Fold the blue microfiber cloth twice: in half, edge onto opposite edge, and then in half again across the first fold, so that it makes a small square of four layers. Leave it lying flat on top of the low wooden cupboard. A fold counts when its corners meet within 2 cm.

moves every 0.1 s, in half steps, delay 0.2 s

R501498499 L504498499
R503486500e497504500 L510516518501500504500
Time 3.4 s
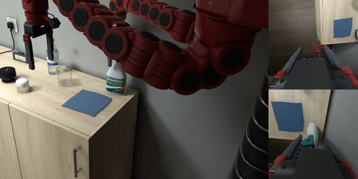C531 R485657571500600500546500589080e515574533 L428613469501600500546500589080e466551439

R503466500 L521548545504498507495
R504440499 L533574570506498513500
R503420497 L538584582509496513500
R501406499 L542588583508498515500
R501394499 L539586583509496513496
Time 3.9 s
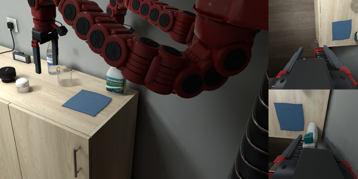C531 R485648571500600500546500589080e515571532 L432624479495600502545501589075e471561443

R501404499 L534576571508498512500
R503428500e493474504 L527556554506498510500e527552530
R504450499e494492511 L520542541505500509500e520546525
R501460499 L516534534504500507500
R503460497 L515532532
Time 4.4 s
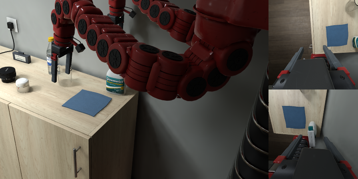C531 R485630571500600500546500589080e515564531 L438640494486599506543500590071e478572450

R503460497e494486505 L518538538504498507497e540598551
R503454497e495464507 L524554551505496509500e557624567
R503456500e495458507 L532574563506494510500e575638578
R501468501e497462505 L540596572506492510500e581626586
L542602580505494512500e580612587
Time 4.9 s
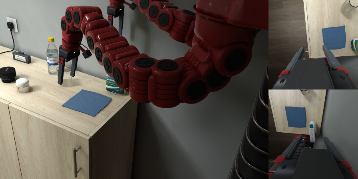C531 R485622571500600500546500589080e514562532 L440647503482598509544500590068e482582456

L539592580503498513500e569592578
L537588577503498513497e554576564
L534582571504498510497
L530574567504498510497
L526562560505498509500
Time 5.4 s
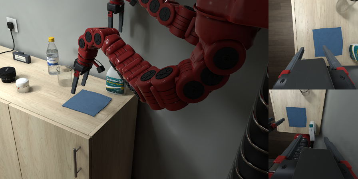C531 R485619571500600500546500589080e514557532 L449669520474596511541500591066e498605474

L525554555
L524552551505500506500
L523550550
L523552550502500506500
L520544544
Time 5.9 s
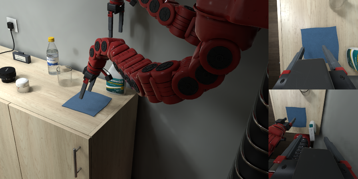C531 R485619571500600500546500589080e514557532 L455684535469594513540500592065e501612483

L515528529503500503500
hold
hold
hold
L502498496
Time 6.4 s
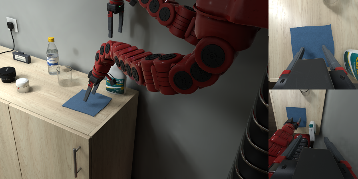C531 R485619571500600500546500589080e514557532 L457691541468594514540500592065e502611489

hold
R504496496
hold
hold
hold
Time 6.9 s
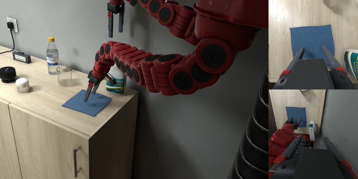C531 R485619571500600500546500589080e514557532 L457691541468594514540500592065e502611489

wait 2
L500498497
L498502494501498501500
L493504493
L492506491501498501500
L491506492501498501500
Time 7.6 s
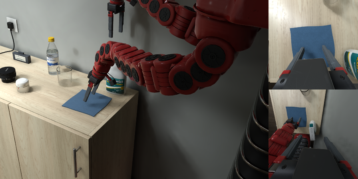C531 R485619571500600500546500589080e514557532 L457691541467593514540500592065e502612489

L493508493501498501500
L495508494
L496508496
L497508497501500501500
L501510499
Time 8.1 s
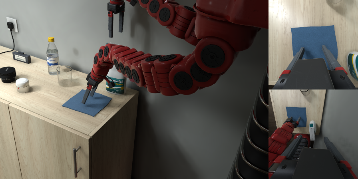C531 R485619571500600500546500589080e514557532 L455694539466593514538500593065e501613488

L503510497
L502510496
L503510495
L503512495
L503512495
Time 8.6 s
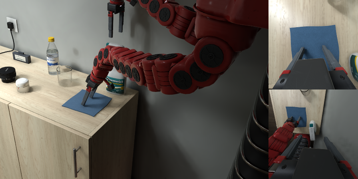C531 R485619571500600500546500589080e514557532 L454696540466593515538499593065e501614489

L502496496
hold
hold
hold
hold
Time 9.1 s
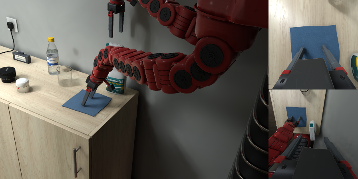C531 R485619571500600500546500589080e514557532 L454696540466593514538500593065e501614489

L504498496
hold
L504502496
L503504495
hold
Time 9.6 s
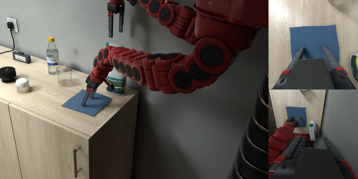C531 R485619571500600500546500589080e514557532 L454696540466593514538500593065e501614489

hold
hold
L504502496500498500490
hold
hold
L503502497499500499497
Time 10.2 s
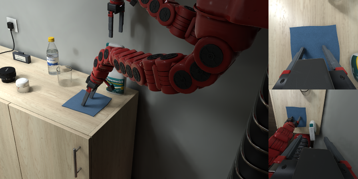C531 R485619571500600500546500589080e514557532 L454697540465593514537500593055e502615489

hold
hold
hold
L502502496501500499490
L502502496501500499490
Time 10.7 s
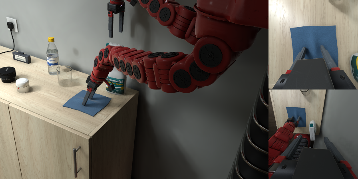C531 R485619571500600500546500589080e514557532 L454697540466593513537500593052e501613490

hold
hold
L502502496500500500490
hold
hold
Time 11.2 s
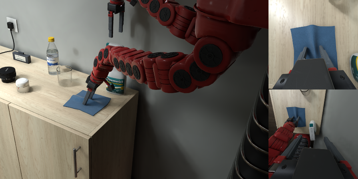C531 R486619571500600500546500589080e514557532 L454697540466593514537500593033e501613490

hold
L502502496500500500490
hold
hold
hold
L502502496500500500490
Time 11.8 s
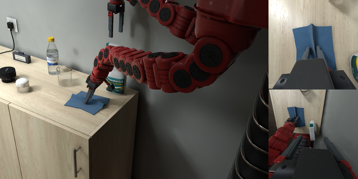C531 R485619571500600500546500589080e514557532 L454697540466593514537500593023e501613490

hold
L502502496500500500497
hold
L503502495500500500494
hold
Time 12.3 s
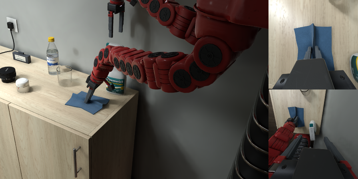C531 R485619571500600500546500589080e514557532 L454697540466593514537500593012e501613490

L502502493500500500497
hold
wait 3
L502502493500500500505
hold
hold
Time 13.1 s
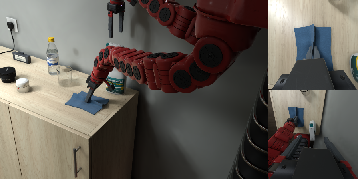C531 R485619571500600500546500589080e514557532 L454697540465593514537500593005e501614490

hold
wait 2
L499472490500508500500
L497440487500518500500
L490420482500530500500
L484422482500538500500e453434453
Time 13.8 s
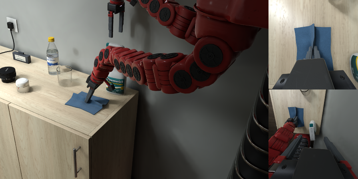C531 R485619571500600499546500589080e514557532 L454695539465593514539500592005e501613486

R503496497 L483436478499544499500
L483450475499548499500
L483460475499548499500
L483468475499548499500
R503498497 L483474478500548500500
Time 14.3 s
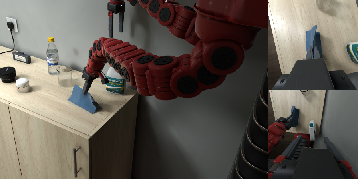C531 R485619571500600500546500589080e514557532 L451681535471593524565501576005e492600475

L483478481501548501500
L484486479500546503500
L486492478500546503500
R501498499 L486496478499546501500
L486498478500548500500
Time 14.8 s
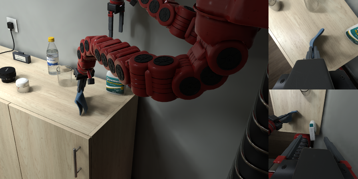C531 R485619571500600500546500589080e514557532 L448677531480593531586502551005e486597468

L487498479500548500500
L486498478500548503500
L486496478500546503500
L486498478500546503500
L487500477500546500500
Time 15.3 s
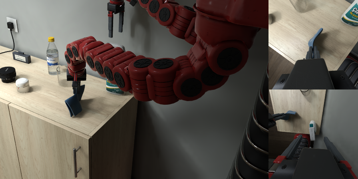C531 R485619571500600500546500589080e514557532 L443676526492593537599503514005e478601462

L486500478501546501500
L486498478500546503500
L489498478500544503500
L492496485500532503500
hold
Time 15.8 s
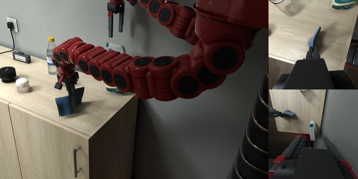C531 R485619571500600500546500589080e514557532 L440677521505593537598504478005e472601462

L503494497
hold
R503498497 L504496496
hold
hold
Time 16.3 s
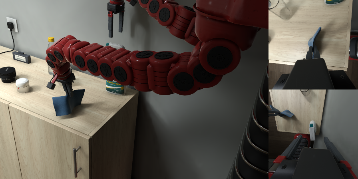C531 R485619571500600500546500589080e514557532 L439677520508593537595505468005e470600463

R501498499
hold
hold
L504496499
hold
hold
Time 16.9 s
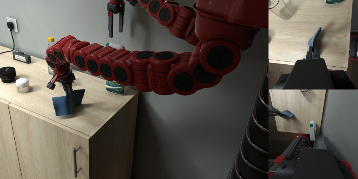C531 R485619571500600500546500589080e514557532 L439677520508593537595505469005e470600463

hold
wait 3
Le502512506
Le505518506
Le508524509
hold
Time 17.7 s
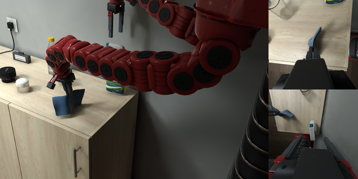C531 R485619571500600500546500589080e514557532 L439676520508593537595505469005e471602463

L507508496500502506500
L513512497503502513500
L516516497507500520500
L521518497510500523500
L529522496511500530500
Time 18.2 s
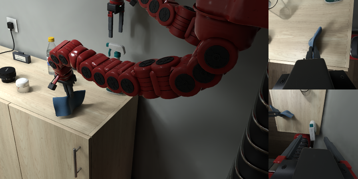C531 R485619571500600500546500589080e514557532 L440678520504593537594509468005e475609463

L537530491512498535500e618600494
L550534485512498535500e634598494
L555530481514498533500
L561526478511500533500
L564526478511500536500
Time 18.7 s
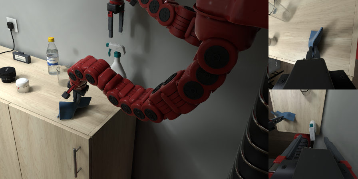C531 R485619571501600499546500589080e514557532 L447683518482587545589534471005e498632461

L562524480512500538500
L561524478513498539500
L559522479515498541500
L559522479515500541500
L542512484511500530500
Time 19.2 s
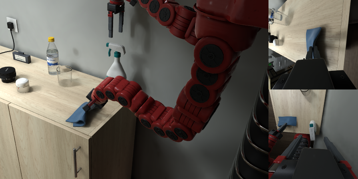C531 R485619571500600499546500589080e514557532 L462690513458574553575561475005e533652452

L523506493
hold
hold
L501500499
hold
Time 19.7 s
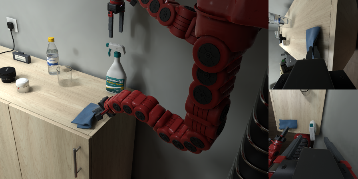C531 R485619571500600500546500589080e514557532 L468692511449565556567571478005e544657446

hold
L501498499501500501520
hold
hold
hold
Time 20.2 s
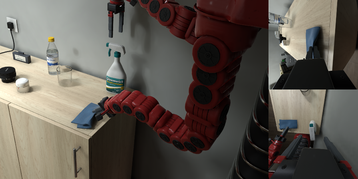C531 R485619571500600500546500589080e514557532 L468692511449565556566572478011e544657446

L503496497
L512480489
L525462480
L533446471
L528438465500500500503
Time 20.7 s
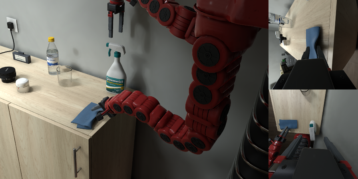C531 R485619571500600500546500589080e514557532 L470690510449565556567571478025e546656445

L508456464492502491500
L479476468484506482505e438472520
L460494474476512473500e400464538
L456498478472514471503
L459496481469516471500
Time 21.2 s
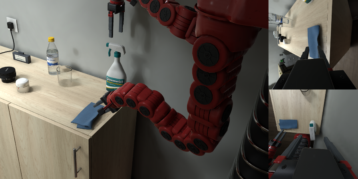C531 R486619571500600500546500589080e514557532 L471682503454571554570566473030e545653444

L461496484469516471500
L463496485468516473500
L463496485467516475500
L463498485467516478500e400438544
L463500482466516480503e417428560
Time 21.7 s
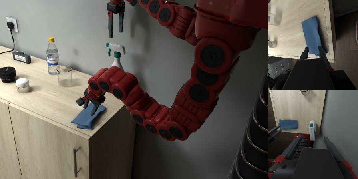C531 R485619571500600500546500589080e514558532 L462682500477589539577541452033e520643452

L464506484466518482500e424428559
L468514485464522484500
L464526484465522485500
L463536482465520488500
L473530484476514492500
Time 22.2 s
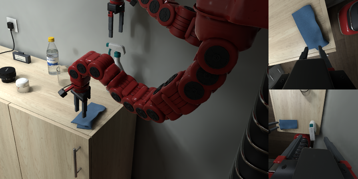C531 R486619571500600500546500589080e514557532 L452686496497599513572511431036e496626463

hold
hold
L504496502501500501500
hold
hold
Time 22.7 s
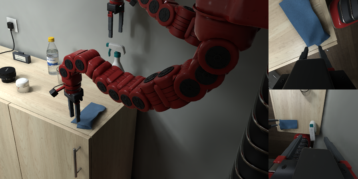C531 R485619571500600500546500589080e514557532 L449690494502600502568500426036e488622465

L501504499
L501508499500502500500
L501510499
L501510499499502501500
L499510499500502503500
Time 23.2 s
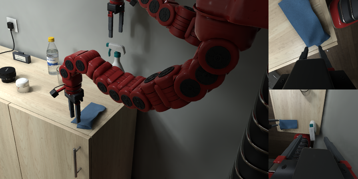C531 R485619571500600500546500589080e514557532 L449691494502600502567500426036e488622465

L499510499500504503500
L499510499
L501512499
L501512499
L501512499
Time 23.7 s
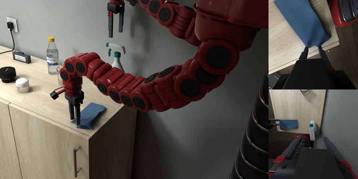C531 R485619571500600500546500589080e514557532 L449694494501600501566500425036e488623465

L500510497
L501510499
L501510499
L501510499
L501512499
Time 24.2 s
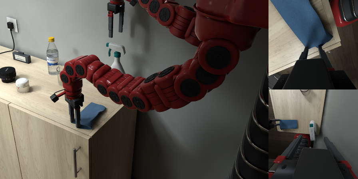C531 R485619571500600500546500589080e514557532 L449697494501600501566500425036e488624464

L501498499
L501496499
hold
hold
hold
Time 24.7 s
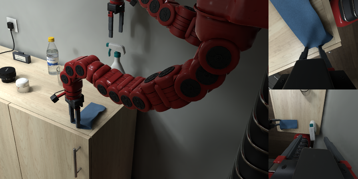C531 R485619571500600500546500589080e514557532 L448697494501600501566500425036e488624464

hold
L501502499
L501504499
L501504499
hold
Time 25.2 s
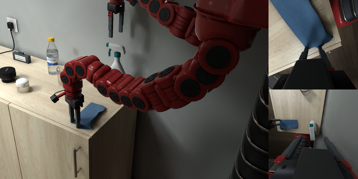C531 R485619571500600500546500589080e514557532 L448697494501600502566500425036e488624464

hold
L501502499500502500490
hold
hold
L501502499500500500497
hold
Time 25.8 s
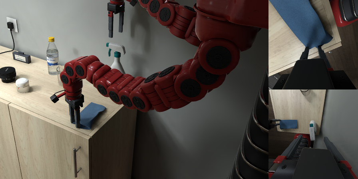C531 R485619571500600500546500589080e514557532 L448697494501600502565500424027e488624464

L501502499500500500492
hold
L501502499500500500503
hold
L501502499500500500493
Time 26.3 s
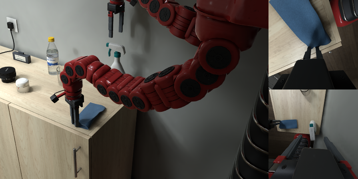C531 R485619571500600500546500589080e514557532 L448697494501600502565500424016e488624464

L503502497500500500490
L503502497500500500496
L501502499500500500505
hold
hold
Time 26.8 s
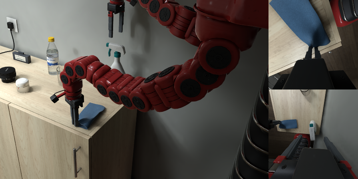C531 R485619571500600500546500589080e514557532 L449697494501600502565501424014e488624464

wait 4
L499502493
L496502490
L494502487
L492502485
L493502483
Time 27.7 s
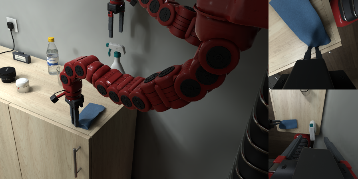C531 R485619571500600500546500589080e514557532 L448697494501600502565501424014e487624464

L494502484
L495502488
hold
hold
hold
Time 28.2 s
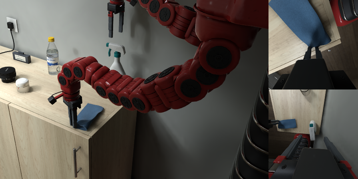C531 R485619571500600500546500589080e514557532 L447697492502600502565501424014e487625462

R481500466500484500491
R463504434500470500483
R447508410501458501500
R449512412501456501492
R455516425501454501500e476510449 Le494498500
R464522438500456500496e480510462
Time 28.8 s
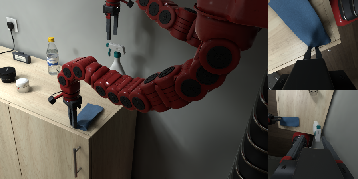C531 R479620560500600500529500596058e511560522 L447697492502600502565500424014e487625462

R469528447500456500500e482514468
R473536452500456500496e485524471
R474546456500456500500e487528474
R477556459500456500497e489530475 Le494498500
R478564460500456500500
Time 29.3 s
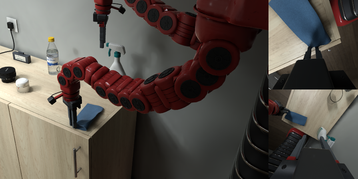C531 R471627547500600500495500600050e507564514 L447697492502600502565500424014e487624462

R481564466501456501497
R483568469501456501500
R485570474500456503500
R487572477500454500500
R491572481500454500497
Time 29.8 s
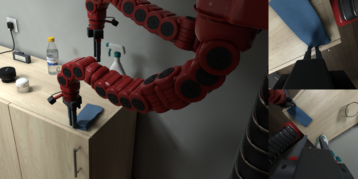C531 R466640540500600500465500594044e506570510 L447697492501600502565501424014e487625462

R491570484501456501500
R495570486501456501500
R494572487501456501500
R495572488501456501497
R495574491501456501500
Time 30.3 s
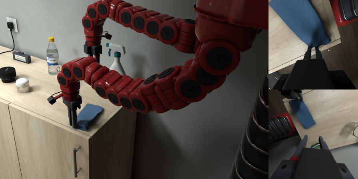C531 R464657535501600500435501576041e504578508 L447697492501600502565501424014e487625462

R498576491503456500500
R495576491503456500500
R498580494503456500500
R499582496503456500500
R500578497503460500500
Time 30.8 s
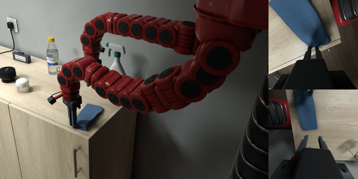C531 R462676533502600502411501546038e501589508 L447697492501600502565501424014e487625462

R501552499501474501500
hold
R501504499500496503500
hold
hold
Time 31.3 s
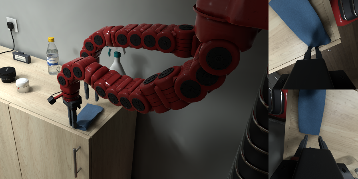C531 R462688533502600503403501526038e500596509 L447697492501600502565501424014e487625462

hold
R503502500
R503508500
R503510500503500500500
R503512500
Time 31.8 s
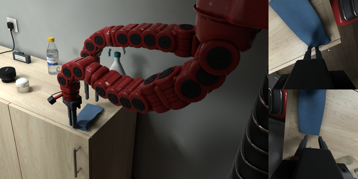C531 R462689532501600503403500525038e500597509 L447697492501600502565501424014e487625462

R503510500
R503510500
R501510501
R501512501
R501512499
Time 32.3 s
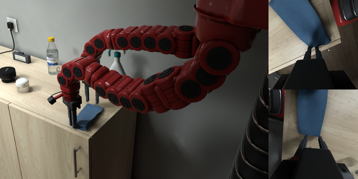C531 R462692533501600505403500525038e501600509 L447697492501600502565501424014e487625462

R503512497
R503512497
R503510500
R503510500
R503510500500500500497
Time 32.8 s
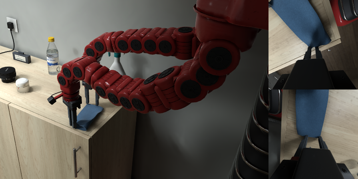C531 R462695533501600504403500525038e501603509 L447697492501600502565501424014e487625462

R504510499500500500496
R504510499500500500509
R501498499 L501498499500500500500
hold
hold
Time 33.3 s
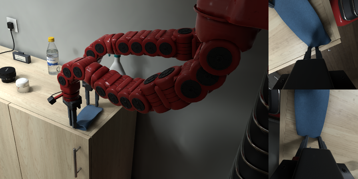C531 R462697533501600504403500525036e501605510 L447697491501600502565501424014e487625462

hold
hold
hold
R503502500
R503504500
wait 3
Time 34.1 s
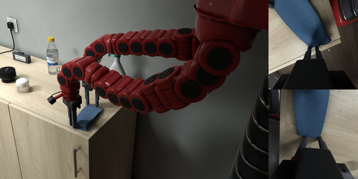C531 R462697533501600504403500525037e501605510 L447697491502600502565501424014e487625462

R504502499501500501490
R504500499501500501490
R506500498501500501490
R506502500500500500490
R507502499
R507504499500500500491
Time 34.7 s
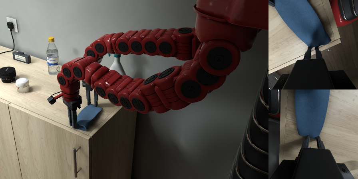C531 R462696532501600505403499525025e501603509 L447697491502600502565501424014e487625462

hold
R507502499500500500495
R508502501
hold
R507500499501500499500
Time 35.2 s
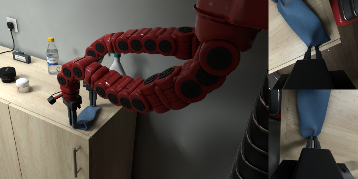C531 R463697532500600504403499525004e501602509 L447697491502600502565501424014e487625462

hold
R506502500
hold
hold
R504488502
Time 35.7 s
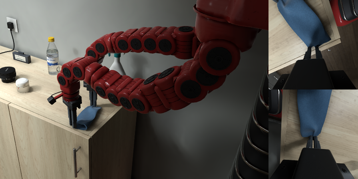C531 R463697532500600505403499525004e501602509 L447697491502600502565501424014e487625462

R506478500
R507466499
R509462495
R509460495
R509464495
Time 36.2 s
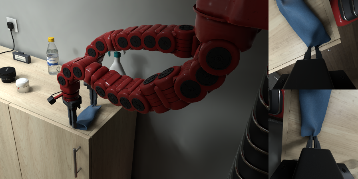C531 R464694532500600504403499525004e501598508 L447697491502600502565500424014e487625462

R509476495
hold
hold
hold
hold
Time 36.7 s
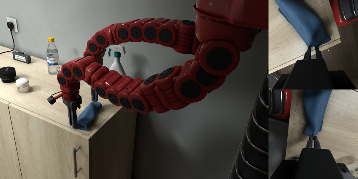C531 R465688531501600505403499525004e501591507 L447697491502600502565501424014e487625462

hold
hold
R501496501
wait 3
R501498499 L500500500500488500500
R499498499 L499500499500474500500
R497502497 L499502496500462500500
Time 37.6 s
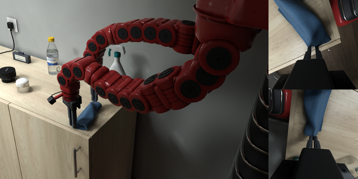C531 R465688531501600505403499525004e501591507 L447697491502600502566500425014e487625462

R495508497 L499502496500458500500
R495516497 L499500496500458500500
R495522497 L499500496500458500500
R495524497 L500500497500464500500
R495520497 L500500497500472500500
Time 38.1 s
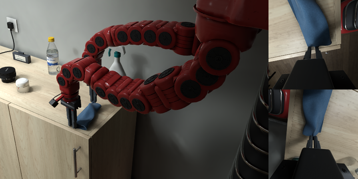C531 R464691530501600505403500525004e501595507 L446697491501600503586500448014e487625462

R499514499 L501500499499484501500
R501506499500500500512
hold
hold
hold
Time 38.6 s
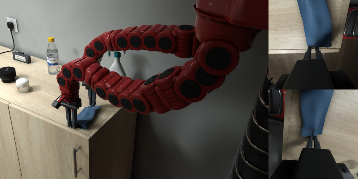C531 R463694530501600505403500526004e500599507 L446697490501600502592500460014e487626462

R501498499500500500518
R501496499
R503494500
hold
hold
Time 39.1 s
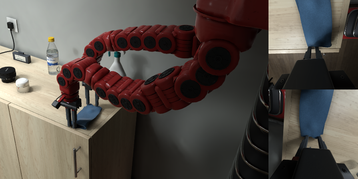C531 R463694530501600505403500526034e500599507 L446697490501600502592500460014e487626462

hold
R501484499
R503470500
R506454500
R508448501e503460495 Le497498500
R507460499e503472495
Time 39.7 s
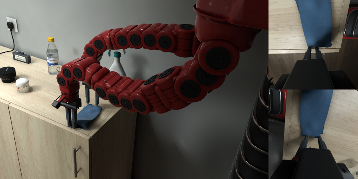C531 R463691530501600504403500525034e500594507 L446697490501600502592500460014e487626462

R507480499e502494496
hold
hold
hold
hold
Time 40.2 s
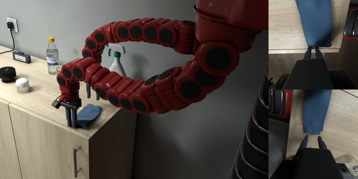C531 R464685530501600505403500525034e501590506 L446697490501600502592500460014e487625462

hold
R477502499500500516485
R455508497501500528480
R441516496499500533500
R442522498501500526500
R455530497500500516500
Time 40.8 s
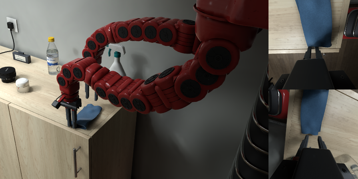C531 R459686529492600505404491526019e502590507 L446697490500600502592500460014e487625462

R468534497
R483526496
hold
hold
hold
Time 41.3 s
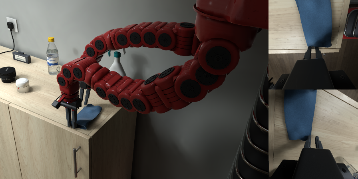C531 R451693529483598505405483525014e500598507 L446697490500600502592500460014e487625462

hold
hold
R503502500
R503508500500498500500
R503512500
R503512500
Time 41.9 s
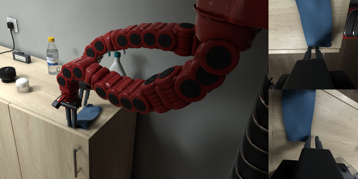C531 R451693529482598505405482525014e500598507 L446697490501600502592500460014e487625462

R503510500
R503510500
R501512501
R503496500 L501498499
hold
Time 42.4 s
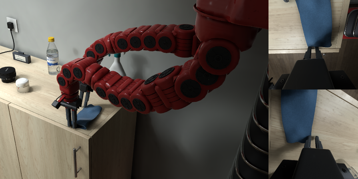C531 R451696529483598505405482525014e501601507 L446697490500600502592500460014e487625462

hold
R501500501
hold
hold
R501500501
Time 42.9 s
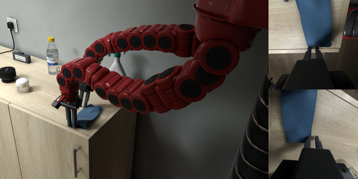C531 R451695529483598505405482525014e501600507 L446697490501600502592500460014e487625462

R501502501
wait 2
R503502503 L501500501
R502502506
R504502510
R503502513
R505502514
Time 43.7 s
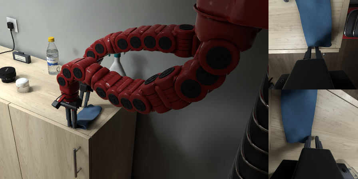C531 R451696529483598504405482525014e501600508 L446697490501600502592500460014e487625462

R503502513
R504502510
hold
hold
hold
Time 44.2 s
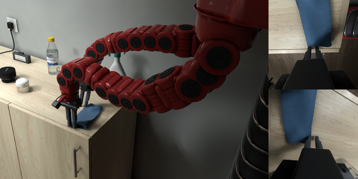C531 R451696531483598504405482525014e501601509 L446697490501600502592500460014e487625462

R501494504 L501492499
R501486504 L500486503
R498486504501500501500 L486486520
R496488504 L472492538e450444523
R496494501 L471494539e446438527
hold
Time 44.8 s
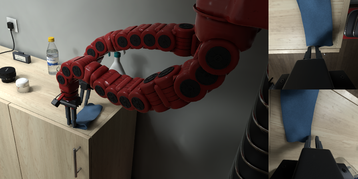C531 R451694531482598504405482525014e501599509 L443696494500600502591500459014e483621463

R499496501500500503500 L498494507
hold
R503496500 L501496499
hold
hold
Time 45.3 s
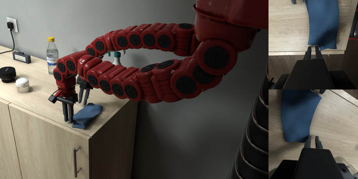C531 R450694531481598504405481525014e501599509 L441695496500600502592500460014e480617465

hold
R504498502 L501496499
hold
L504496499
hold
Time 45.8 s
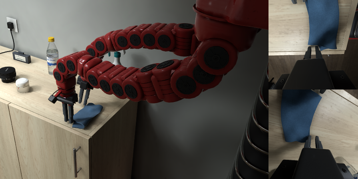C531 R450694532481598504405481525014e501599510 L441695496500600502592500460014e480617465

hold
hold
L510486496497486497500
L517476495498472494503
L524476494496460493500
L526486496496458493500
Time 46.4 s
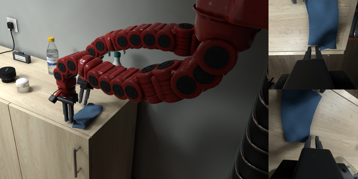C531 R450694532481598504405481525014e501599510 L442694496501600501593499464014e481618465

L527496495496458490500
L526500493496460490500
L526500493498460491500
L526500493498460491503
L527502495499460490500
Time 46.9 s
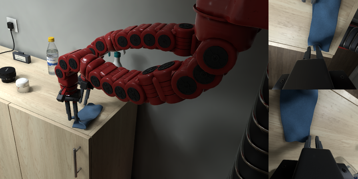C531 R450694532481598504405481525014e501599510 L447692495507600501599493492017e482618465

L523502496501460492500
L519512497502470493500
L513522497500480494500
L509524498
L504518499
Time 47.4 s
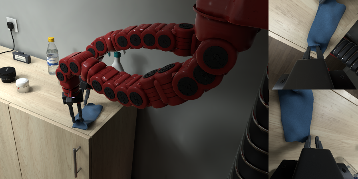C531 R450694532481598504405481525014e501599510 L452694494513599503596487523020e484622463

hold
L501502499501500501500
hold
hold
L501502501502500493500
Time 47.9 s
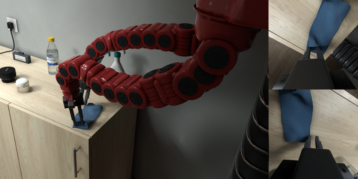C531 R450694532481598504405481525014e501599510 L453697494514599503596486525020e483623463

L503500500502502487505
L504500499501512492500
L507500496500522500510
L510502494499528508500
L512504492499528508506
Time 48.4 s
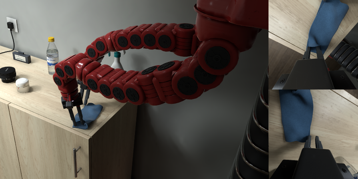C531 R450694532481598504405481525014e501599510 L453696494519598504595481524022e479619462

L513504494499526508500
L509504495498524507506
L512504495500520506500
L510502494500518506506
L512502492500514506500
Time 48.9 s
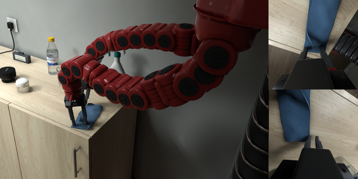C531 R450694532481598504405481525014e501599510 L454696493513599501599487505041e486624463

L509504495498514504500
L509504495
hold
hold
L503502497
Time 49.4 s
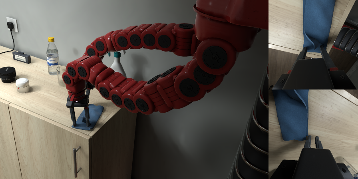C531 R450694532481598504405481525014e501599510 L456697492509600499599491493047e490627464

hold
R501498499501498499500
R503500489500494497500 L501500499499500493500
R505504479500488497500 L501500499499500487500
R504510480 L501498499498502483500
R503516489501494499500 L503498497500502484490
L500500497499502490490
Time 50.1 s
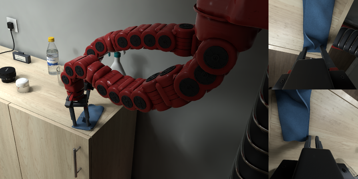C531 R451695530482598504404482521014e501599509 L456696492513599499599487493047e488625464

L497502497500502494490
R501502499 L496502498500504497495
L493504498500506500490
L490504498500506500500
L492504497500508500490
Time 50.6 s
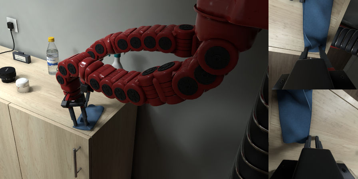C531 R451696529483598504403482519014e500601508 L455696492519598498598481491027e481619464

L492504497500510500490
L492502499500512500495
L489502499500514500500
L492502499500514500500
L495502497500510500503
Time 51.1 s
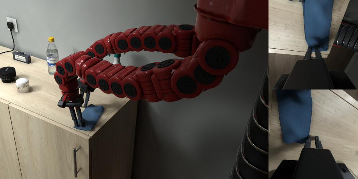C531 R451696529483598504403482519014e500601508 L453697492518598497597481484012e479616464

hold
hold
hold
hold
hold
L502488496501502504500e502498485
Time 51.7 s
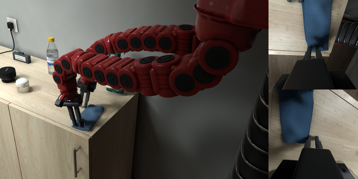C531 R451696529483598504403482519014e500601508 L452697492519598496596481479014e475611466

L499468496502500509500e506488471
L492452497505500514500e504468462
L483446493505502517500e502452463
R501502499 L474466491504504520500
L469500490503504519500
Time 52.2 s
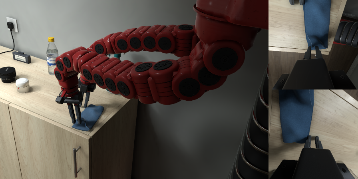C531 R451696529483599504403483519014e501601508 L450690491511599498597489478015e477607460

L472524496505502514500
R501502501 L480536496504500510500
L490530498
L496516498
hold
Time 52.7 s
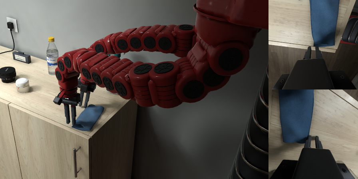C531 R451696529483598504403483519014e501601508 L445694490501600499597499477015e477607457

R501502499
hold
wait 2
L508488501501516504500
L514480501502532506500
L517478501502544506500
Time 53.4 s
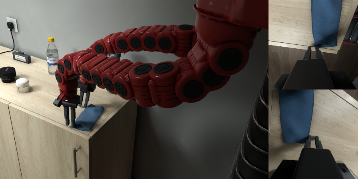C531 R451696529483598504403483519014e500601508 L444695490500600500597500476015e477607456

L520486498502546506500
L520494504502546506500
L520496504502546506503
L520498504504548504500e504476496
L518496505505548506504e503464500
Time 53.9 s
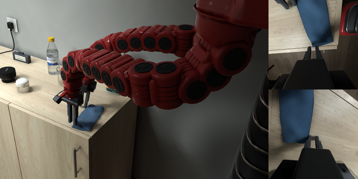C531 R451696529483598504403483519014e501601508 L447692490496600502586505449015e479601454

L520500501505546503500e500462503
L518496502507546505500e502466506
L520500501505546503500e504470510
L518500502505544503500e503472516
L514512501503534503500e502488517
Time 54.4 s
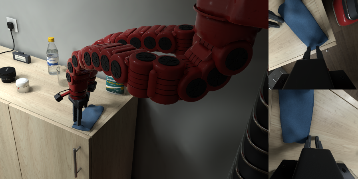C531 R451697529483598504403483519014e501601508 L451692491494599508562510422019e480594453

L510520502503522503503e498502518
L507524499e495512518
L501518501e495506518
L501510499500500500497
hold
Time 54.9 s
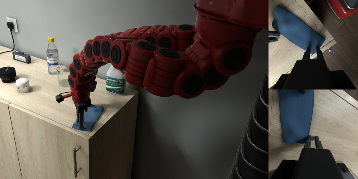C531 R451696529483598504403483519014e501601508 L454696491494599512541514410022e480591457

R500502500
hold
hold
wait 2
L500494500
L500484500501498501492
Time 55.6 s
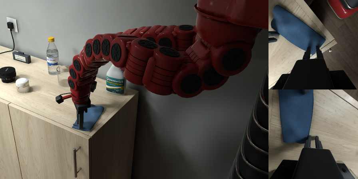C531 R451696529483598504403483519014e501601508 L454696491494599512541514410019e480591458

L496482496501488501500
L495486491501476501500
L492494488504468502504
L494500490504468502500
L495506494503478503500
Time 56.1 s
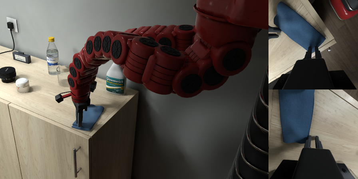C531 R451697529483599504403483519014e501601508 L453694490493599513549515414011e481589457

L499510499
L501512499
L503512497
hold
hold
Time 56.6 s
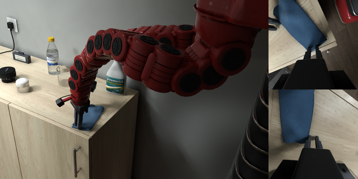C531 R451696529483599504403483519014e501601508 L452696490490599513559517421015e481590458

hold
L500502500497494497504
L499502501496488496509
L497502503495486497500e488506519
L497502503495486497504
L497502503495490497500
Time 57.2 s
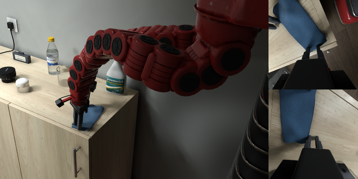C531 R451696529483598504403483519014e501601508 L451696490491599512563515424024e480590460

L497504503496490496505e487514503
L496504504497492497500
L496502501499492499505e490520495
L496502504497494500500
L496502504497494500500
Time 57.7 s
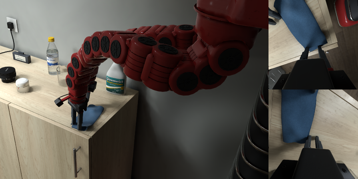C531 R451696529483598504403483519014e501601508 L450697490493599507569510428036e478591461

hold
hold
hold
R500492500 L500492500
R500484500 L501480501
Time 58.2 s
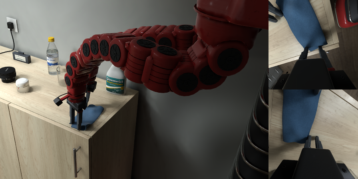C531 R451696529483598504403483519014e501601508 L449697491494600506571509430037e477592461

R499474496 L501464501
R501470492 L507454499501496499500
R503476492 L518454500504484499500
L534466499507472499500
L540484502507464499500e533474516
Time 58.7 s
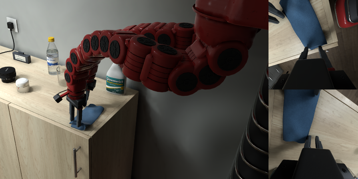C531 R451693528483598504403482519014e500596507 L449691491493600506572509431037e479586460

L527492500504474499500e523480520
L514496504503486497500e505490517
Le497496508
hold
R501496499
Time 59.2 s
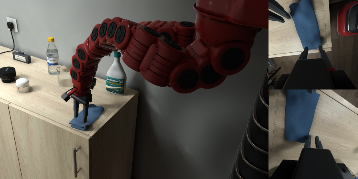C531 R451692528483598504403483519014e500596507 L455688492493599509584511446037e484582462

hold
L503498500
hold
R504502504500504500500 L490496504499494501492
R509508513499512501500 L472498511499482501500e472504520
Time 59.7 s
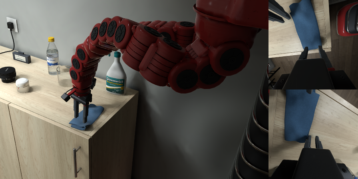C531 R451692528483598504403482519014e500596507 L455688491493599509584510446037e484582462

R512516516499514501500 L458500519496472501484e460514522
R509518513 L450506523494468500500e455532516
R505518503 L448512520494468500494e458546516
R504516499 L447518518496468501500e467560511
R504512499 L458528510497474503500
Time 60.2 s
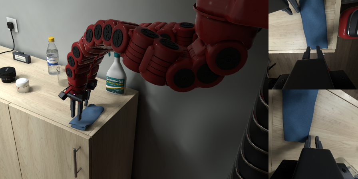C531 R451695530483598504405482526014e501599508 L447689495493600505591509460016e477586466

L473534505499482501500
L486532502500492503500
L499528499
L499512501
hold
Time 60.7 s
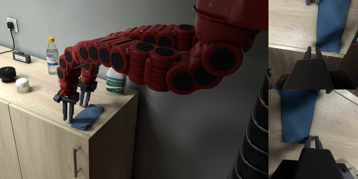C531 R452696530483598504405482526014e501600508 L440696497493600501596507475015e474598467

L500504500
L499504496
L498504491
L496504490
L496504490
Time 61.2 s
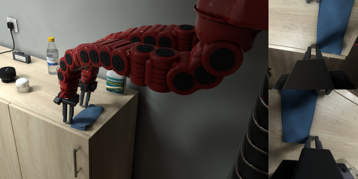C531 R452696530483598504405482526014e501601508 L440696496492600502596508475015e474598467

L497504487
L498504489
hold
hold
hold
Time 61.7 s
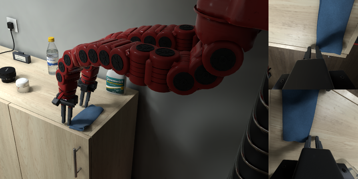C531 R452696530483598504405482526014e501601508 L439697494492600502596508475015e473598465

R505502503
R507502502
R510502502
R510502502 L502502496
R510502502 L500494497
L500482497
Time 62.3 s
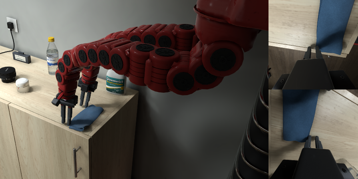C531 R452696530482598504405482526014e501600508 L439697494492600502596508475015e473597465

R505494503 L501466499497502497500
R504480502 L507452499498502494503
R504450502500500497500 L521454497499502490500
R501418501499502493500 L539462495502504487509
R510396505498512489500 L557474495506506492500
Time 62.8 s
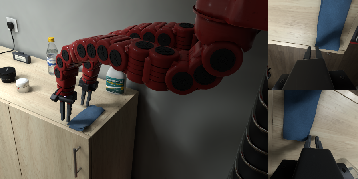C531 R453694530483598504405483526014e501596508 L439690493495600501596506474018e472591465

R517394504495522486500e498448491 L563484492509506498500
R515420508496520490500e499470493 L550494487504504502500e529482488
R510458505499512493500e497496497 L525496492e513510478
Le502528469
L500500500501500499500e495532467
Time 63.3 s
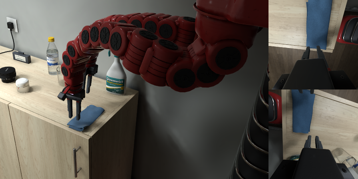C531 R455676531490599503407490536014e501585507 L449687492496600505596505471024e477584462

Le495532470
L503498500e498538470
Le500536470
Re496506504 Le503544473
Le504544478
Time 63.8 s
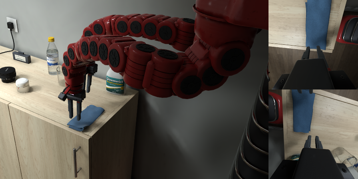C531 R455676531491600503407491537014e501585507 L449687492497600505596504471024e478591456

L501500499
hold
hold
Re496506501 Le522560494
Le531578496
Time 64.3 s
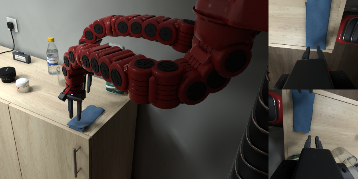C531 R455675531491600503407491537014e501585507 L449687492497600505596504471024e479596453

R503498500 Le537580499
L499504490e532566509
L500500494e526542517
Le527538524
R503498500 Le528536526
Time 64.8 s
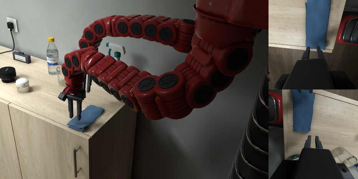C531 R455676531491600503407491537014e501585507 L449687492497600506596505471024e485608453

Le528534529
L504500499e524532530
Le517528528
Le514528528
R503496500 L504498499499500501506
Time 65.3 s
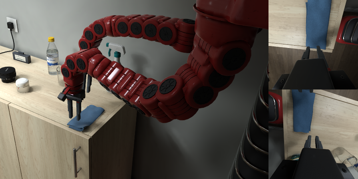C531 R455676531491600503407491537014e501585507 L449687492497600506596504471024e491616459

R510478502499510499500 L518496500502502506500e544528525
R519454507498526494500 L543496494508506509512e582536532
R526438509496538493500 L566498487511508512500
R529434512495542491500 L575498482510508515500
R529438514496544493500 L559502485508506512500
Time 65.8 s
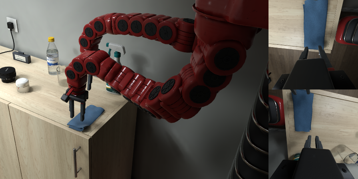C531 R456671532493600503411493545014e501584506 L453687491494599510595508469036e499621464

R527440516496544493500
R527442516495546494500
R526440517496546496500 L500500500
R524434521497546497500
R526430523499546496500 L504496499
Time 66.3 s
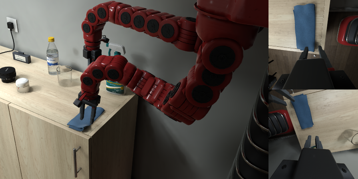C531 R462656535498600500434499575014e504576508 L462687489489598515593516467036e517626467

R523424525499546499500
R521422524499546499500
R520424525499544499500
R521424527500544497500
R522426531501546499500
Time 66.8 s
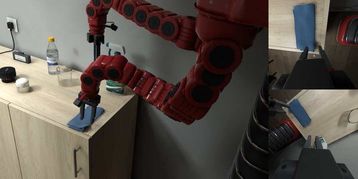C531 R467641541499600500463500593014e507570510 L462687489489598514593515467036e517626468

R522432531499546499500
R523436535500546500500
R526446538499546499500
R530456546499546499500
R534466550499546499500
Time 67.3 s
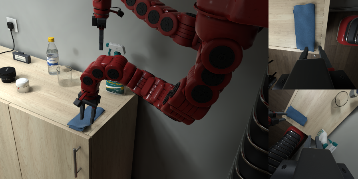C531 R471627547499600500494500600014e508564514 L462687489489598514593515467036e517626468

R541472558499544499500
R546476566500544500500
R553482578500544500500
R557486586500544500500
R545492569499534499500
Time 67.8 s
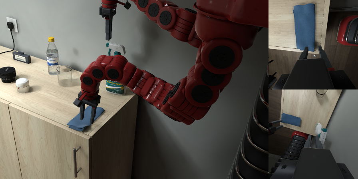C531 R480620562500600500532500595014e512558525 L462687489489598514593515467036e517626468

R526494538
R509498510500506500500
hold
hold
hold
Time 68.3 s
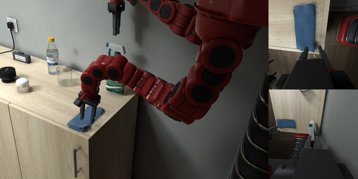C531 R486619572500600499546501589014e515556533 L462687489489598514593515467036e517626468

R503498497
L500500500
L499502499500502500500
L497506497500504500500
L497508497500506500500
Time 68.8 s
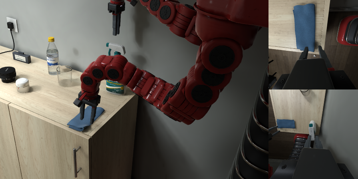C531 R486619571500600499546501589014e515556532 L462687489489598514593515467036e517626467

L496510498500508500500
L496510498500508500500
L496508498500506500500
L497508497500504500500
L499508499500504500500
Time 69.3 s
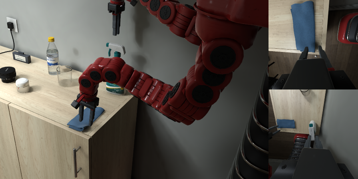C531 R486619571500600499546501589014e515556532 L461690489490598514591515462036e515627466

L499510499500504500500
L499510499501504499500
L499510499501504499500
L499510499
L499512499
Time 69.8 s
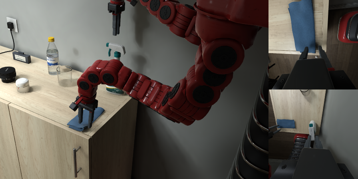C531 R486619571500600499546501589014e515556532 L460693489491598515590514459036e514628465

L500512497501502501500
L500510497
L501510499
L501510499
L501510499
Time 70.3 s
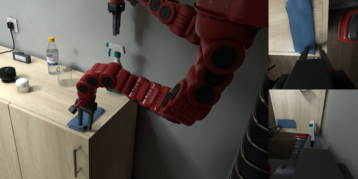C531 R486619571500600499546501589014e515556532 L460696489491598516589515458036e514630464

L501510499
L501512499
L501498499
hold
hold
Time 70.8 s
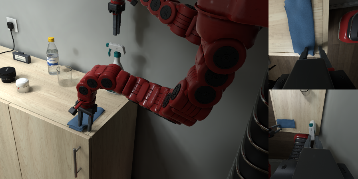C531 R486619571500600499546501589014e515556532 L460697489491598516589515458036e513631463

hold
hold
hold
L501502499
L501504499
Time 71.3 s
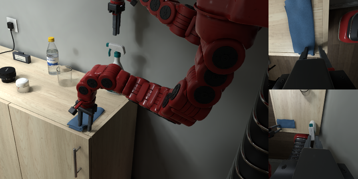C531 R486619571500600499546501589014e515556532 L460697489491598516589515458036e514631464

hold
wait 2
L500502500500500500493
L496502501500500500486
L494502502
L493502504500500500492
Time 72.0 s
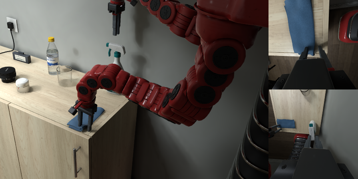C531 R486619571500600499546501589014e515556532 L459697489491598516589515458024e513631464

L493502504
L494502502500500500492
L493502504
L491502502500500500495
L491504502
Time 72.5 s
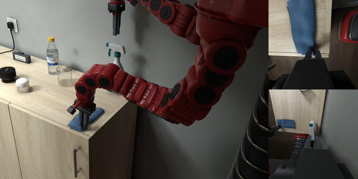C531 R486619571500600499546501589014e515556532 L458697490491598515589515458010e511630463

L493504501
L496504501
L499504501
hold
hold
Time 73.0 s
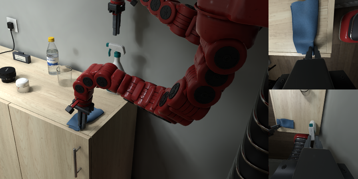C531 R486619571500600499546501589014e515556532 L456697490491598515589515458008e509630463

L503494503503506519500
L503482503506512537500
L505476503507512553500
L506472498504508555500
L504472499499506557500
L504474499495506558497
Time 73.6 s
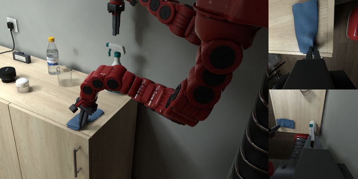C531 R486619571500600499546501589014e515556532 L456694491471594520582535454005e527634466

L503476503490508557500
L504476504485512556500e596532487
L504476507481514554506
L507478507477516552500
L505478509473518548500
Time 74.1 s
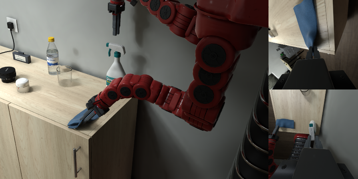C531 R486619571500600499546501589014e515556532 L457689491438576518558561446005e549640464

L508480512470522545505
L506482513471524542500
L508482515469526541500
L506484513469528541500
L506484513469530538500
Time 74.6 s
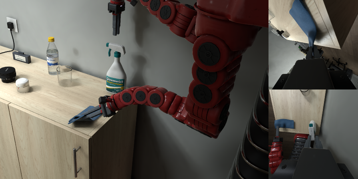C531 R486619571500600499546501589014e515556532 L458685494417554515527562426005e559650458

L509484516470532535500e509536462
L510486518468532534500e506530465
L511486522467532532500
L511488522466534531500
L511490522466534528500
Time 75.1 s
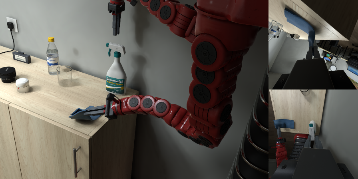C531 R486619571500600499546501589014e515556532 L459681497409535524493544410005e561657450

L514490522464534526500
L514492522463534525500
L513492523462534523500
L510494523462534523500
L511496522460532522500
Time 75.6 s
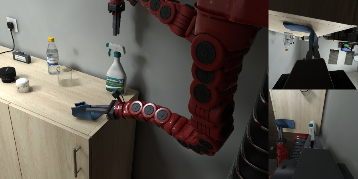C531 R486619571500600499546501589014e515556532 L462680503412526539463514408005e560662442

L510498520460532522500
L511498522458530522500
L510502520458528522500
L511504522456526520500e423492461
L511506522455526519500e415482468
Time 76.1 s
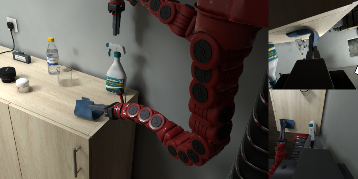C531 R486619571500600499546501589014e515556532 L464680507418526551444482419005e551665433

L511508522453524520500e407470473
L512510519452522518500e407458486
L512510519452522518500e409448500
L512510519451520517500e417438515
L512510519449518518500e427432530
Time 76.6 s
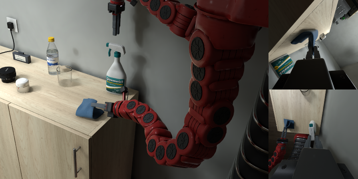C531 R486619571500600499546501589014e515556532 L466682512425534557435446447005e529658425

L512512519449516518500e442434543
L509514516448512517500
L510516518448510517500
L512520516447508518500
L512524516448508520500
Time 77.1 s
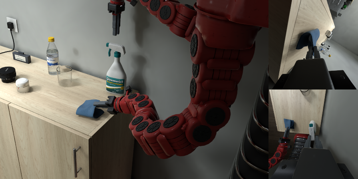C531 R486619571500600499546501589014e515556532 L467685517427545551439423481005e518645434

L511526512449506518500e514488570
L509516510465504512500e511488552
Le505492530
hold
hold
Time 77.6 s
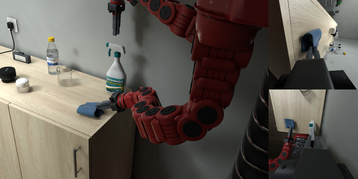C531 R486619571500600499546501589014e515556532 L469690520423551538450414513005e519642446

hold
L496498498504500504500
L493496498506500510500
L489500497506500513500
L490504495508500515500
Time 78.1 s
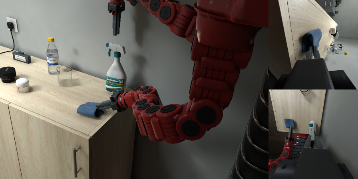C531 R486619571500600499546501589014e515556532 L469690520422550538451414512005e520643446

L495508494508500515500
L503508495508500515500
L510504494506500513500
L515502492506500510500
L516498491505500509500
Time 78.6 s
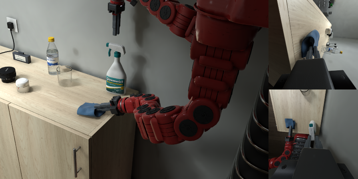C531 R486619571500600499546501589014e515556532 L468691519417539541460408507005e522648445

L517498493504500507500
L513498494
hold
hold
hold
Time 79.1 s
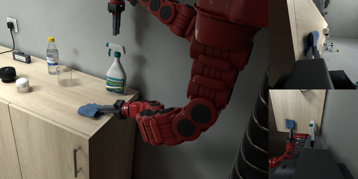C531 R486619571500600499546501589014e515556532 L471692518415533542466406505005e524650443

hold
R481502461
R461508423
R444522392
R446534391
R452556404e479534428
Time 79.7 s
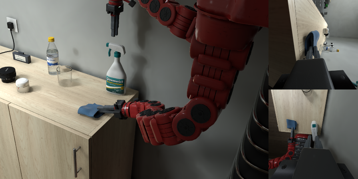C531 R483620566500600499546501589014e513558528 L471692518415533542466406505005e524650443

R461578420
R471598435500500500500
R476608446
R481614455
R485616462
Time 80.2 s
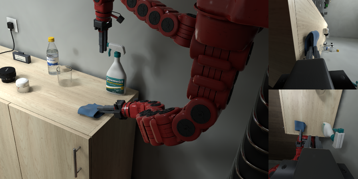C531 R472634545501600499546500589014e509566513 L471692518415533542466406505005e524650443

R488618468
R493620474
R494618481
R497616484
R496600490
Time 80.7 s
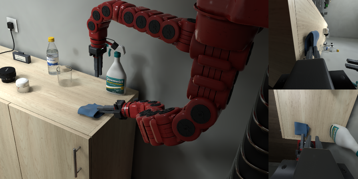C531 R468664536501600499546500589014e506581508 L471692518415533542466406505005e524650443

R498588491
R500576494
R500570497
R502548496
hold
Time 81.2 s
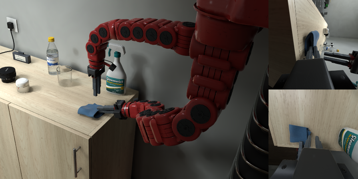C531 R467685534501600500546500589014e504594510 L471692518415533542466406505005e524650443

hold
R503498500
hold
hold
R503502500
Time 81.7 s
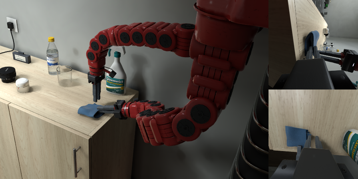C531 R467690534500600500546500589014e504595511 L471692518415533542466406505005e524650443

R503506500
R503510500
R501512499501500501500
R503512497
R502512496
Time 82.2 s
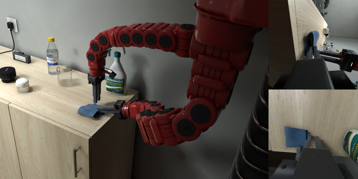C531 R467692534500600500546500589014e504597511 L471692518415533542466406505005e524650443

R500510497
R496510498
R494508500
R494508502
R496508501
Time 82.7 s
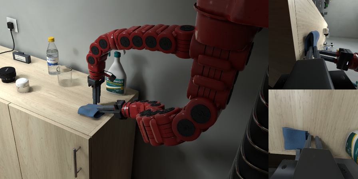C531 R467695534500600500546500589014e503600511 L471692518415533542466406505005e524650443

R496510501
R499508501
hold
R503496500
hold
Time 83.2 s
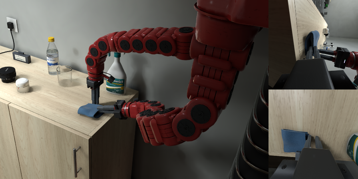C531 R466696534500600500546500589014e503603512 L471692518415533542466406505005e524650443

hold
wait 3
R503500500
L504498499500502500500
L507498499500504500500
R503500500 L508498501500506500500
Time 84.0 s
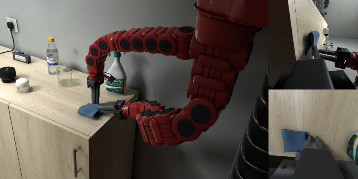C531 R466696534499600500546500589014e503602512 L471692518415533542466406505005e524650443

L508496501500508500500
L511496501500508500500
L510498499500508500500
L510498499500508500500
hold
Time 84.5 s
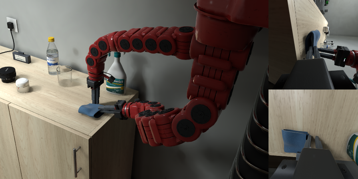C531 R466696534499600500546500589014e503602512 L472691518418534546466406507005e522650441

hold
hold
hold
L501496501500500503500
R500500500 L499496501500498503500
L499496501498498504500
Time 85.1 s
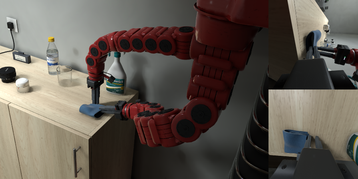C531 R466696534500600500546500589014e503602512 L473692518419533548466406508005e522649440

L499498501494498505510
L499500501491498505508
L500500500490498506500
L501500499490496506500
L503500500490498506500
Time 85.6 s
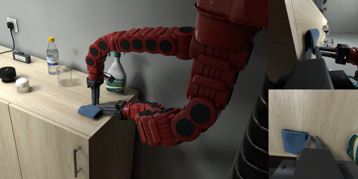C531 R466696534500600500546500589014e503602512 L472692518417533545469406511013e523650442

L501500501493498504500
L500502500
L500504500
hold
L501504499
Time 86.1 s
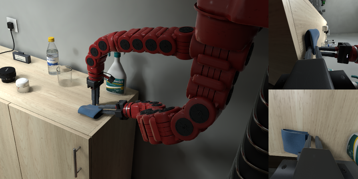C531 R466696534499600500546500589014e503602512 L472692519416532543472405515013e524650444

hold
hold
R501498499 L500498500
hold
hold
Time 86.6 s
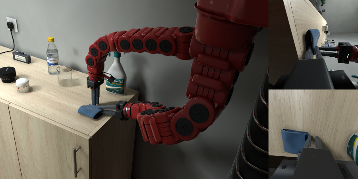C531 R466696534499600500546500589014e503602512 L472692519416532543472405515013e524651444

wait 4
L501502499
R499500501
R496500501
R494500502
R494500502
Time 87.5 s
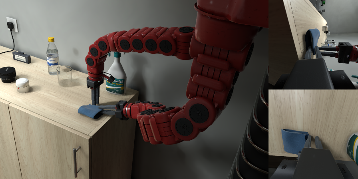C531 R466696534500600500546500589014e503602511 L472692519416532543472405515013e524651444

R494500502
R496500501
R496498501
hold
hold
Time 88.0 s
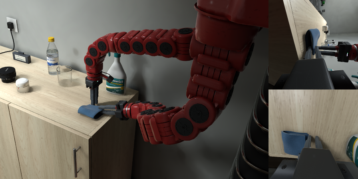C531 R464696534500600500546500589014e503605513 L472692519416532543472405515013e524651444

hold
R500496497
R499496496
R498494494
R498494494
R498492494
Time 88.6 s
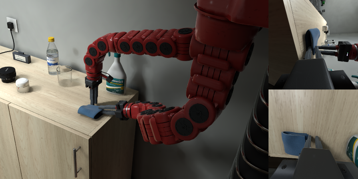C531 R464696534500600500546500589014e503604512 L472692519416532543472405515013e524651444

R498492494
R498492494
R500490497
R507482502
R512474508
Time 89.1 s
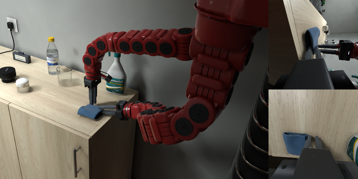C531 R463695533499600500546500589014e503604512 L472692519416532543472405515013e524651444

R518470511
R521474508
R515480505
hold
hold
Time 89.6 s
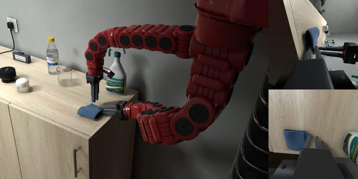C531 R466690535499600500546500589014e503597511 L472692519416532543472405515013e524651444

hold
hold
R499500499
R495504497
R493508495
R493508495
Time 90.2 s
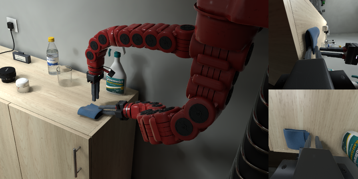C531 R465689535499600500546500589014e503597511 L472692519416532543472405515013e524651444

R496508496499500499500
R496510496
R500512497
R500512497
R499510499
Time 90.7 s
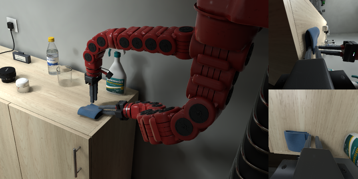C531 R464692534501600500546500589014e502602512 L472692519416532543472405515013e524651444

R500510500
R501510501
R501512499
R501512499
R501512499
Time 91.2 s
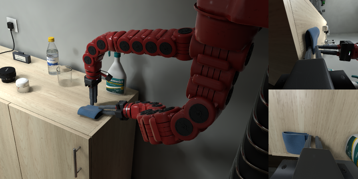C531 R463695534501600500546500589014e503604513 L472692519416532543472405515013e524651444

hold
R503496500 L501498499500500500500
R503496500
hold
hold
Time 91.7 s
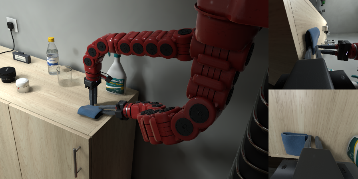C531 R463696534500600500546500589014e503605513 L472692519415532543472405515013e524651444

hold
hold
L504496499
R504500499 L509494495501500499500
L518490490
L526490487
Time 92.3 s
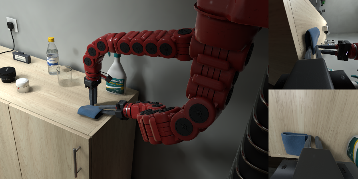C531 R463696534500600500546500589014e503605513 L473692519416532543472405515013e524651444

R501500499 L531488486
L528486486
R503500500 L516474488500504500500
L503464495497510497500
L476462506498514494500e468470470
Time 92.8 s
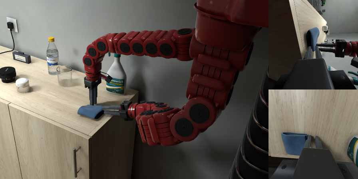C531 R463696534500600500546500589014e503606513 L478690515416532543471405515013e524649442

L451466517498518494500e464478468
L425478530498518494500
L414492539496520496500
L414506542496520496500
L424514538496518496500
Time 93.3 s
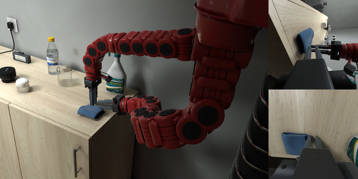C531 R463696534500600500546500589014e503606513 L467684519423538552469407521013e516643437

L450510525
hold
hold
hold
hold
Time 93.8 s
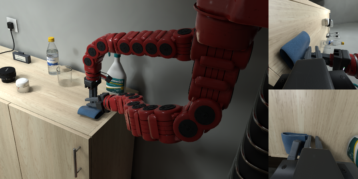C531 R463696534500600500546500589014e503605513 L456687524428540557469408525013e511640439

hold
L501502504
L501506507501502501500
L502508506
L503508503
L500508500
L500510500
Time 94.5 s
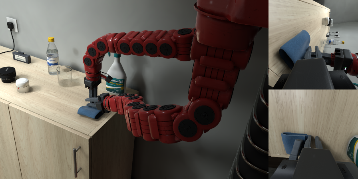C531 R463696534500600500546500589014e503605513 L457688525429539558469408525013e512642440

L501508499
L503508500
L503506500
L503506500
L503504500
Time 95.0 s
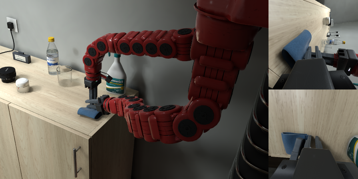C531 R463696534500600500546500589014e503605513 L457690525429539558470408525013e513644440

hold
R503498500 L500496500
hold
hold
hold
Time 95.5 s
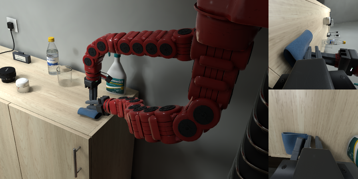C531 R463696534500600500546500589014e503606513 L457691525429539558470408525013e513644440

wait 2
R501500499493500504500 L501500501
R501502499485500508500 L503500503
R503502500481500509500 L504498504
R503502500481500512500 L505498506
R503500500484500509500 L505498509
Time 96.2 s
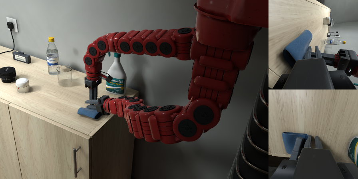C531 R463697534498600494546506589014e504604517 L457691525429539558470408525013e513644441

R503500500488500508500 L505500509
L507498507
L507498507
L507498507
L505500506
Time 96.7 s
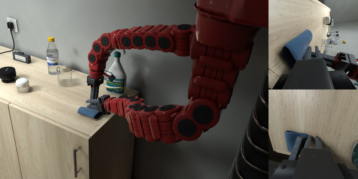C531 R463697534492599485545517588014e505603521 L457691527428539558470408525013e513644442

L504498504
hold
hold
hold
L501500499
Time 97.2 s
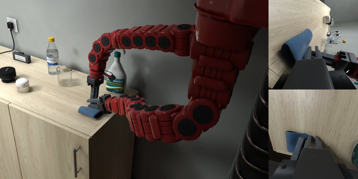C531 R463697534492599485545517588014e505603522 L458691528429539558470408525013e514644443

R503496500 L501502499
R504484507
R506466513500502500500
R499444517501508499500
R491428514503516497500
R473424497507526493500
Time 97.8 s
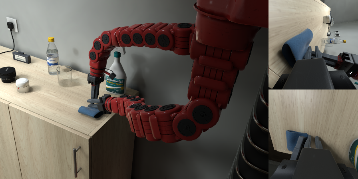C531 R463692536492599485546517587014e505598522 L458691528429539558470408525013e514644443

R460434476510532491500
R451454447512536489500
R449476425512536489500
R460502410512538489500
R476522406510538491500
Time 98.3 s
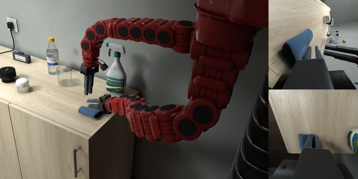C531 R455680529495600494566508575014e500593513 L458691528429539558470408525013e514644443

R499542423507536493500
R514550447504530496500
R519540473501518499500
hold
hold
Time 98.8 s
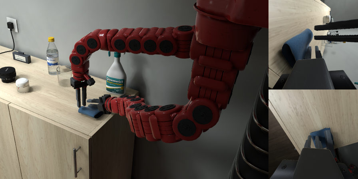C531 R453687515500600500582500557014e497599502 L458691528429539558470408525013e514644443

hold
hold
R503496500
R503498500
R503502500
R501506501
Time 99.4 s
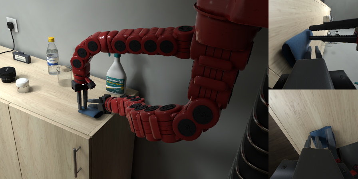C531 R454689514500600500583500556014e497599500 L458691528429539558470408525013e514644443

R501510501
R503512503
R504514502
R503510500499502501500
R503510500
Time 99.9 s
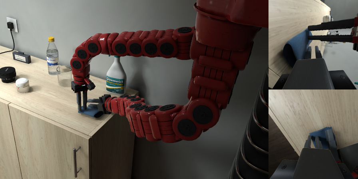C531 R453691514500600500583500556014e498603501 L458691528429539558470408525013e514644443

R503510497
R503512497
R504510499
R504508499
hold
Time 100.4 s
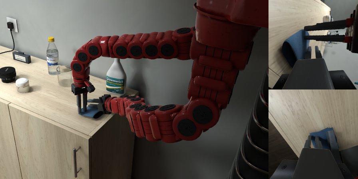C531 R453694514500600500583500555014e498606504 L458691528429539558470408525013e514644443

L500500500
hold
hold
L503492497499500499500
L506484495
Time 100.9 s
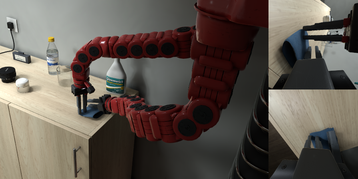C531 R453695514500600500583500555014e498606505 L458691528429539558470408525013e514645443

L521474484500498500500
R504500499 L536466471
L546464449501492501500e503486455
Re503504503 L544466429501488501500e509496447
L530476422501482501500e514506450
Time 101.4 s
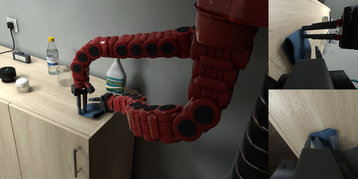C531 R453695514500600500583500555014e498606505 L461687526428540557469408525013e513641440

Re493488495 L513488424501482501500e513510454
L495504437501484501500e510520467
L487514452501488501500e507522475
L489512472501492501500
hold
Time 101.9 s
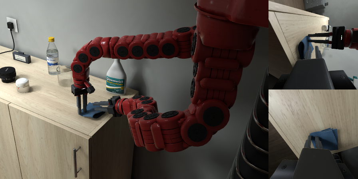C531 R453695514500600500583500555014e498606505 L467684509422539549467408520013e516643428

L500500497
hold
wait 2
L498500504
L498502507
L497504508
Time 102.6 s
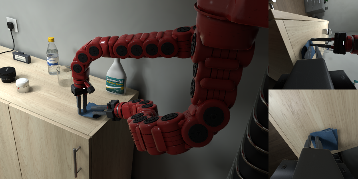C531 R453695514500600500583500555014e498606505 L466685506420538547467408519013e516644427

L500506506
L500508503
L501510499
L501512499
L502512496
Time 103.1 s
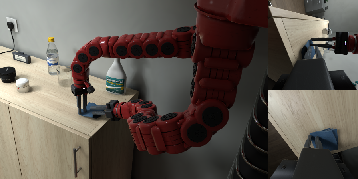C531 R453695514500600500583500555014e498606505 L465687508420538547467408519013e516645429

L503510497
L504510496
L503510497
L503510497
L501508499
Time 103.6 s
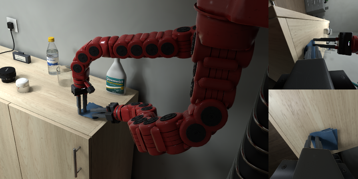C531 R453695514500600500583500555014e498606505 L465690507420538547467408519013e517647428

L503506500
L503504500
hold
hold
hold
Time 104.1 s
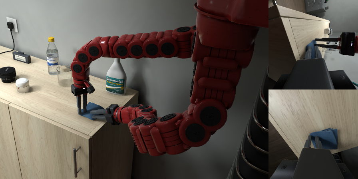C531 R453695514500600500583500555014e498606505 L465691507420538547467407519013e517648428

R504496499500498500500e493482504 L501494499
R507492499e488458505 L501486499497500500500
R507482499 L504478499
R507474499 L506472498
R501464501500498500500 L513468494
R503460503500494500500 L520466490
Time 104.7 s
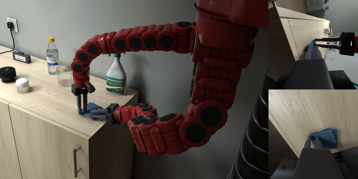C531 R453694514500600500583500556014e496599505 L465690507420539546467408520013e517646428

R500452506500490500500 L543466486e511490488
R502452509500486500500 L560470484e519496486
R502456511500484500500 L572476482e525502489
R502464511500486500500 L568482483
R502480509 L547490490
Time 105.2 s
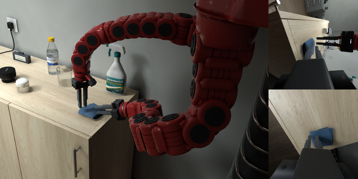C531 R453684515499600500579501561014e494585507 L474682504420539547467408520013e519642425

R501490504501496499500
L506498500
hold
R501496499
hold
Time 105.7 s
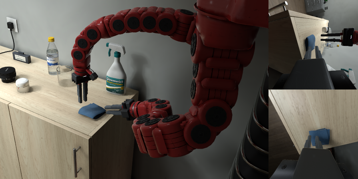C531 R453681516500600501575500566014e494583507 L481681502420539546467408520013e521643425

hold
hold
R500496497
hold
hold
hold
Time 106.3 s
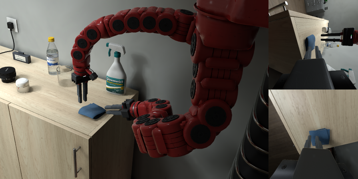C531 R453681516500600501576500566014e494583507 L481681502420539546467408520013e521643425

R503498497499514501504
R506500495499530501507
R506500492499542499500
R506500492499544499503
R506502492500544500500
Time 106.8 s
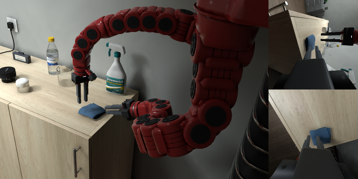C531 R454681515500600500584500554021e494583507 L481681502420539546467408520013e521643425

R507504493500544500500
R507504493500546500500
R506504492500544500504
R507506493500544500500
R507508493500544500500
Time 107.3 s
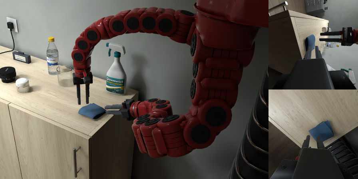C531 R455682514500600500598500522028e494583505 L481681502420539546467408520013e521643425

R507508493500544500500
R507510493500544500500
R509512495500544500500
R509514495500544500500
R507518496500544500500
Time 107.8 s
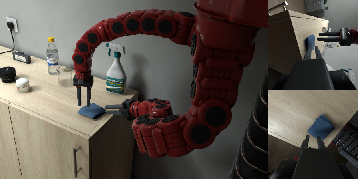C531 R456685512500600499599500488028e494585503 L481681502420539546467408520013e521643425

R507520496500544500500
R507524496501544501500
R507522496501542501500
R506514498500528500500
R501504499500514500500
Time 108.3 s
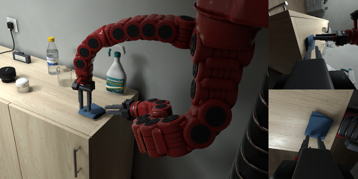C531 R457690511500600499589500455028e495590501 L481681502420539546467408520013e521643425

R503500500
hold
hold
hold
hold
R503498500
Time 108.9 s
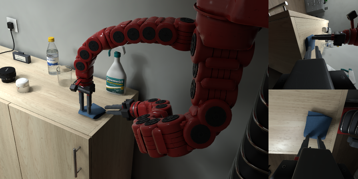C531 R457691511500600499587500450028e496592500 L481681502420539546467408520013e521643425

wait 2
R503500500
R501506499
R503510497501500501500
R503512497
R501510499
R501512501
R501512501
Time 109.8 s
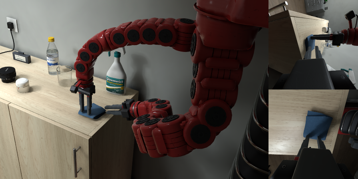C531 R457692511500600500587500450028e496593500 L481681502420539546467408520013e521643425

R501510499500500500500
R501508499
hold
hold
hold
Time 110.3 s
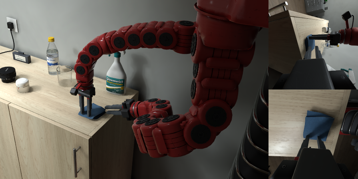C531 R457695511500600500587500450028e496597500 L481681502420539546467408520013e521643425

R500496500
R500488500
R500476500
R501464501
R505448506
R509442510
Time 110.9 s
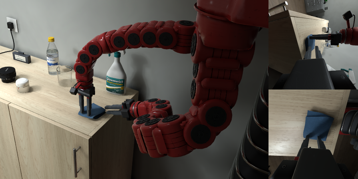C531 R457694511500600500587500450028e496595500 L481681502420539546467408520013e521643425

R512440516
R510448518
R509466513
R505482509
hold
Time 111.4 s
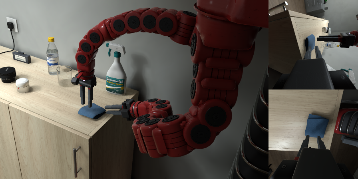C531 R458682513499600500587501450028e496581502 L481681502420538546467408520013e521643425

hold
R503498500
R502498506 L501498501
R504502529497502503500 L497496508501502501500
R507508556496502504500 L491498516503504500500
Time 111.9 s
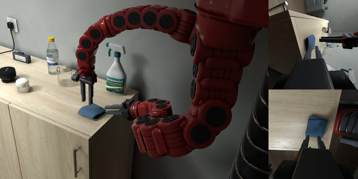C531 R459680514500600500587500450028e496580503 L481681502420539546467408520013e521643425

R509518580491502505500 L475500533503508500500
R510526587490500506500 L463504549500512500500
R508536578488500508500 L448508565499514499500
R505538563490500506500 L440512574499516499500
R508540539493500504500 L435514574499514499500
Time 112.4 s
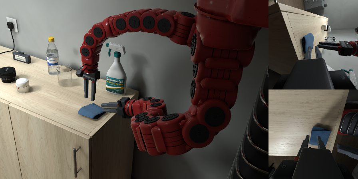C531 R460685530496600494586500449028e499587516 L474682511423538551468408521013e518642429

R503534521496500504500 L437512567499512499500
R502528506 L446512553499510499500
R501524501 L458514537
R501520499 L475514523
R500516500 L488514513
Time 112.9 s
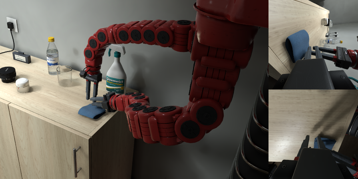C531 R460693535495599489586499449028e502599522 L460686525428539557469408525013e513641439

R501514499 L496514504
R504516496 L501516501
L501516499
L501514499
hold
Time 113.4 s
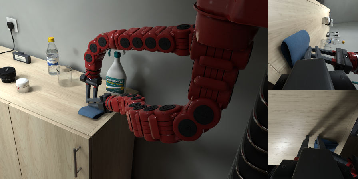C531 R460697535495599490586499449028e503605522 L459689526428539557469408525013e513643441

L503502500
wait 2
L501500501
R503500500 L503500503
L505500506
L507500507
L506500510
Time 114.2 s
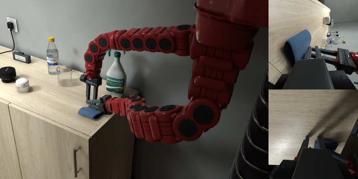C531 R460697535495599490586499449028e503605522 L459691526428539557470408525013e514644441

L508500509
L508498509
L508500509
hold
L505500503
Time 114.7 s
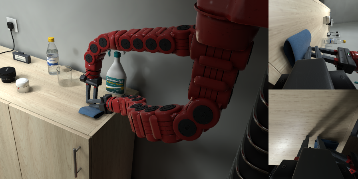C531 R460697535495599490586499449028e504606522 L459690528428539557470408525013e515645443

hold
hold
hold
L503496500500502497500
L503494500
R503498497 L503488500500502497500
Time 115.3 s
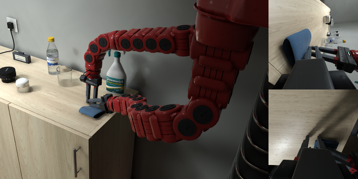C531 R460697535495599490586499449028e504606522 L460691529428539557470408525013e515645444

R504494499 L503484497
R504490499 L506476495
R504486502 L509474489
R505478503 L518472476
R507472505 L528472462501498501500
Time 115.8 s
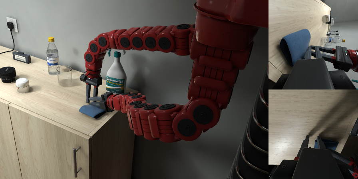C531 R460696535494599490586499449028e503604522 L461688528429540558468409525013e513642442

R507458505 L543474443501496501500
R505446509 L554476431503494503500
R507442505 L560478420503494503500
R507444505 L564482416501494501500
R504450504 L561488421501494501500e529518434
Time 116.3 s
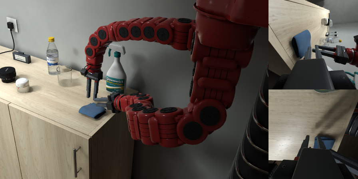C531 R461689537494599490586500449028e502595522 L469682517427539556469408524013e513638433

R504458504 L554494434e529522445
L532496458
R503486500 L514496482500498503500
hold
L500498500
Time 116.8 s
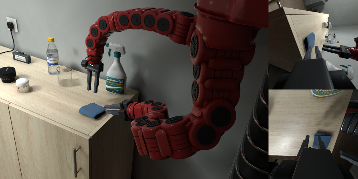C531 R461679537494599490586500449028e502584523 L481680503426538555469408522013e519641419

hold
hold
R501490499e502504496 L501488499e500492500
R501474499e502490496 L501474499e500478500
R501456499e500470497 L501456499e500460500
R503442500e500452500 L503442500e499446501
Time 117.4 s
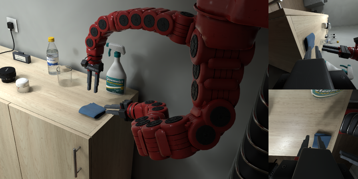C531 R461679537495599490586499449028e502583522 L481680503425538554469408522013e519640420

R503434500e501444501 L503434500e499440501
R503436500e501446501 L503436500e499442501
R503442500e500452500 L501444499e499448501
R503448500e500458500 L501450499e499452501
R503452500e500460500 L501452499e499454501
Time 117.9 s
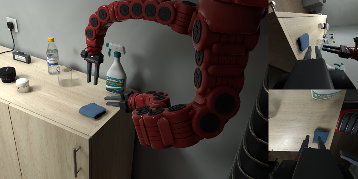C531 R461667537494599490586500449028e502573522 L481668503425538554469408522013e519630420

R503452500e499462501 L503452500e499456501
R503458500e499466501 L501458501e499460501
R501464499e499474501 L500466500e500466503
R501478499e499488501 L500478500e501476501
hold
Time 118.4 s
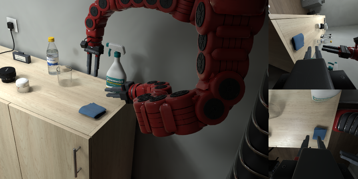C531 R461656537495599490586499449028e502561522 L481657503425538554469408522013e519618420

hold
hold
hold
hold
R503496500500500500522 L501498499500500500537
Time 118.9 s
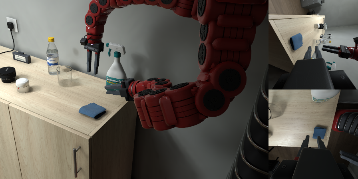C531 R461655537495599490586499449028e502560522 L481656503425538554469408522013e519616420

hold
hold
hold
hold
hold
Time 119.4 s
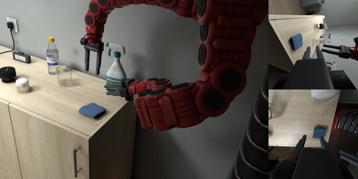C531 R461654537495599490586499449050e502560522 L481656503425538554469408522027e519616420

hold
hold
hold
hold
hold
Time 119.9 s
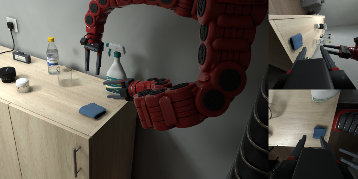C531 R461654537495599490586499449050e502560522 L481656503425538554469408522050e519616420

hold
hold
hold
hold
hold
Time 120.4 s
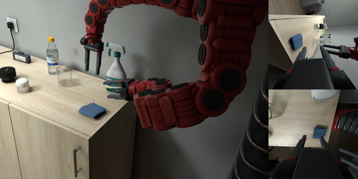C531 R461654537495599490586499449050e502560522 L481656503425538554469408522050e519616420

done
